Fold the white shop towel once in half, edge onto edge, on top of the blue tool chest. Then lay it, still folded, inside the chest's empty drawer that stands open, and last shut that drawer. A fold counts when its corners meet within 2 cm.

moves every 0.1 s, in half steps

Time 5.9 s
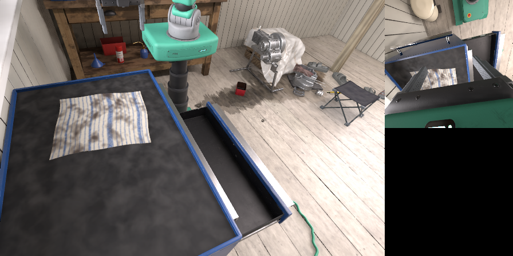C546 R446578430500600500590500543110e466489482

R500498500500500500460
R493504493500506500460
R480514477500514500460
R462528459500524500460
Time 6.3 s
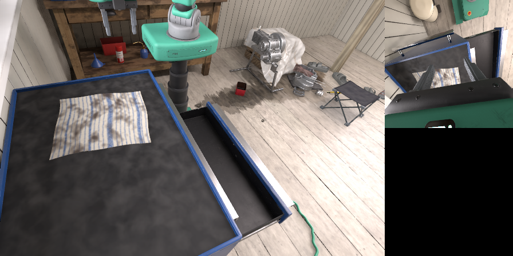C546 R443581427500600500593500537061e465491480

R448540442500534500473
R438546429500540500500
R434552422499542501500
R431550422497544503500
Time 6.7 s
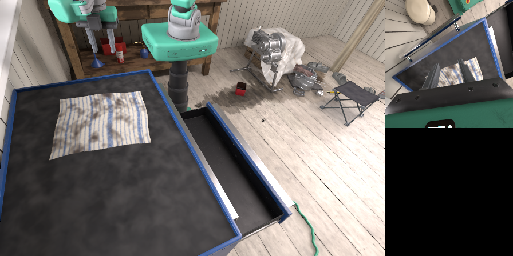C546 R431591412501600501600499509044e455502464

R431550422497544503500
R431548419496544501500
R433548423496542501500
R435544429497540503500
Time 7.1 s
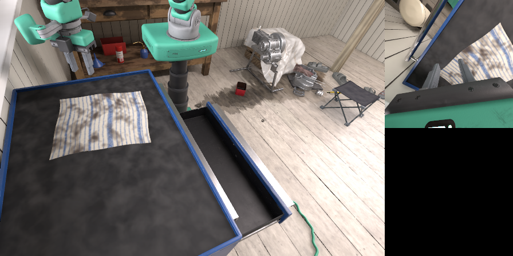C546 R416602396501600501597499477044e444518449

R445538436497534503500
R452534443497530503500
R459534453497524503500
R464542460497520503500
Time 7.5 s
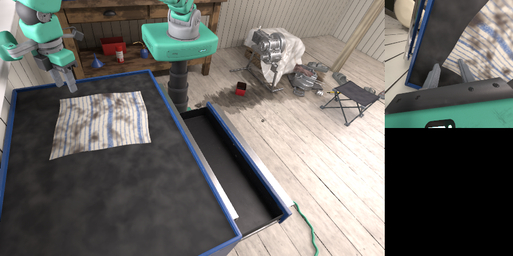C546 R407610385501600501591500458044e437536437

R473540470
R480538480
R490524490
hold
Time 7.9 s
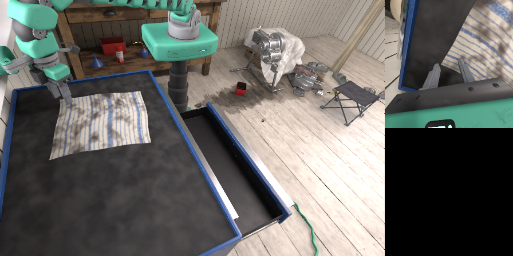C546 R404617381500600500590500456044e434548433

hold
hold
hold
hold
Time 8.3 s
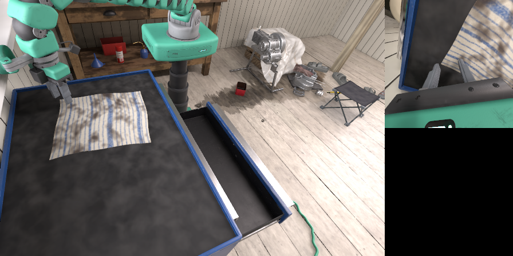C546 R404617381500600500590500456044e434547433

R499496501
R499494501
hold
hold
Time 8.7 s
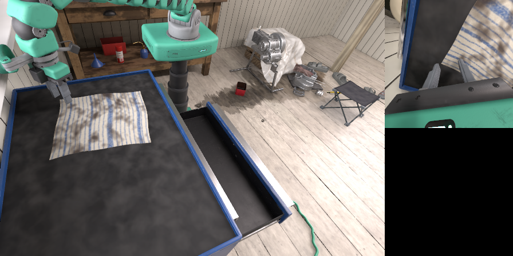C546 R404617381500600500590500456044e434547433

hold
R499500501
R499510501500502500500
R500518503
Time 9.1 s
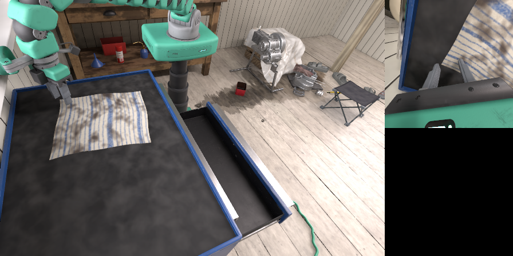C546 R403618381500600500589500455044e434548433

R500518503
R500510503
R499508501
R501506501500500500489
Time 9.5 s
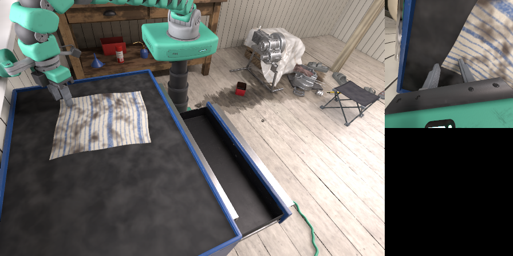C546 R403620382500600499589499455044e434548433

R506504500
R510502496503500500478
R513502493
R511502494501500501490
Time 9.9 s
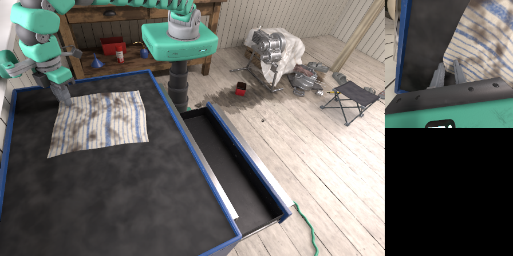C546 R405620381501600500589499454012e434548433

R514502494
R513502496500498500494
R514502494500498500494
R511502494
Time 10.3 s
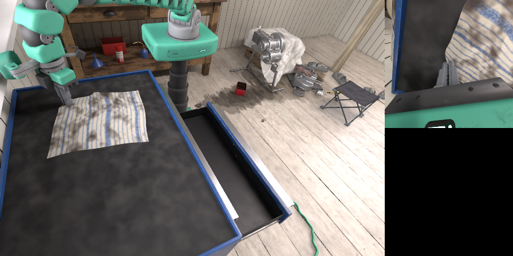C546 R408620380500600499589500455003e436547432

hold
hold
hold
hold
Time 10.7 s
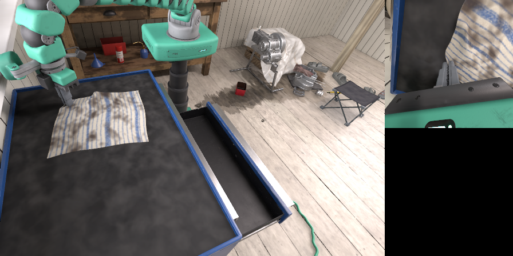C546 R408620379500600500589500455003e437547432

hold
R513492496497494506497
R527482487493486510500
R545472475493478513500
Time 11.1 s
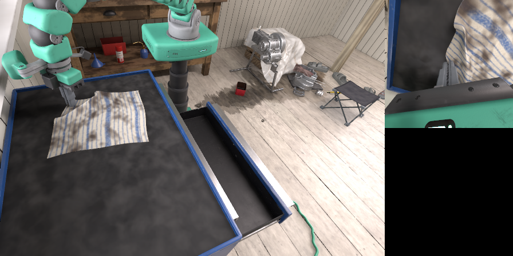C546 R412618377496600497592503461002e440543433

R553466462493472516500
R567470454493470516500
R571476452493472513504
R574482452493472510500
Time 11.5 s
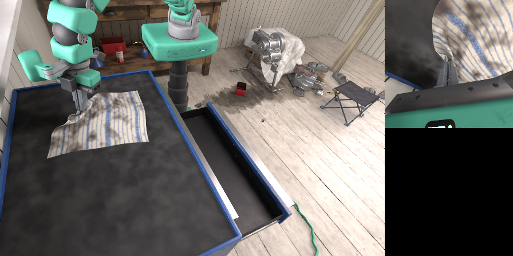C546 R426613368487599490597511481002e453537430

R575484457494472511500
R577484464496470510500
R579482472499468510500
R579480486504468507500
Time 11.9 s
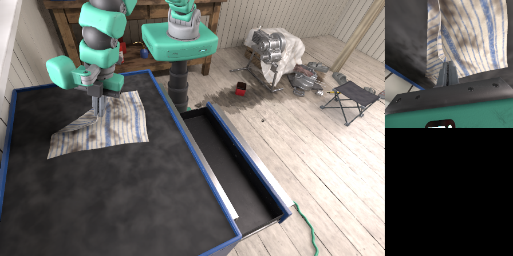C546 R442610360482597485598519503002e465535428

R585478498508464506500
R581478513516460504500
R578476527518456504500
R569480542516448504500e544464527
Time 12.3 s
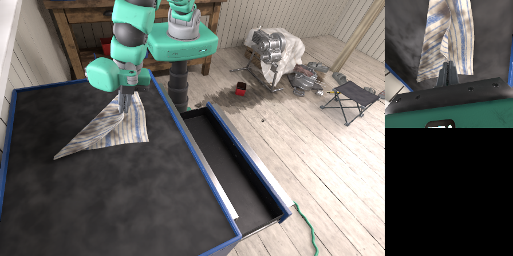C546 R459606363482598489592521534002e477531429

R558482556510442504500e542448548
R532490564504440504500e535446567
R512500567499440504500e531452568
R492510569497446503500e525462565
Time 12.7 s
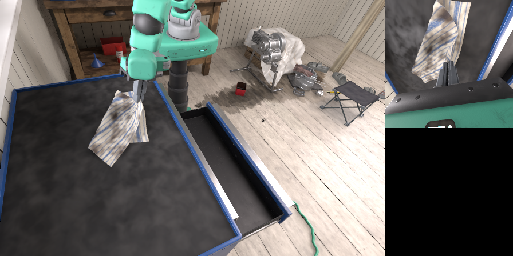C546 R465606376483597482567524570002e486520442

R481518569497454503500
R475528566499460504500
R474536565500466503500
R474538562500474503500
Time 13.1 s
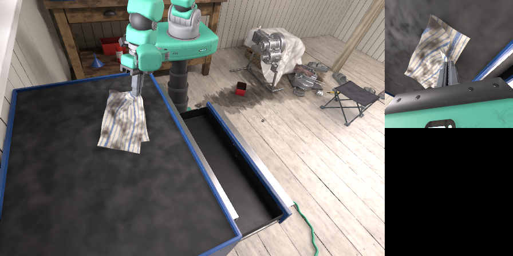C546 R460613390488596476545527585002e486515452

R476536552501482501500
R481526538501490501500
R490514521
R496500507500498500500
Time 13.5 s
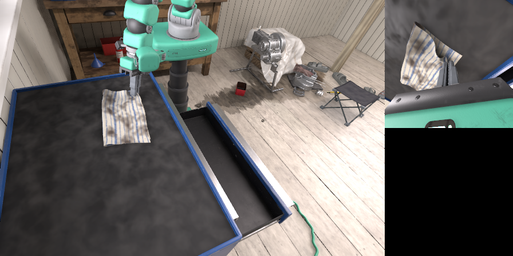C546 R457618397489596475539527588002e481515455

hold
hold
R501498501
R500494503
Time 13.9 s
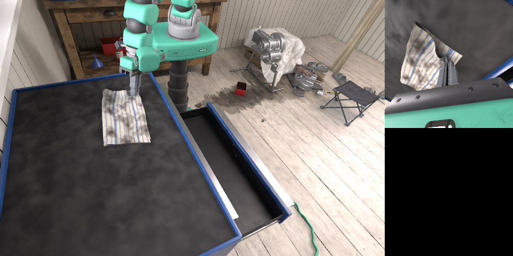C546 R457618397489596475539527588002e481515455

R496480507
R491470511
R490486515
R491512517
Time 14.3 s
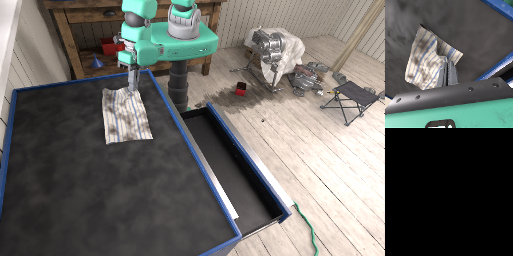C546 R455615399489596475539527588002e481512458

R494516511
hold
hold
hold
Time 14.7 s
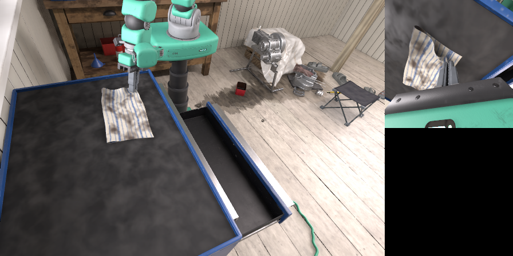C546 R455617400489596475539527588002e480513457

R503500503521500490515e473510476
R504500504541498482512e445520447
R499500504550498479500
R500498508548498481500
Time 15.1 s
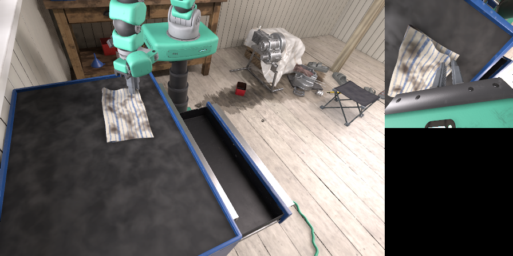C546 R456617401500600502539498592014e472517449

R499500510545498481500
R503500511543498481500
R504498518533500485500
R508498523517500492500
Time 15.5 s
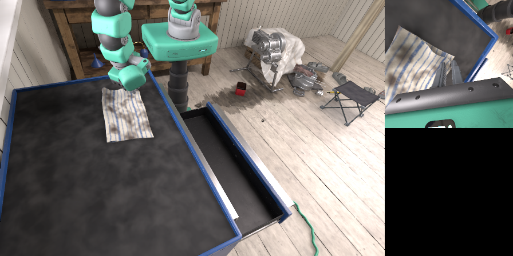C546 R457618404512595528537469588014e463527437

R510496530
R512496533
R510486524
R506466511500500500540
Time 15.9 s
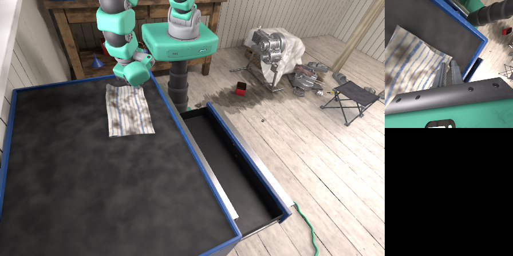C546 R459616409512595529536468588014e465524440

R497450500499498501540
R490446493497492500540
R483448486492478500540
R476448479486462500523
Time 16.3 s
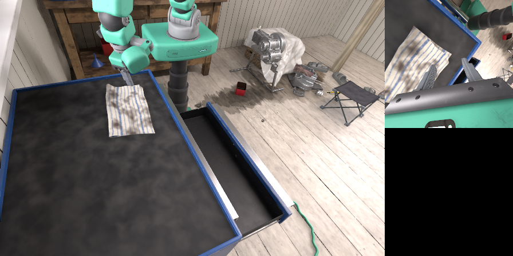C546 R456606407509596525527473593075e465518443

R469446471480450500500
R463446466477444500500
R462444464476444501500
R462444462476444501500
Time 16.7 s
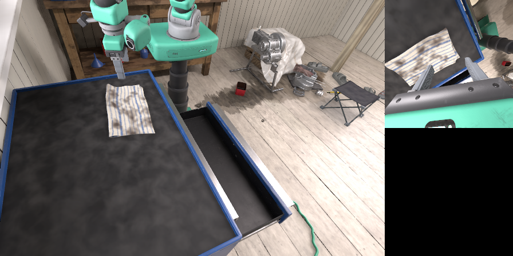C546 R449595400501599511488489599076e465512447

R465450464477450500500
R471458470483458500500
R480472483489474500500
R492488494494488500500
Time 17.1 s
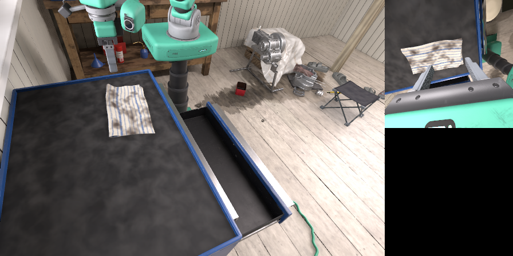C546 R443588394500600500462500593076e462508449

R499494501
hold
hold
hold
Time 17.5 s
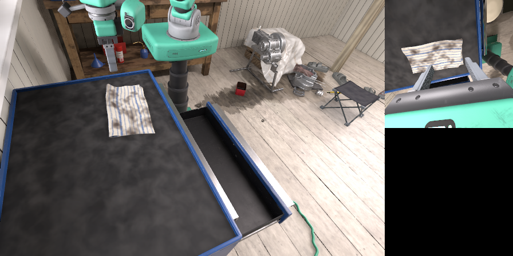C546 R444588394500600500462500592076e462508450

R508512506501522501460
R517530509503542500460
R523540511503554500460
R520538511503556500460
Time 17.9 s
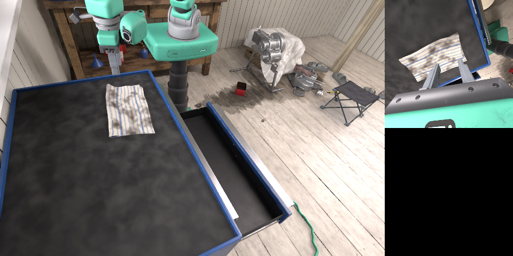C546 R447595396500600502491498600036e464510449

R524538513503558500464
R523540511503558500500
R523538511503556500500
R520538511501554499500
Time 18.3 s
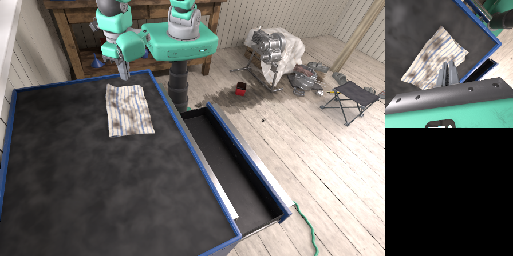C546 R452604398502600504533496594004e467512448

R518538516501542499500
R515536516501524499500
R513536513500510500500
R508534514
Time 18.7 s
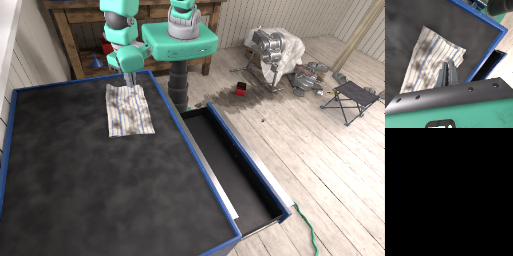C546 R455613401503600505548495588004e468515448

R504520513
R501504504
hold
hold
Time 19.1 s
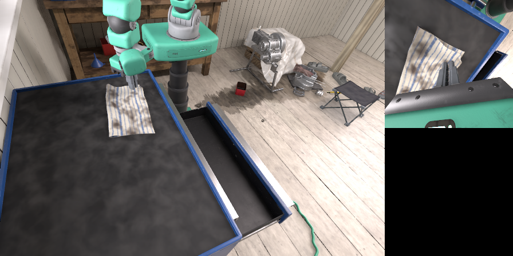C546 R455614402503600505547495588004e469516448

R499498501
R501510504
R503520509
R503524509
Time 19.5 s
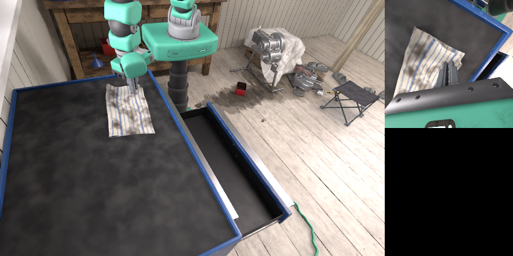C546 R456618403503600504547495588004e469517448

R503518506
R501512504
R500506503500500500508
R501504504500500500500
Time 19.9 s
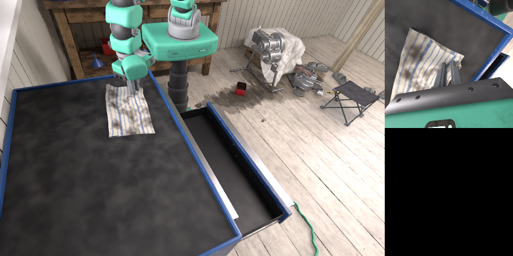C546 R456619403503600504547495588011e469518447

R504502507500500500509
R506502509
R504500510500500500507
R504500510
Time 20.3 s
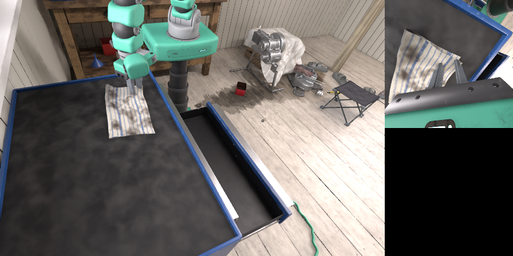C546 R457619405502600503547496588027e470517449

R503500509503500500507
R506500509503500500500
R504500507500500500500
R503500506491500503500
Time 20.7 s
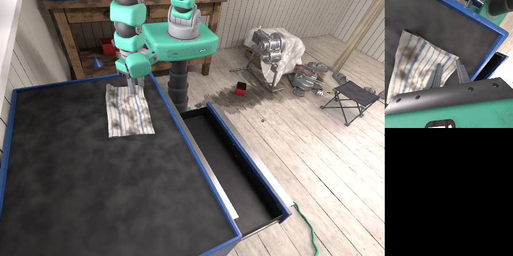C546 R458619406502600503547497588034e471517450

R501500504486500508500
R501498504490500507500
hold
hold
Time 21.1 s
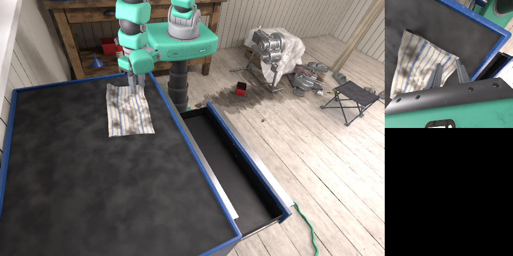C546 R458619406498600497547503588034e473515453

hold
R497482500499500501500
R496468499499496501540
R492462494499480501540
R487468487500464500540
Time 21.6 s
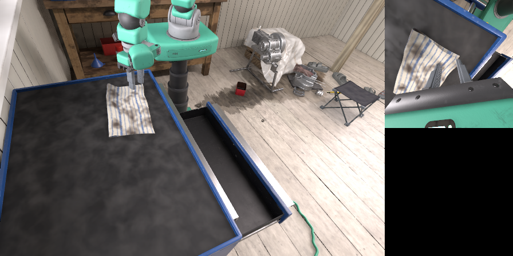C546 R457615406498600496542504591051e473512454

R483474483501450499525
R479482481504442499500
R476492481503438500500
R476498479503436500500
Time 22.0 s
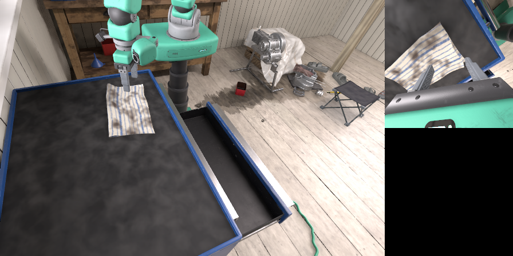C546 R453611402500600498503502600076e467512453

R478504480503438500500
R479510481503446500500
R487508490501466501500
R494500497500488500500
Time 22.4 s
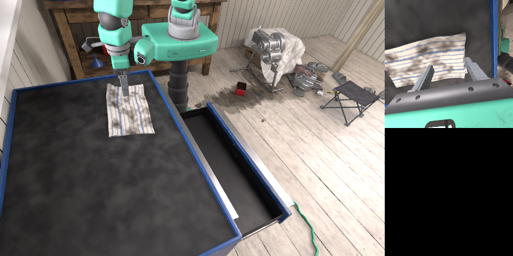C546 R449613398500600500466500594076e463516449

hold
R499496501
hold
hold
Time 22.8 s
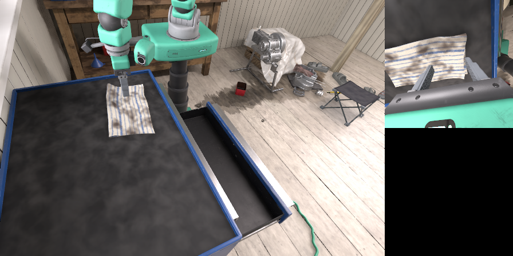C546 R449613398500600500465501594076e463516449

R511494511496526501460
R522492523491552503460
R528488531490564501460
R528494531489566500474
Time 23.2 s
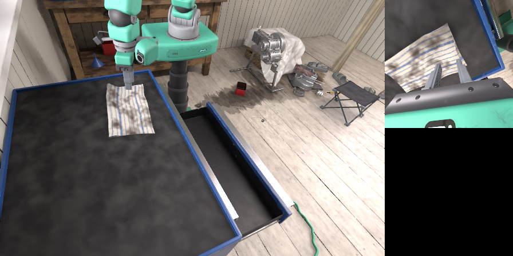C546 R453613403498600494501506600036e467513453

R531496531487568501500e551478534
R531504537490568501500e558486527
R529504533490562501500e558490524
R527504530492552500500e551494520
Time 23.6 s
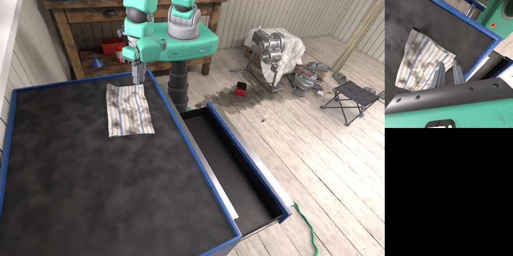C546 R460614409492599488546515588020e478509460

R515504518496532499500
R504500507500512500500
hold
hold
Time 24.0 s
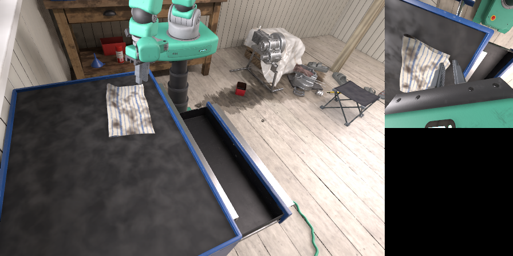C546 R461614411491599488554515583020e482509461

hold
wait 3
R501496501
R503496500
hold
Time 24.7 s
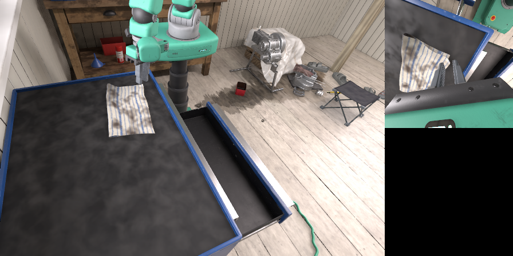C546 R461614411491599488554515583020e483509461

hold
hold
R497508500
R497518500499500499500
R497518500
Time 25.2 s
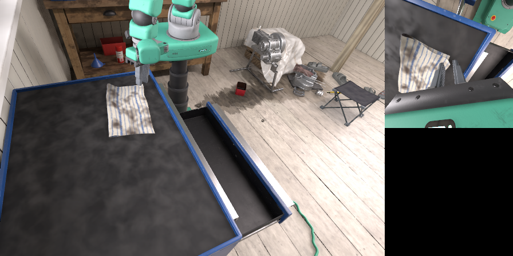C546 R461617411492599488554515583020e482510460

R497510500499500499490
R497504497
R496500493500500500480
R494496491
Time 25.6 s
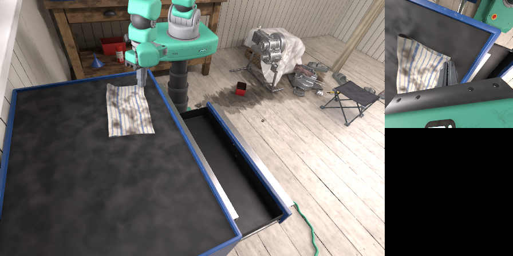C546 R461618410492599487554515583001e481511459

R493498490
hold
hold
hold
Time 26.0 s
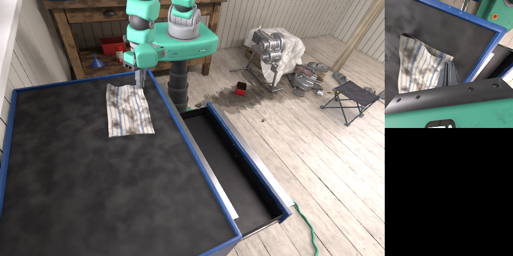C546 R460618409492599487554515583001e480512458

hold
hold
R497484500
R496470499
R493458499
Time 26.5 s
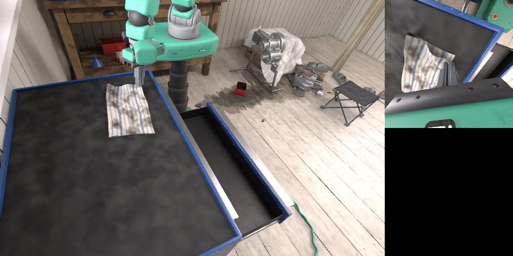C546 R459615408492599487554515583001e480510459

R490460501
R490478507
R493502510
R496522513
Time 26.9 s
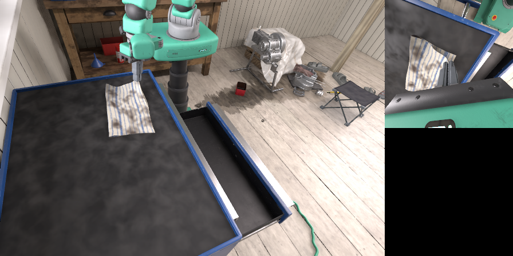C546 R457612409492599487554515583001e479508461

R498528513
R499524510
R500516503
R500506500
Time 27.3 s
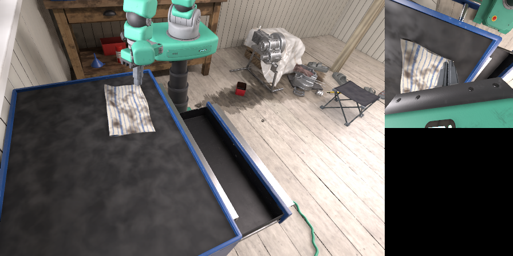C546 R457618411492599487554515583001e478510460

hold
hold
R501496504500498500523
R503496509
R504490507500500500500
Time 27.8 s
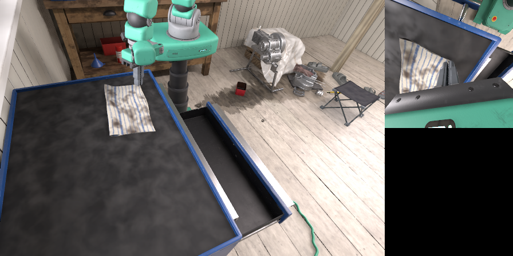C546 R458618412492599487553515583016e478510461

R503484503500500500540
R500472500500500500540
R494462497500494500522
R489466486506474500500
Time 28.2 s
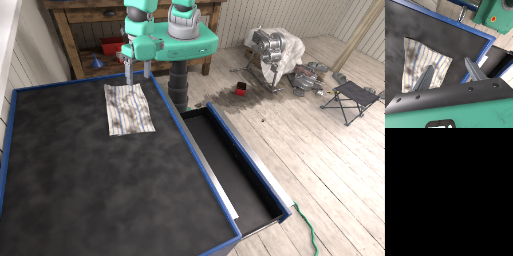C546 R458613412492599487552515584076e478508463

R483478474510450499500
R479490470511438497500
R478496469510436499500
R479504470510436499500
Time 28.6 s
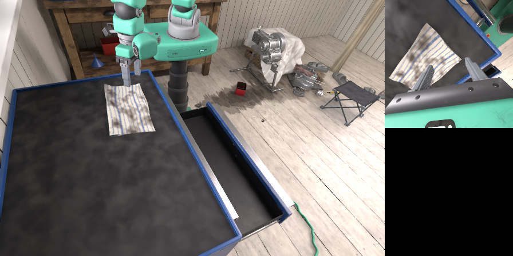C546 R454610406497600493514508599076e469509458

R482508470510438499500
R482514473510440499500
R483514474508446500500
R489508486504466501500
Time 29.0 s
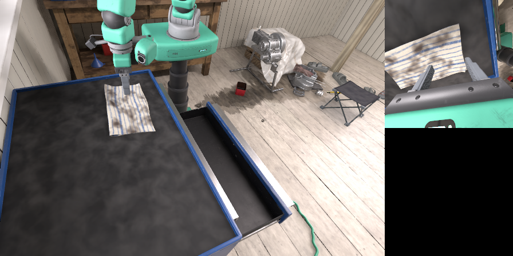C546 R450613400500600500471500596076e463515450

hold
R501496501500498500500
hold
hold
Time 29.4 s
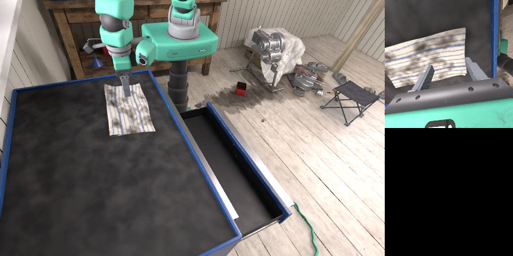C546 R450614399500600501466500594076e463516449

R499500501
R496518499
R494536497499502499500
R496534499
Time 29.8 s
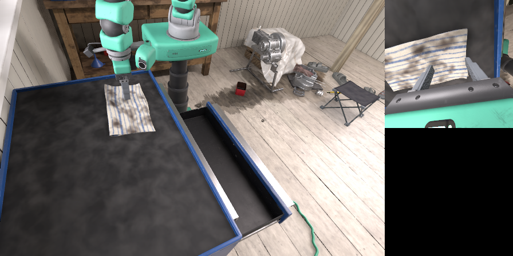C546 R449618399501600501466500594076e462519447

R497518500
R499512499499500501500
R500508497499500501490
R501504493497500500490
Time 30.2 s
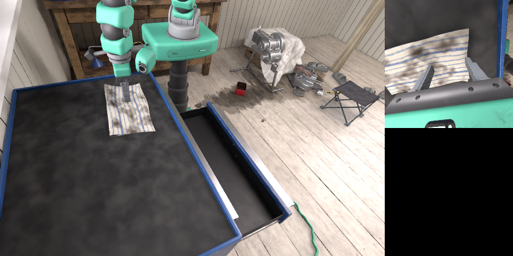C546 R449620399500600501467499594076e462520447

R503504486499500499490
R506504480499500499490
R507504482497500500490
R507504484499500501490
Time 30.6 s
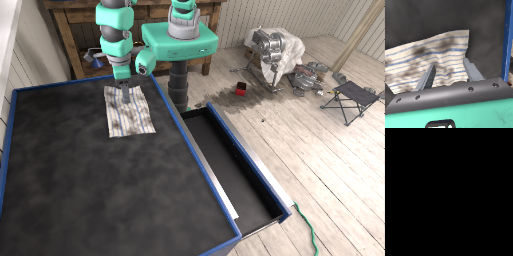C546 R450619395500600500466500594058e463521445

R507504484500500500490
R509504483499500499490
R509506483499500499490
R509506483499500499490
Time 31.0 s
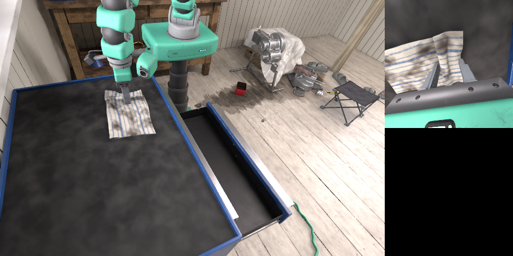C546 R451619392500600500467500594046e464523442

R507504482499500499490
R506504489497500500490
R503504494497500500490
R501504499500500500490
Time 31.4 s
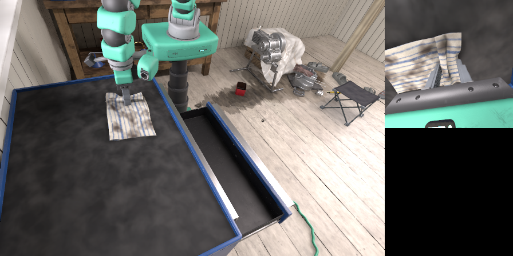C546 R452619390500600500467500594032e465524441

R501504499500500500490
R503504500499500499490
R501504501499500499490
R501504501500500500491
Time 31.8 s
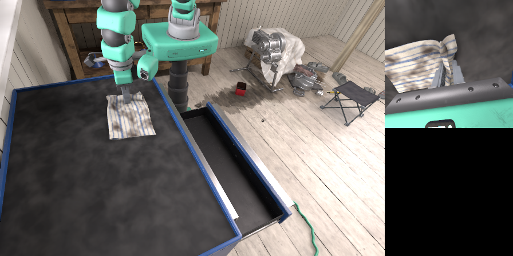C546 R452619390500600500467500594017e465524441

R501504501500500500491
R501504501499500499491
hold
hold
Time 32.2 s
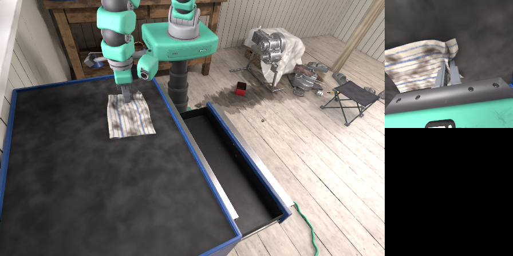C546 R452619390500600499467501594008e465524441

hold
R500488500500500500497
R501476499500500500504
R503464497500500500504
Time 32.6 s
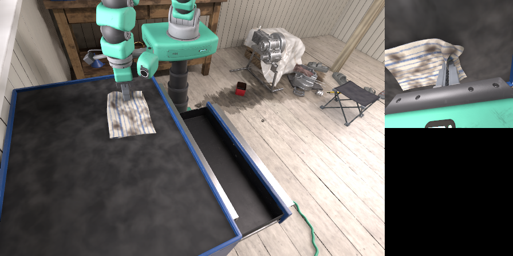C546 R452617389500600499467501594004e465523441

R503458494
R503456494
R501460496
R500472497500498500500
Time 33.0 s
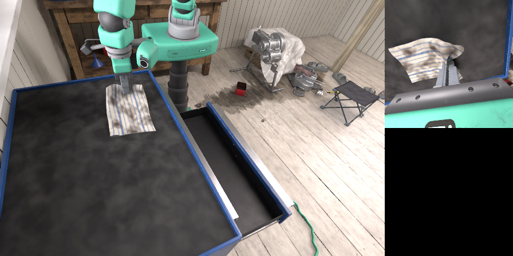C546 R453609388500600499467501594003e466519442

hold
hold
hold
R506476489500500500490
R510452476
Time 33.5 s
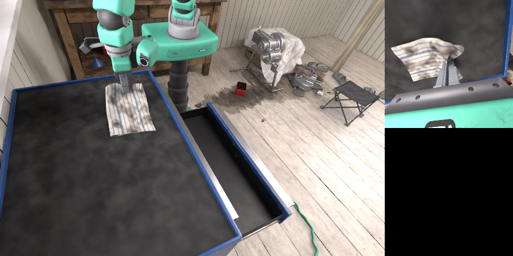C546 R453607387500600500466500594003e467518442

R516430465
R516416456
R522406456496500501500
R526404463490500501500
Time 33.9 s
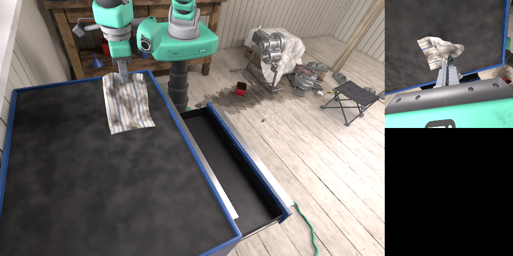C546 R456591379500600499466501594003e470517438

R536396473483500503500
R547398482482500504500
R572418493487498501500
R592446499494496500500
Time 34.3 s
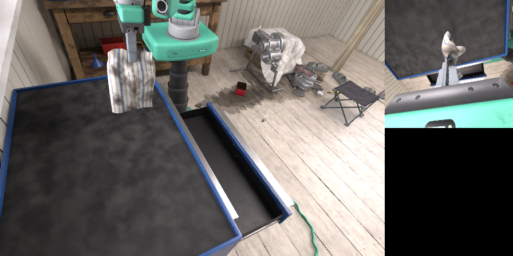C546 R467571375498599488466511593003e478508442

R606474508500496500500
R614488516504496499500
R616496521506496497500
R614498519506494497500
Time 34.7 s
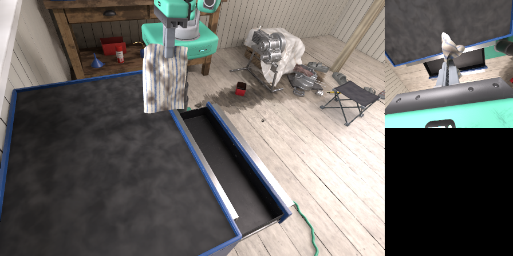C546 R490568377499599489463509592003e492505444

R617498519506494497500
R616500518506494497500
R614508516506496497500
R612520514506496497500
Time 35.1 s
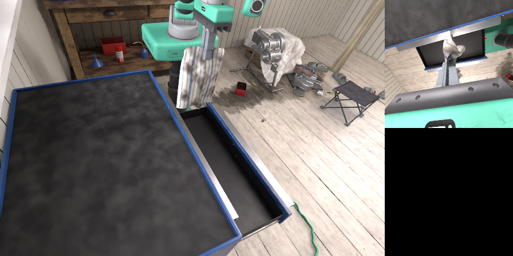C546 R515569380500600493460506591003e506506444

R598546505504496499500
R579570495504496499500
R554592483
R534604475501500499500
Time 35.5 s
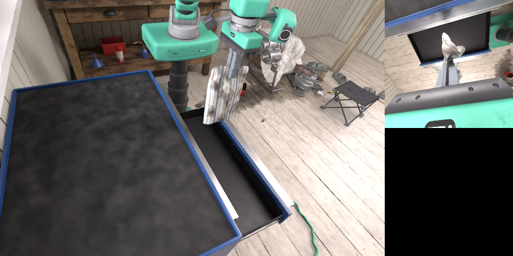C546 R532583379501600497458503591003e517514439

R523610472503500500500
R520610472
R519614470
R516610473
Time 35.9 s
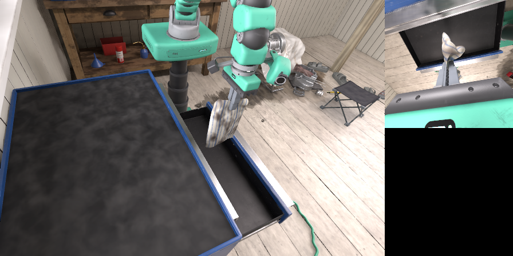C546 R537607373500600500458500591003e521530431

R516610473500500500500
R514610477
R509606486500498500500
R500602497
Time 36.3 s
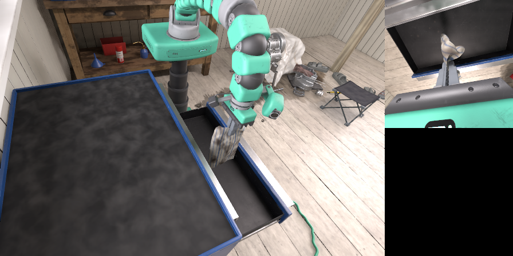C546 R541631369500600501457499590003e524547423

R489592514
R480582534
R474566548
R470558558
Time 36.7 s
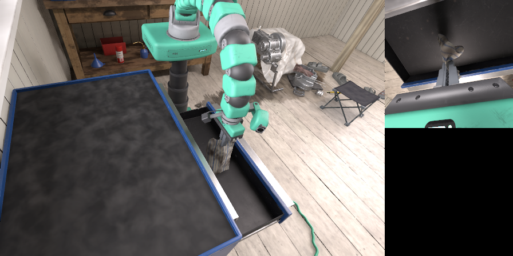C546 R538650374500600500457500590003e523553424

R466548565
R464540572
R463530573
R463530576
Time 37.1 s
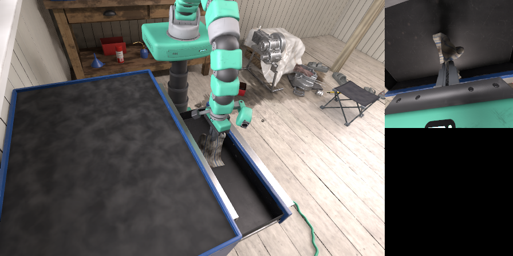C546 R531659389500600499457501590003e521550430

R463534576
R464534575
R466540570
R468546568
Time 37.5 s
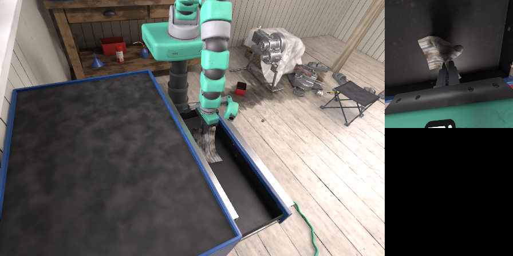C546 R523668404500600500457501590003e518550435

R468550568
R468548562
R474542554
R483534539
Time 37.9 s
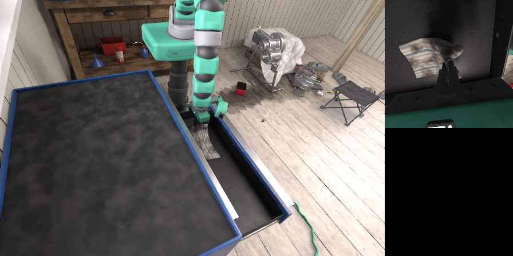C546 R517679417500600500457500590003e515555436

R493530518
R503530494
R509530483
R507530484
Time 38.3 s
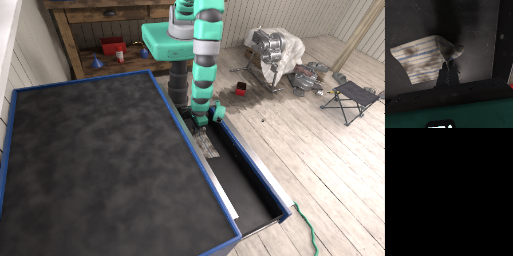C546 R517686418500600501457499590003e515562434

R501526496
R496524507
R490514521
R487506527500500500500
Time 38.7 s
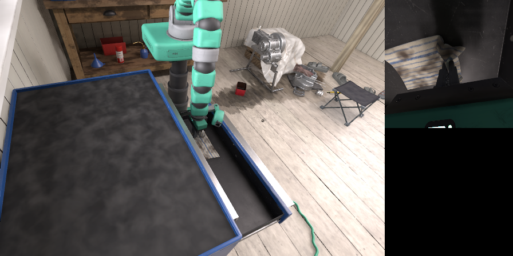C546 R517692418500600500457500590003e515567433

R491500523
hold
hold
hold
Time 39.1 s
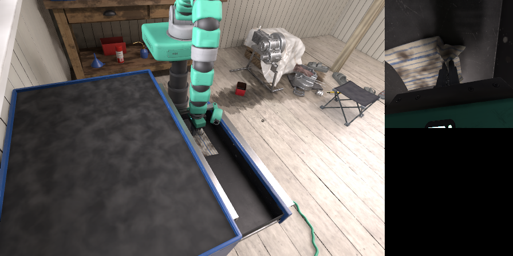C546 R516692421500600501457499590003e514567434

R496492507
R494488511
R493490516
R494498514
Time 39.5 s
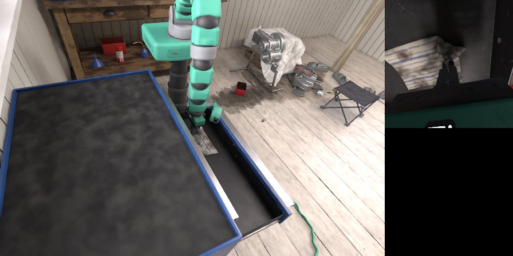C546 R515691423500600501457499590003e513566435

R494504511
R496506507
R497504503
hold
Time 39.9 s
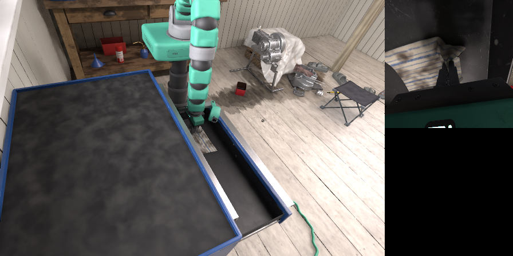C546 R514692425500600500457500590003e513567435

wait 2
R501500501
R501502501
R499502504499500501514
R496500510499500501513
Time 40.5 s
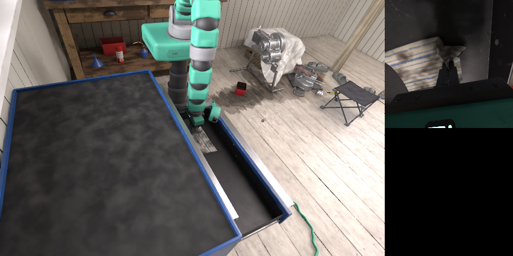C546 R514692425500600500457500590005e513567435

R496500516500500500525
R494500517
R493500518501500499525
R491498517
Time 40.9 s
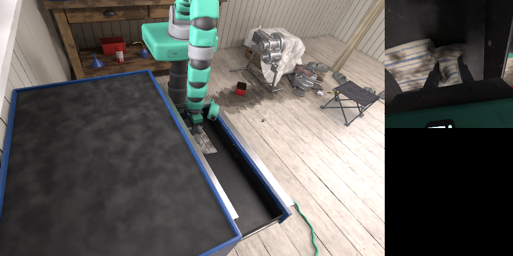C546 R512693428500600500457500590042e512567436

R491498514500500500512
R494498514
R493498513501500501512
R493498513
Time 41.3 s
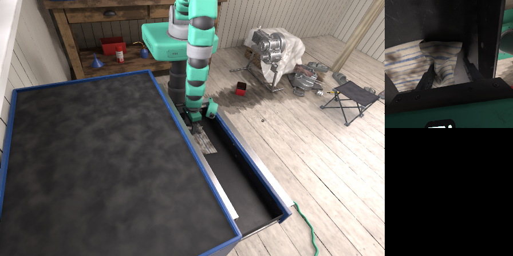C546 R511693431500600500457500591066e510566437

R494500511
hold
R499500504
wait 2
R500476503
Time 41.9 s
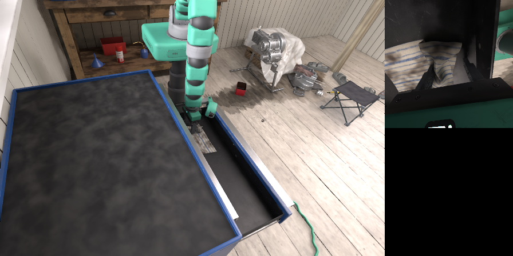C546 R511693432500600499457501591066e510566437

R501450501
R511426500
R523416497
R540410492503498500500
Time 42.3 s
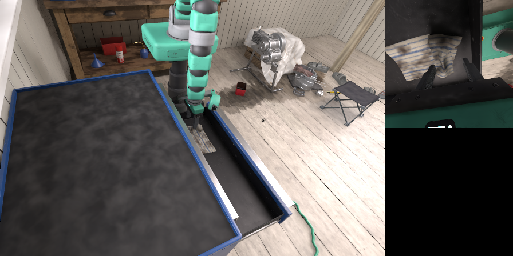C546 R513680431500600499457501590066e512554441

R550412490
R547426490
R537442495
R520468497
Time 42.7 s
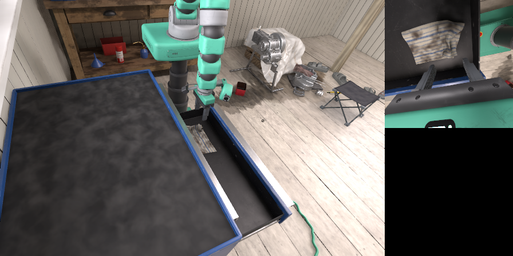C546 R522665429500600500457500590066e518541447

hold
hold
hold
R493516496500500500477
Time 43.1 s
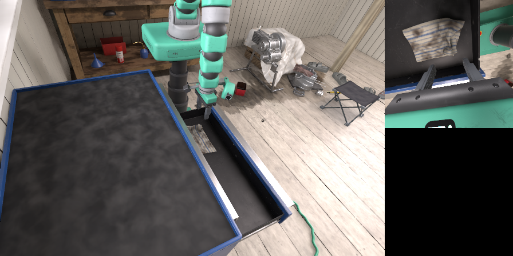C546 R523663429500600501457499590066e519540447

R486540491
R477562489
R475570491497502500500
R480566491
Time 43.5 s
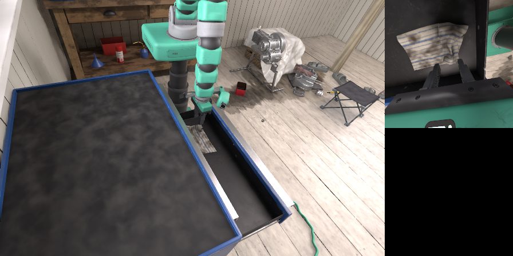C546 R519675427500600501457499590043e516551441

R489560494
R494552497
R497542500
R500524503
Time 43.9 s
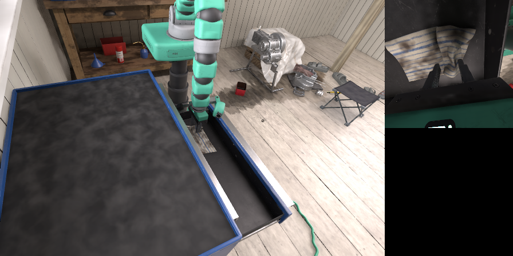C546 R517687426500600501458499591043e515562437

hold
hold
hold
R500500500
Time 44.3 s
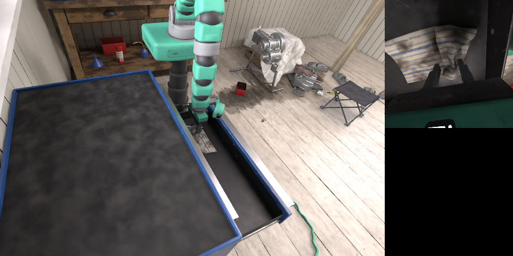C546 R518689426500600500458500591043e516563437

R497510500500498500500
R497522500
R499522501
R500518503
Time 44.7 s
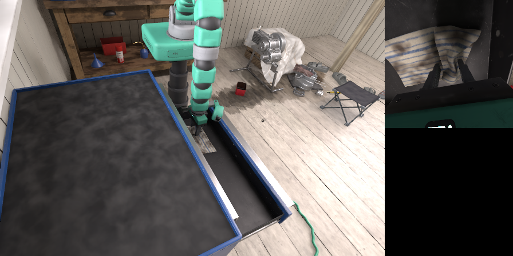C546 R517693426500600500457500590043e516567435

R500510503
R500506500500500500514
R503504497
R506502492499500499516
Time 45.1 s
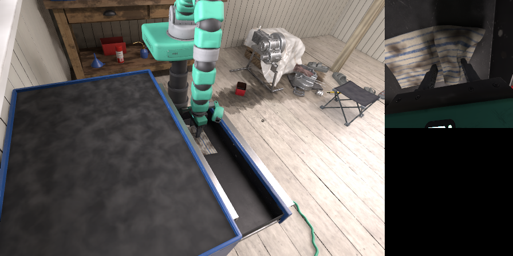C546 R518693426500600501457499590057e516568435

R507502487
R507502484499500499513
R509502483
R509500483497500500513
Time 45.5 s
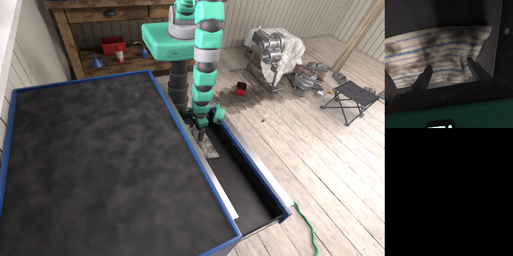C546 R519693423500600501457499590083e516568434

R507500484
R507500484499500499514
R507500484
R507500487
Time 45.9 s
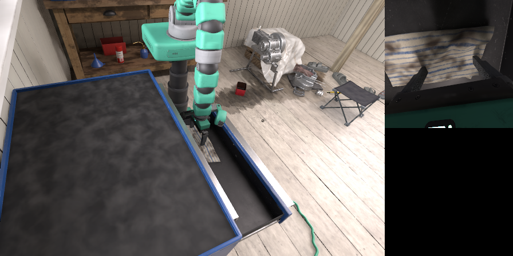C546 R520693420500600501457500590110e517568433

hold
hold
hold
R500484500
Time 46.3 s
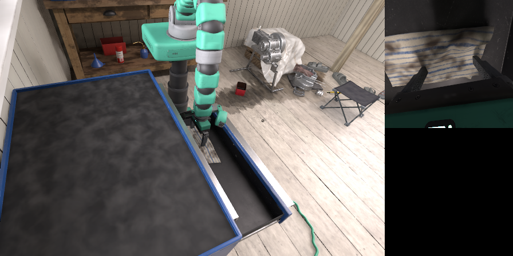C546 R521693419500600501457500590110e518569433

R501472499497502500490
R506468500497510500474
R511472506499516499500
R515478510499522499500
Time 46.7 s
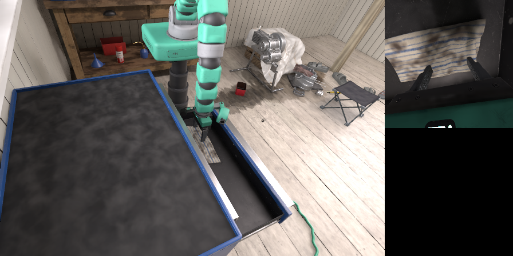C546 R522687419501600499464501593084e519564435

R518482510497528500500
R524490510497526500500
R525496511499520499500
R528502512500510500500
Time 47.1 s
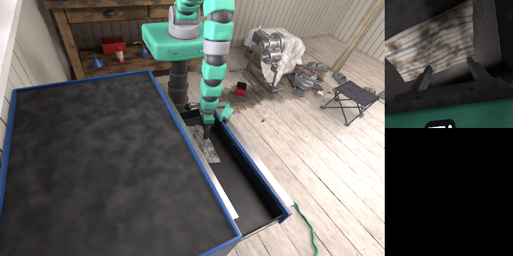C546 R527687422500600497480503598084e524562438

R528506512
R520504509
R506500503
hold
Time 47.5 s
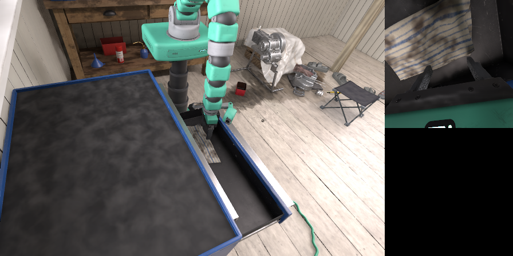C546 R531688423500600498481502598084e528563439

hold
R500498503500500500496
R499508510501496499500
R496518516500492497500
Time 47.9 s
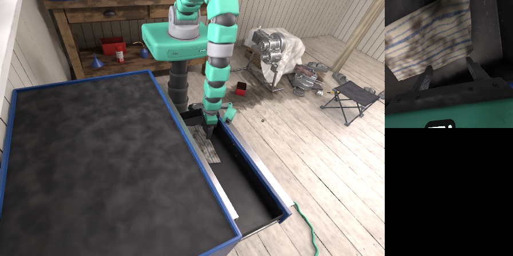C546 R530690424501600498479502598080e528564438

R497522511
R500520506
R500514503
R500508503
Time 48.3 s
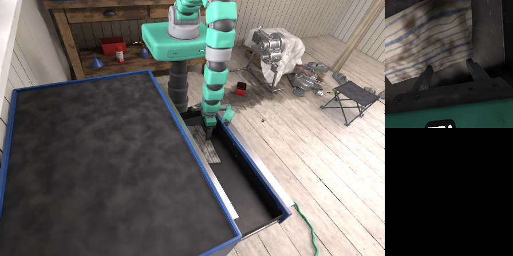C546 R530693425501600498477502597080e527568437

R499504501500500500500
R499502501500500500510
R499500507
R497500511499500499520
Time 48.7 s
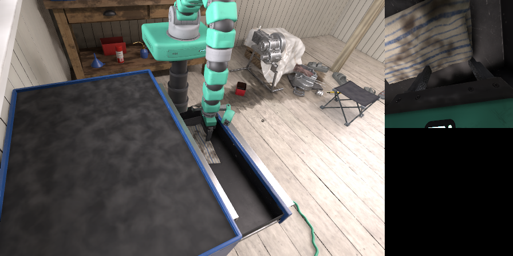C546 R530693426501600498477502597100e527568437

R496502513
R496502513500500500510
R496500516
R497500514
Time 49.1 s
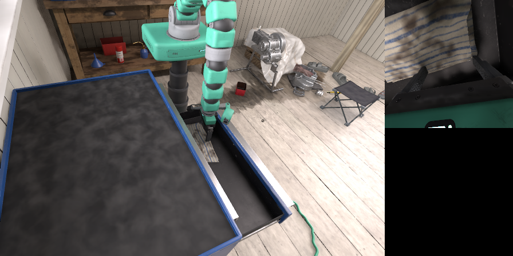C546 R530693428501600499477502597110e527568438

R497500511
hold
hold
hold
R500482503
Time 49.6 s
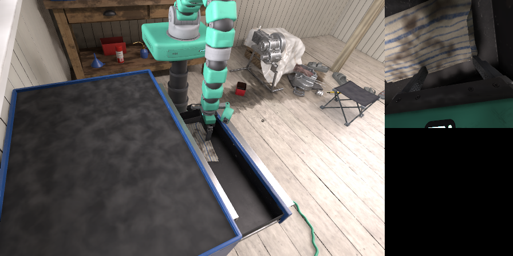C546 R529693429501600499477501597110e527567438

R497466506497502500490
R496462510497510500460
R493468513500518500460
R491474514500526500460
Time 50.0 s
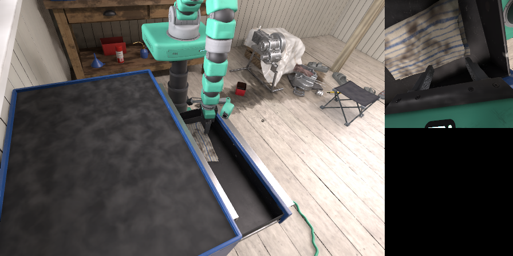C546 R529686431501600497486503599070e526561441

R489480517500532500460
R490486518503536500460
R490492518503538500480
R491496517501538501500
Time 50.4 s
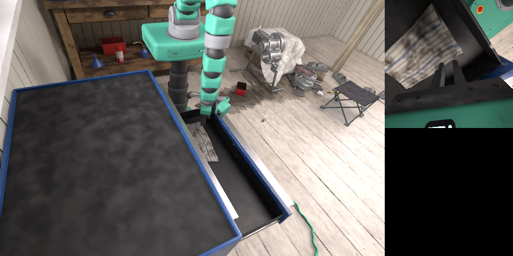C546 R526684434501600498512502599020e525559443

R491498517500536500500
R491500514500536500500
R491502514503536500500
R493504513503536500500
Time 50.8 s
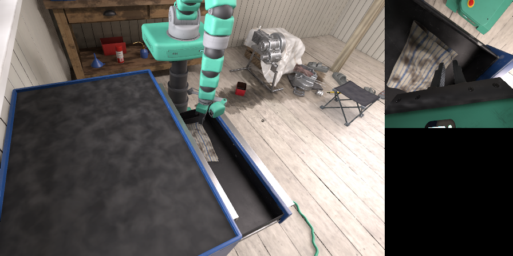C546 R525685437500600499538500592020e525559444

R493504513500534500500
R496502507500520500500
R499498504500508500500
hold
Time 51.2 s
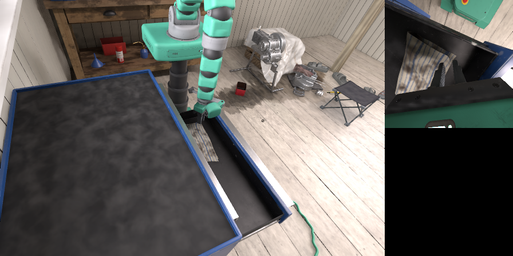C546 R524686439500600499550501586020e524560444

hold
R507508504501498501500
R513520507503496500500
R510522507
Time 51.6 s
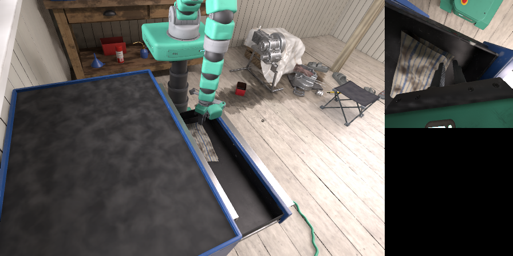C546 R526689439500600500549500587020e526562443

R501516504
R500508503
R500502500500500500490
R499498496
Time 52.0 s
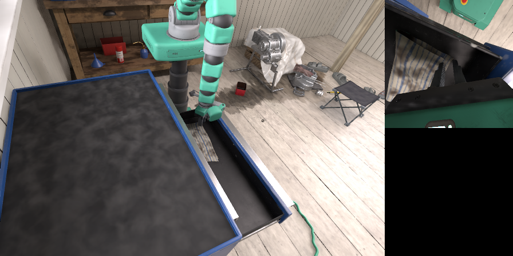C546 R526691440500600501549499587020e526565442

R494498491500500500480
R493498490
R494496491
hold
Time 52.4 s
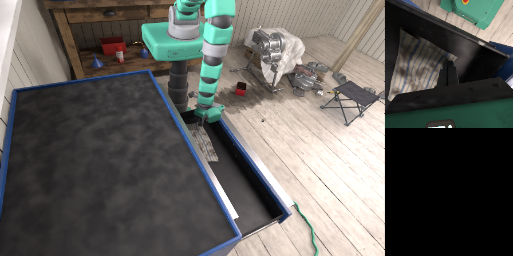C546 R525692437500600501549499587001e525565441

hold
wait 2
R499484501
R499472501
R500462506
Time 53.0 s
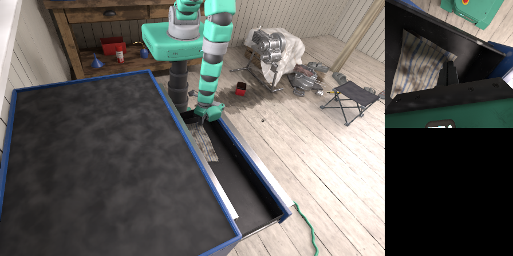C546 R525689438500600501549499587001e525563442

R501462510
R501478513
R503498514
R501518513
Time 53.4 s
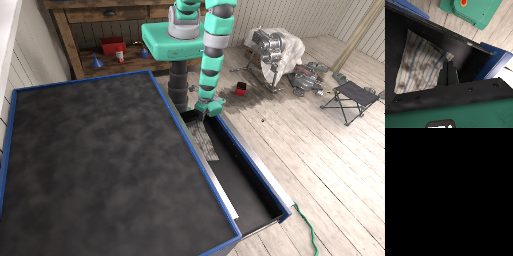C546 R525685440500600501549500587001e525559444

R501526510
R500526506
R500518503
R499508501
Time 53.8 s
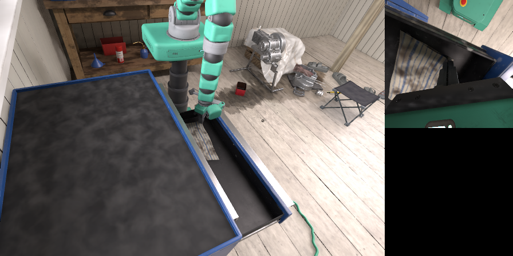C546 R525691441500600501549499587001e526564443

hold
hold
R500496500497500500500
hold
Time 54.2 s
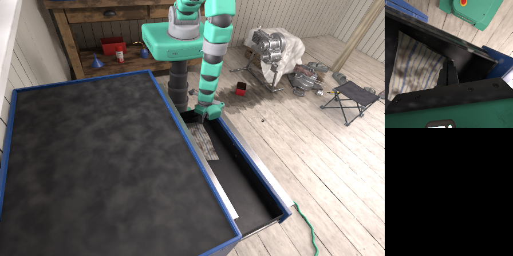C546 R525691441500600500549500587001e525565443

hold
R499482501
R499468501
R497466506
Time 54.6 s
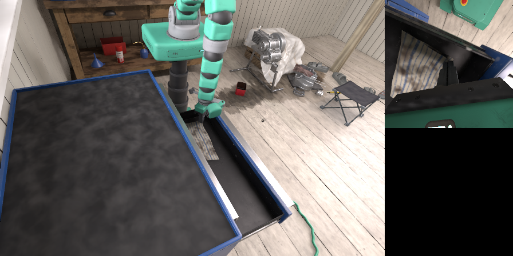C546 R525688441500600500549500587001e525562444

R499478510
R499498510
R501518507
R500524503
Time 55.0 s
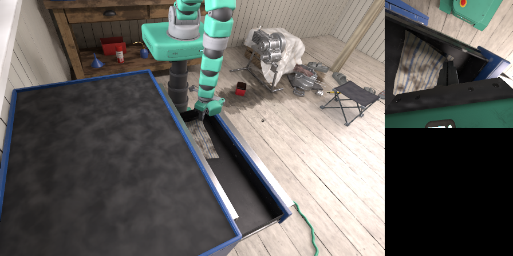C546 R525688443500600500549500587001e525562444

R500520503500500500515
R500510503500500500511
R501500504
R501484504
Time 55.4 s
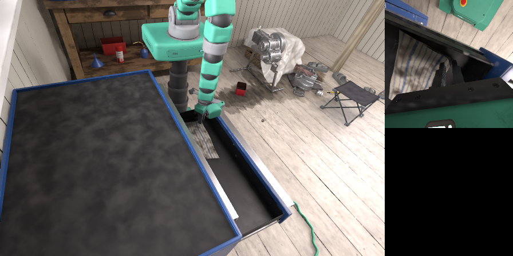C546 R525691443500600500549500587016e525565444

R500474503
R501478501
R500488500500500500506
R500496500
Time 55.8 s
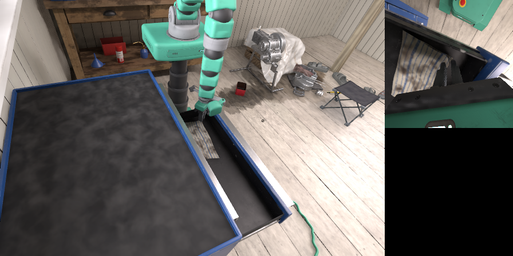C546 R525688444500600500549500587012e526561445

hold
hold
hold
R500476500
R500456500500500500540
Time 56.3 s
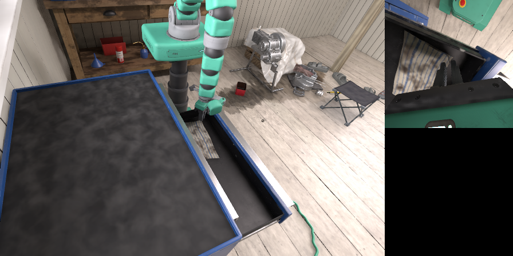C546 R525685444500600500549500587012e526560445

R500450494500498500540
R501458490501496499540
R503470489503484500512
R503476489501472501500
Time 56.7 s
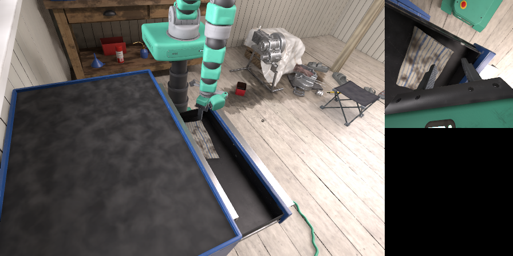C546 R526678442500600500541500591060e526552448

R504480484500464500500
R504478482500464500500
R503478480500464500500
R506478480500464500500
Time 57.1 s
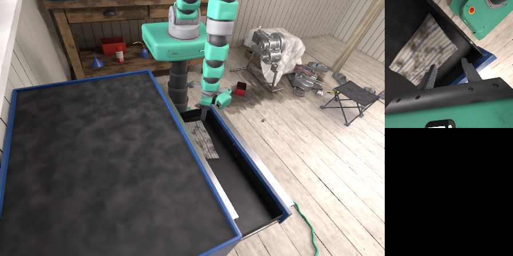C546 R527674438500600500516500599060e526549448

R504478479500464500500
R506478477499464499500e500486500
R506478477499464499500e499486499
R506478480500464500500e496488496
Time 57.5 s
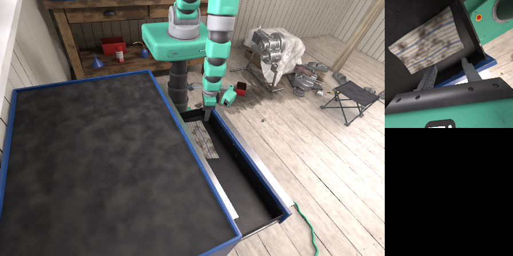C546 R528670433500600500489500599060e526546448

R506478483503464500500e499488496
R504480482501464499500e493488496
R504480479500464500500e490486496
R504480482500466500500e492490494
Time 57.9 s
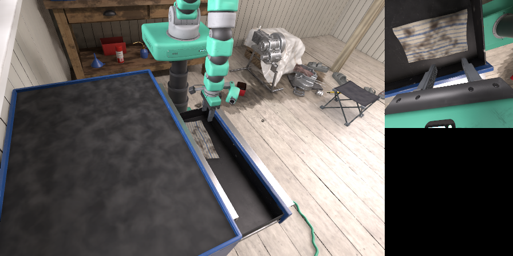C546 R529666429499600501463499593060e525543447

R503486489500480500500
hold
hold
R500496500
R499498501500504500460
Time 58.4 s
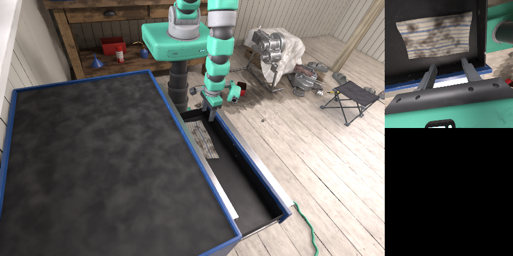C546 R529665428500600501458499591060e524542447

R493510507500522500460
R486522514501544499460
R481526518503558500480
R481526521503562500500
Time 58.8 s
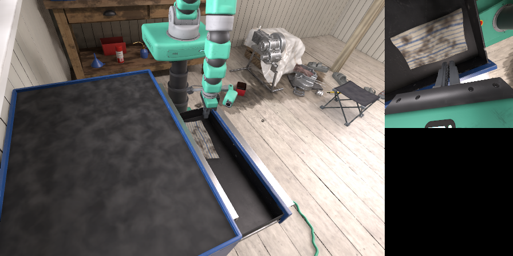C546 R527670430500600502484498599004e523546446

R481528521503562500500
R480530520503560500500
R481528518503560500500
R483528520501558501500
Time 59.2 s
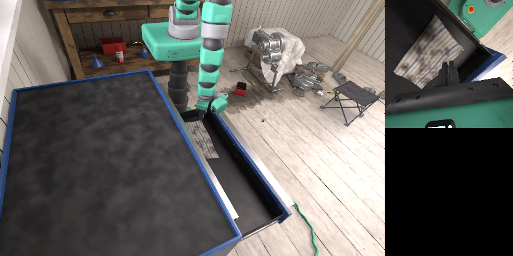C546 R523676434502600504528496596004e521551444

R489534520501540501500
R494540520500520500500
R498540513
R503534509
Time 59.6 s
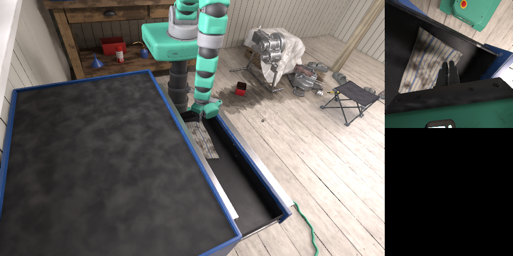C546 R521685437502600504547495588004e519559441

R503520506
hold
R500498503500500500500
hold
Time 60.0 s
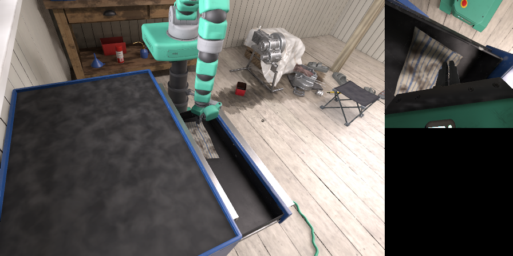C546 R522688438502600504546495588004e520562441

hold
R501510504
R503522506
R503524506
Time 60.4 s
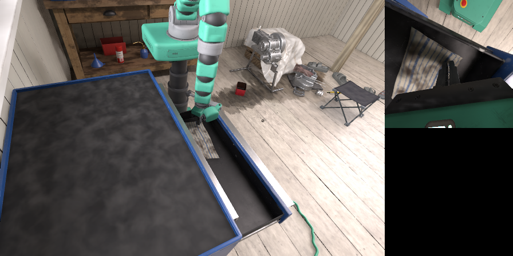C546 R522691439502600504546495588004e520565440

R501516501500500500500
R500510500
R500504500500500500507
R501502504
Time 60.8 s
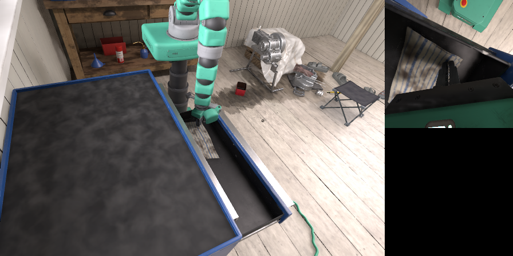C546 R522693439502600505546495588009e520567439

R503500506500500500509
R504498507
R504498507500500500507
R504498510
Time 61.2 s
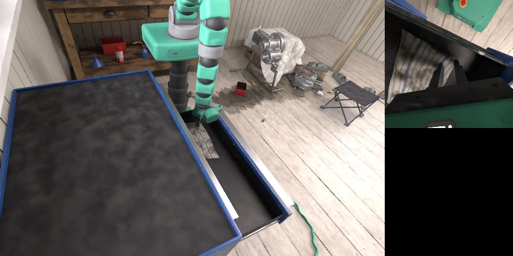C546 R523693440502600504547495588025e521567440

R504498510501500499507
R504498510
R504500507500500500500
R503498506493500504500
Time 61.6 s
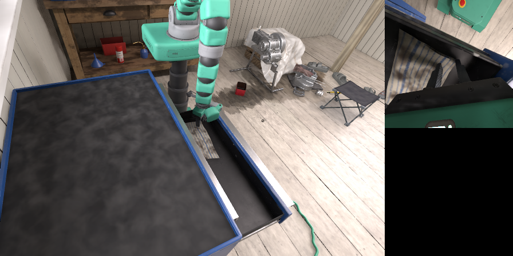C546 R524693442502600504546496588032e522567441

R500498503486500508500
R500498500487500507500
R501498501
hold
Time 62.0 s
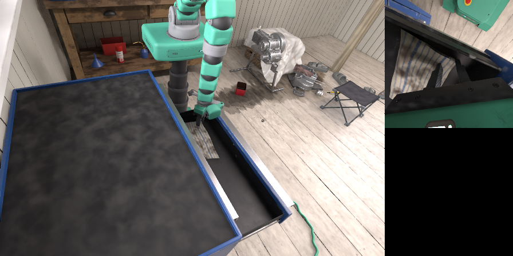C546 R524693442498600497547504588032e526567443

hold
hold
R499488501
R499478501
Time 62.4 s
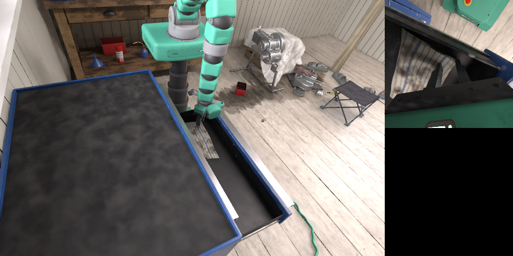C546 R524692442498600497546504588032e526566444

R501462504
R503456509
R503466509
hold
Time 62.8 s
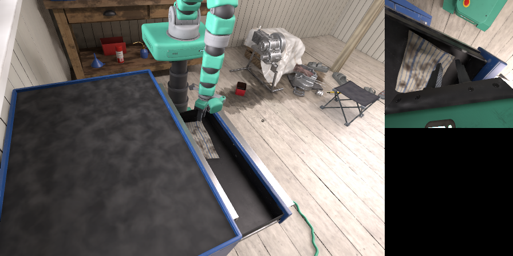C546 R524685443498600496547504588032e527559447

hold
hold
R500472500
R501450499500496500500
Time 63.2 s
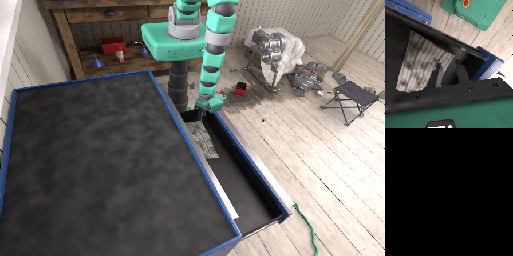C546 R525682443498600497546504589032e527557447

R504446493500488500500
R510458485500478500500
R514464475503464500500
R517468472503450500500
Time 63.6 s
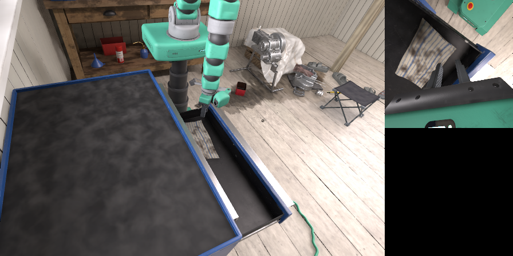C546 R527674439499600497527503596032e528549450

R520472469503444500500
R521474470503442500500
R521474468504442499500
R523472463503442497500
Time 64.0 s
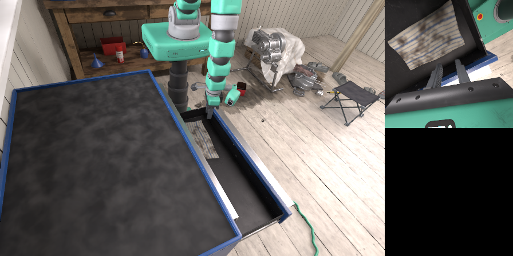C546 R532669432500600499485501599032e528545449

R520470469503444500500
R519472470501450499500
R513482482501470499500
hold
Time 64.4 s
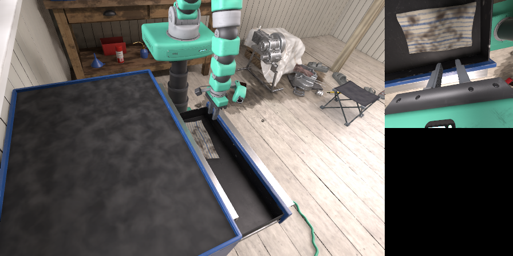C546 R535665427500600500457500590032e527542447

R501498501500498500500
hold
R501496501499500501468
R518494502496500507500
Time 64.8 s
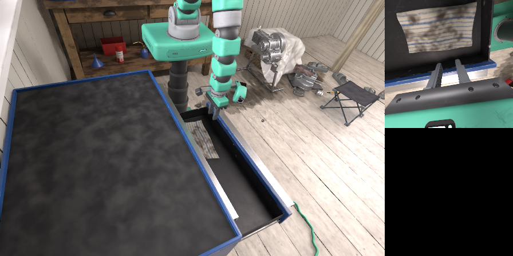C546 R535665427499600500456500590031e527542447

R540492500494500514500
R562492498489502523500
R578492496486502528500
R593490498483500534500
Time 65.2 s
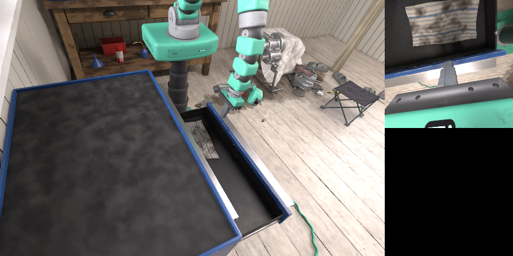C546 R549664426481598492457499590000e551544456

R595490496481500535500
R593496498480498537500
R579508501481498535500e590568537
R557524500481500535500e571576515
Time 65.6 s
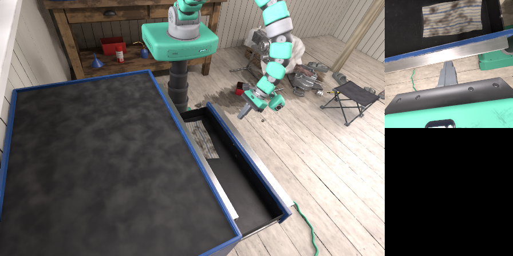C546 R567664426456587480457499590000e576556470

R534540500481500535500
R518546502481500535500e542604506
R511548503483498534500e542606500
R503548500483498531500e538602502
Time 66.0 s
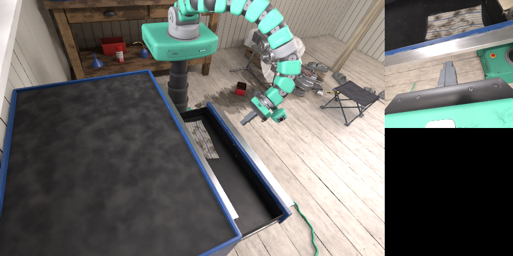C546 R571675426435570470457499590000e586577470

R493536499487500524500e525580500
R483522494493500513500
R476510490497498506500
R473502490499498501500
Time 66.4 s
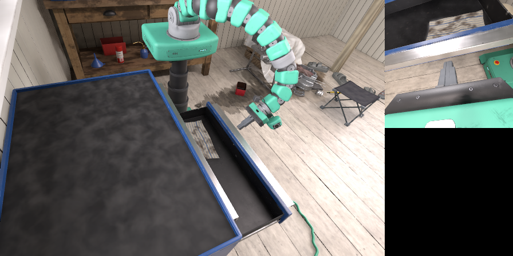C546 R568680425429562467457500590000e589589469

R476498490
R477496491
R480496491
R480496491
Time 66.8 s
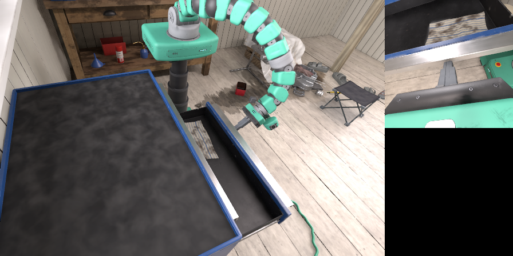C546 R564680423429562466457500590000e587588468

R476494490
R475494489
R469494486
R463496483
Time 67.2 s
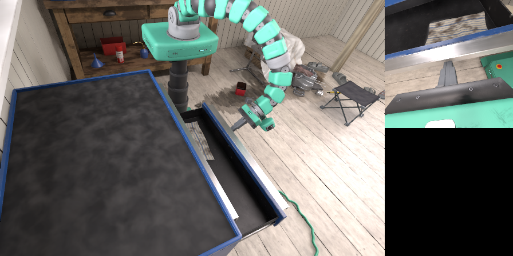C546 R559680420430562466457500590000e585587466

R458496480
R449496477
R439496473
R430496468
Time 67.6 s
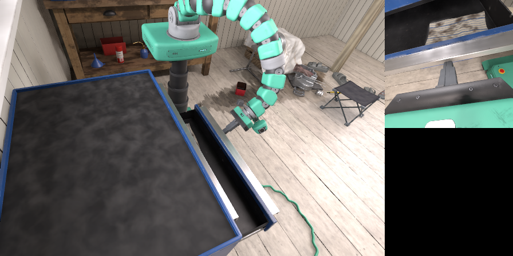C546 R548680415430563466457500590000e580585462

R420496464
R414494461
R413494460
R411494458
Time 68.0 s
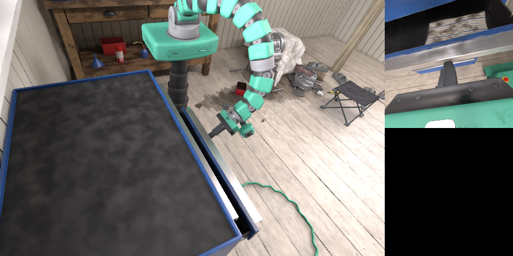C546 R530680407430563466457500590000e570584454

R410494457
R414494458
R421494463
R430494466
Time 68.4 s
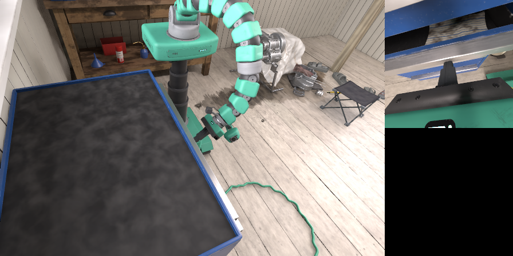C546 R513680399430563467457500590000e557583446

R441494474
R451496478
R461496483
R466496486
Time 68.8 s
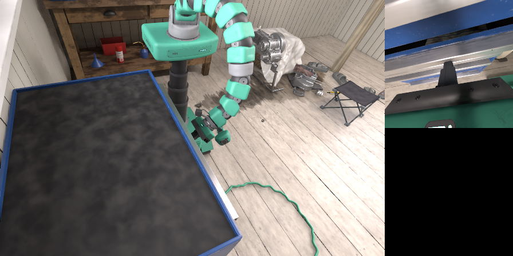C546 R503680394430563466457500590000e549583441

R473496490
R480496494
R489496497
hold
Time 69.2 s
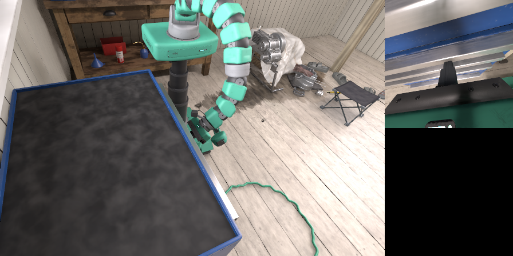C546 R500680393429562467457500590000e545583440

hold
hold
hold
hold
R497496500
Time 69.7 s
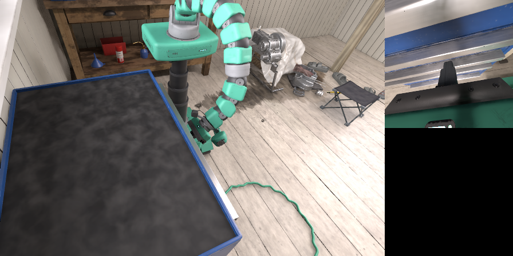C546 R500680393429562466457500590000e545583440

R492496497
R487496496
R487496496
R490496496
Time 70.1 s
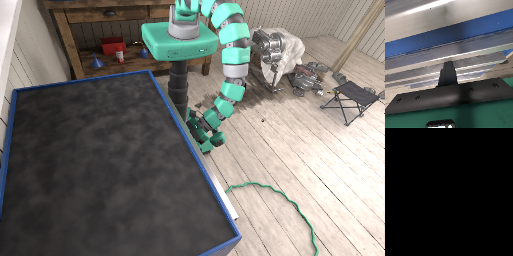C546 R498680392429562466457500590000e544583439

R490496496
R489496497
R487496496
R482496493
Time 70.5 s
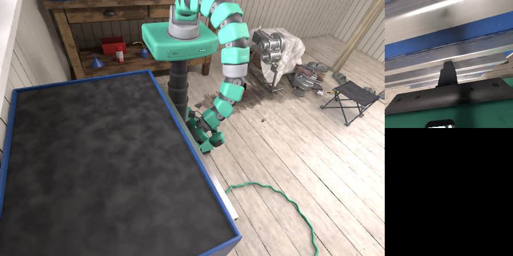C546 R497680391430563466457500590000e543583439

R499498501500500500500
hold
hold
R497496500
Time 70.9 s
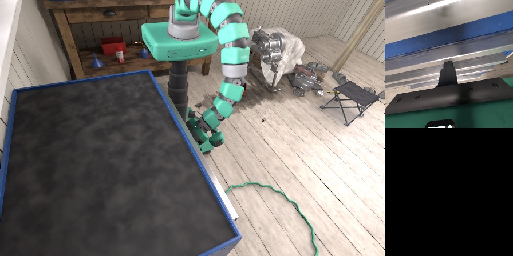C546 R497680391430563467457500590000e543583439

hold
hold
R508496506499500501500
R523494511499500501540
R544482522500500500540
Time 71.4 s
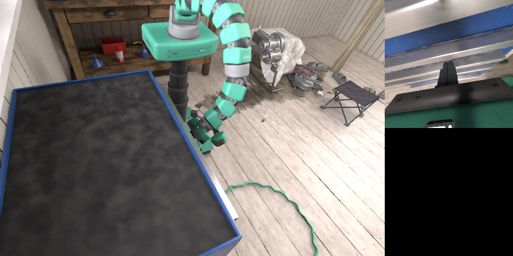C546 R500679393429562466457500590016e545583440

R556468529500500500540
R566454533500500500540
R566448530501502501540
R555450524501502501520
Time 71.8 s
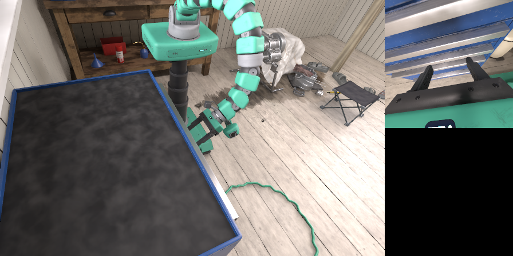C546 R514670399429562467457500590090e556576447

R538464516
R521480510500500500500
R507492504
hold
R500496500
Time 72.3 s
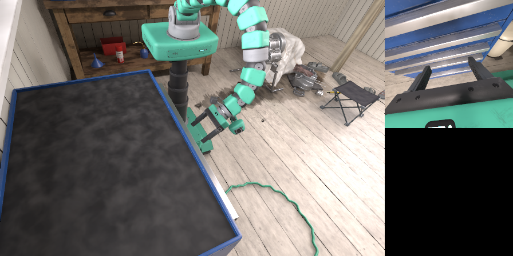C546 R517667401429562467457500590090e560572450

hold
hold
hold
hold
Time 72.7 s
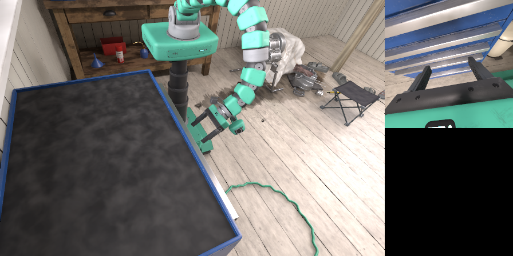C546 R517667401429562467457500590090e560572450

hold
hold
hold
hold
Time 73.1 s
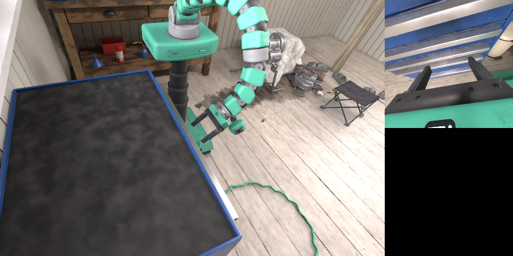C546 R517667401429562467457500590090e560572450

done
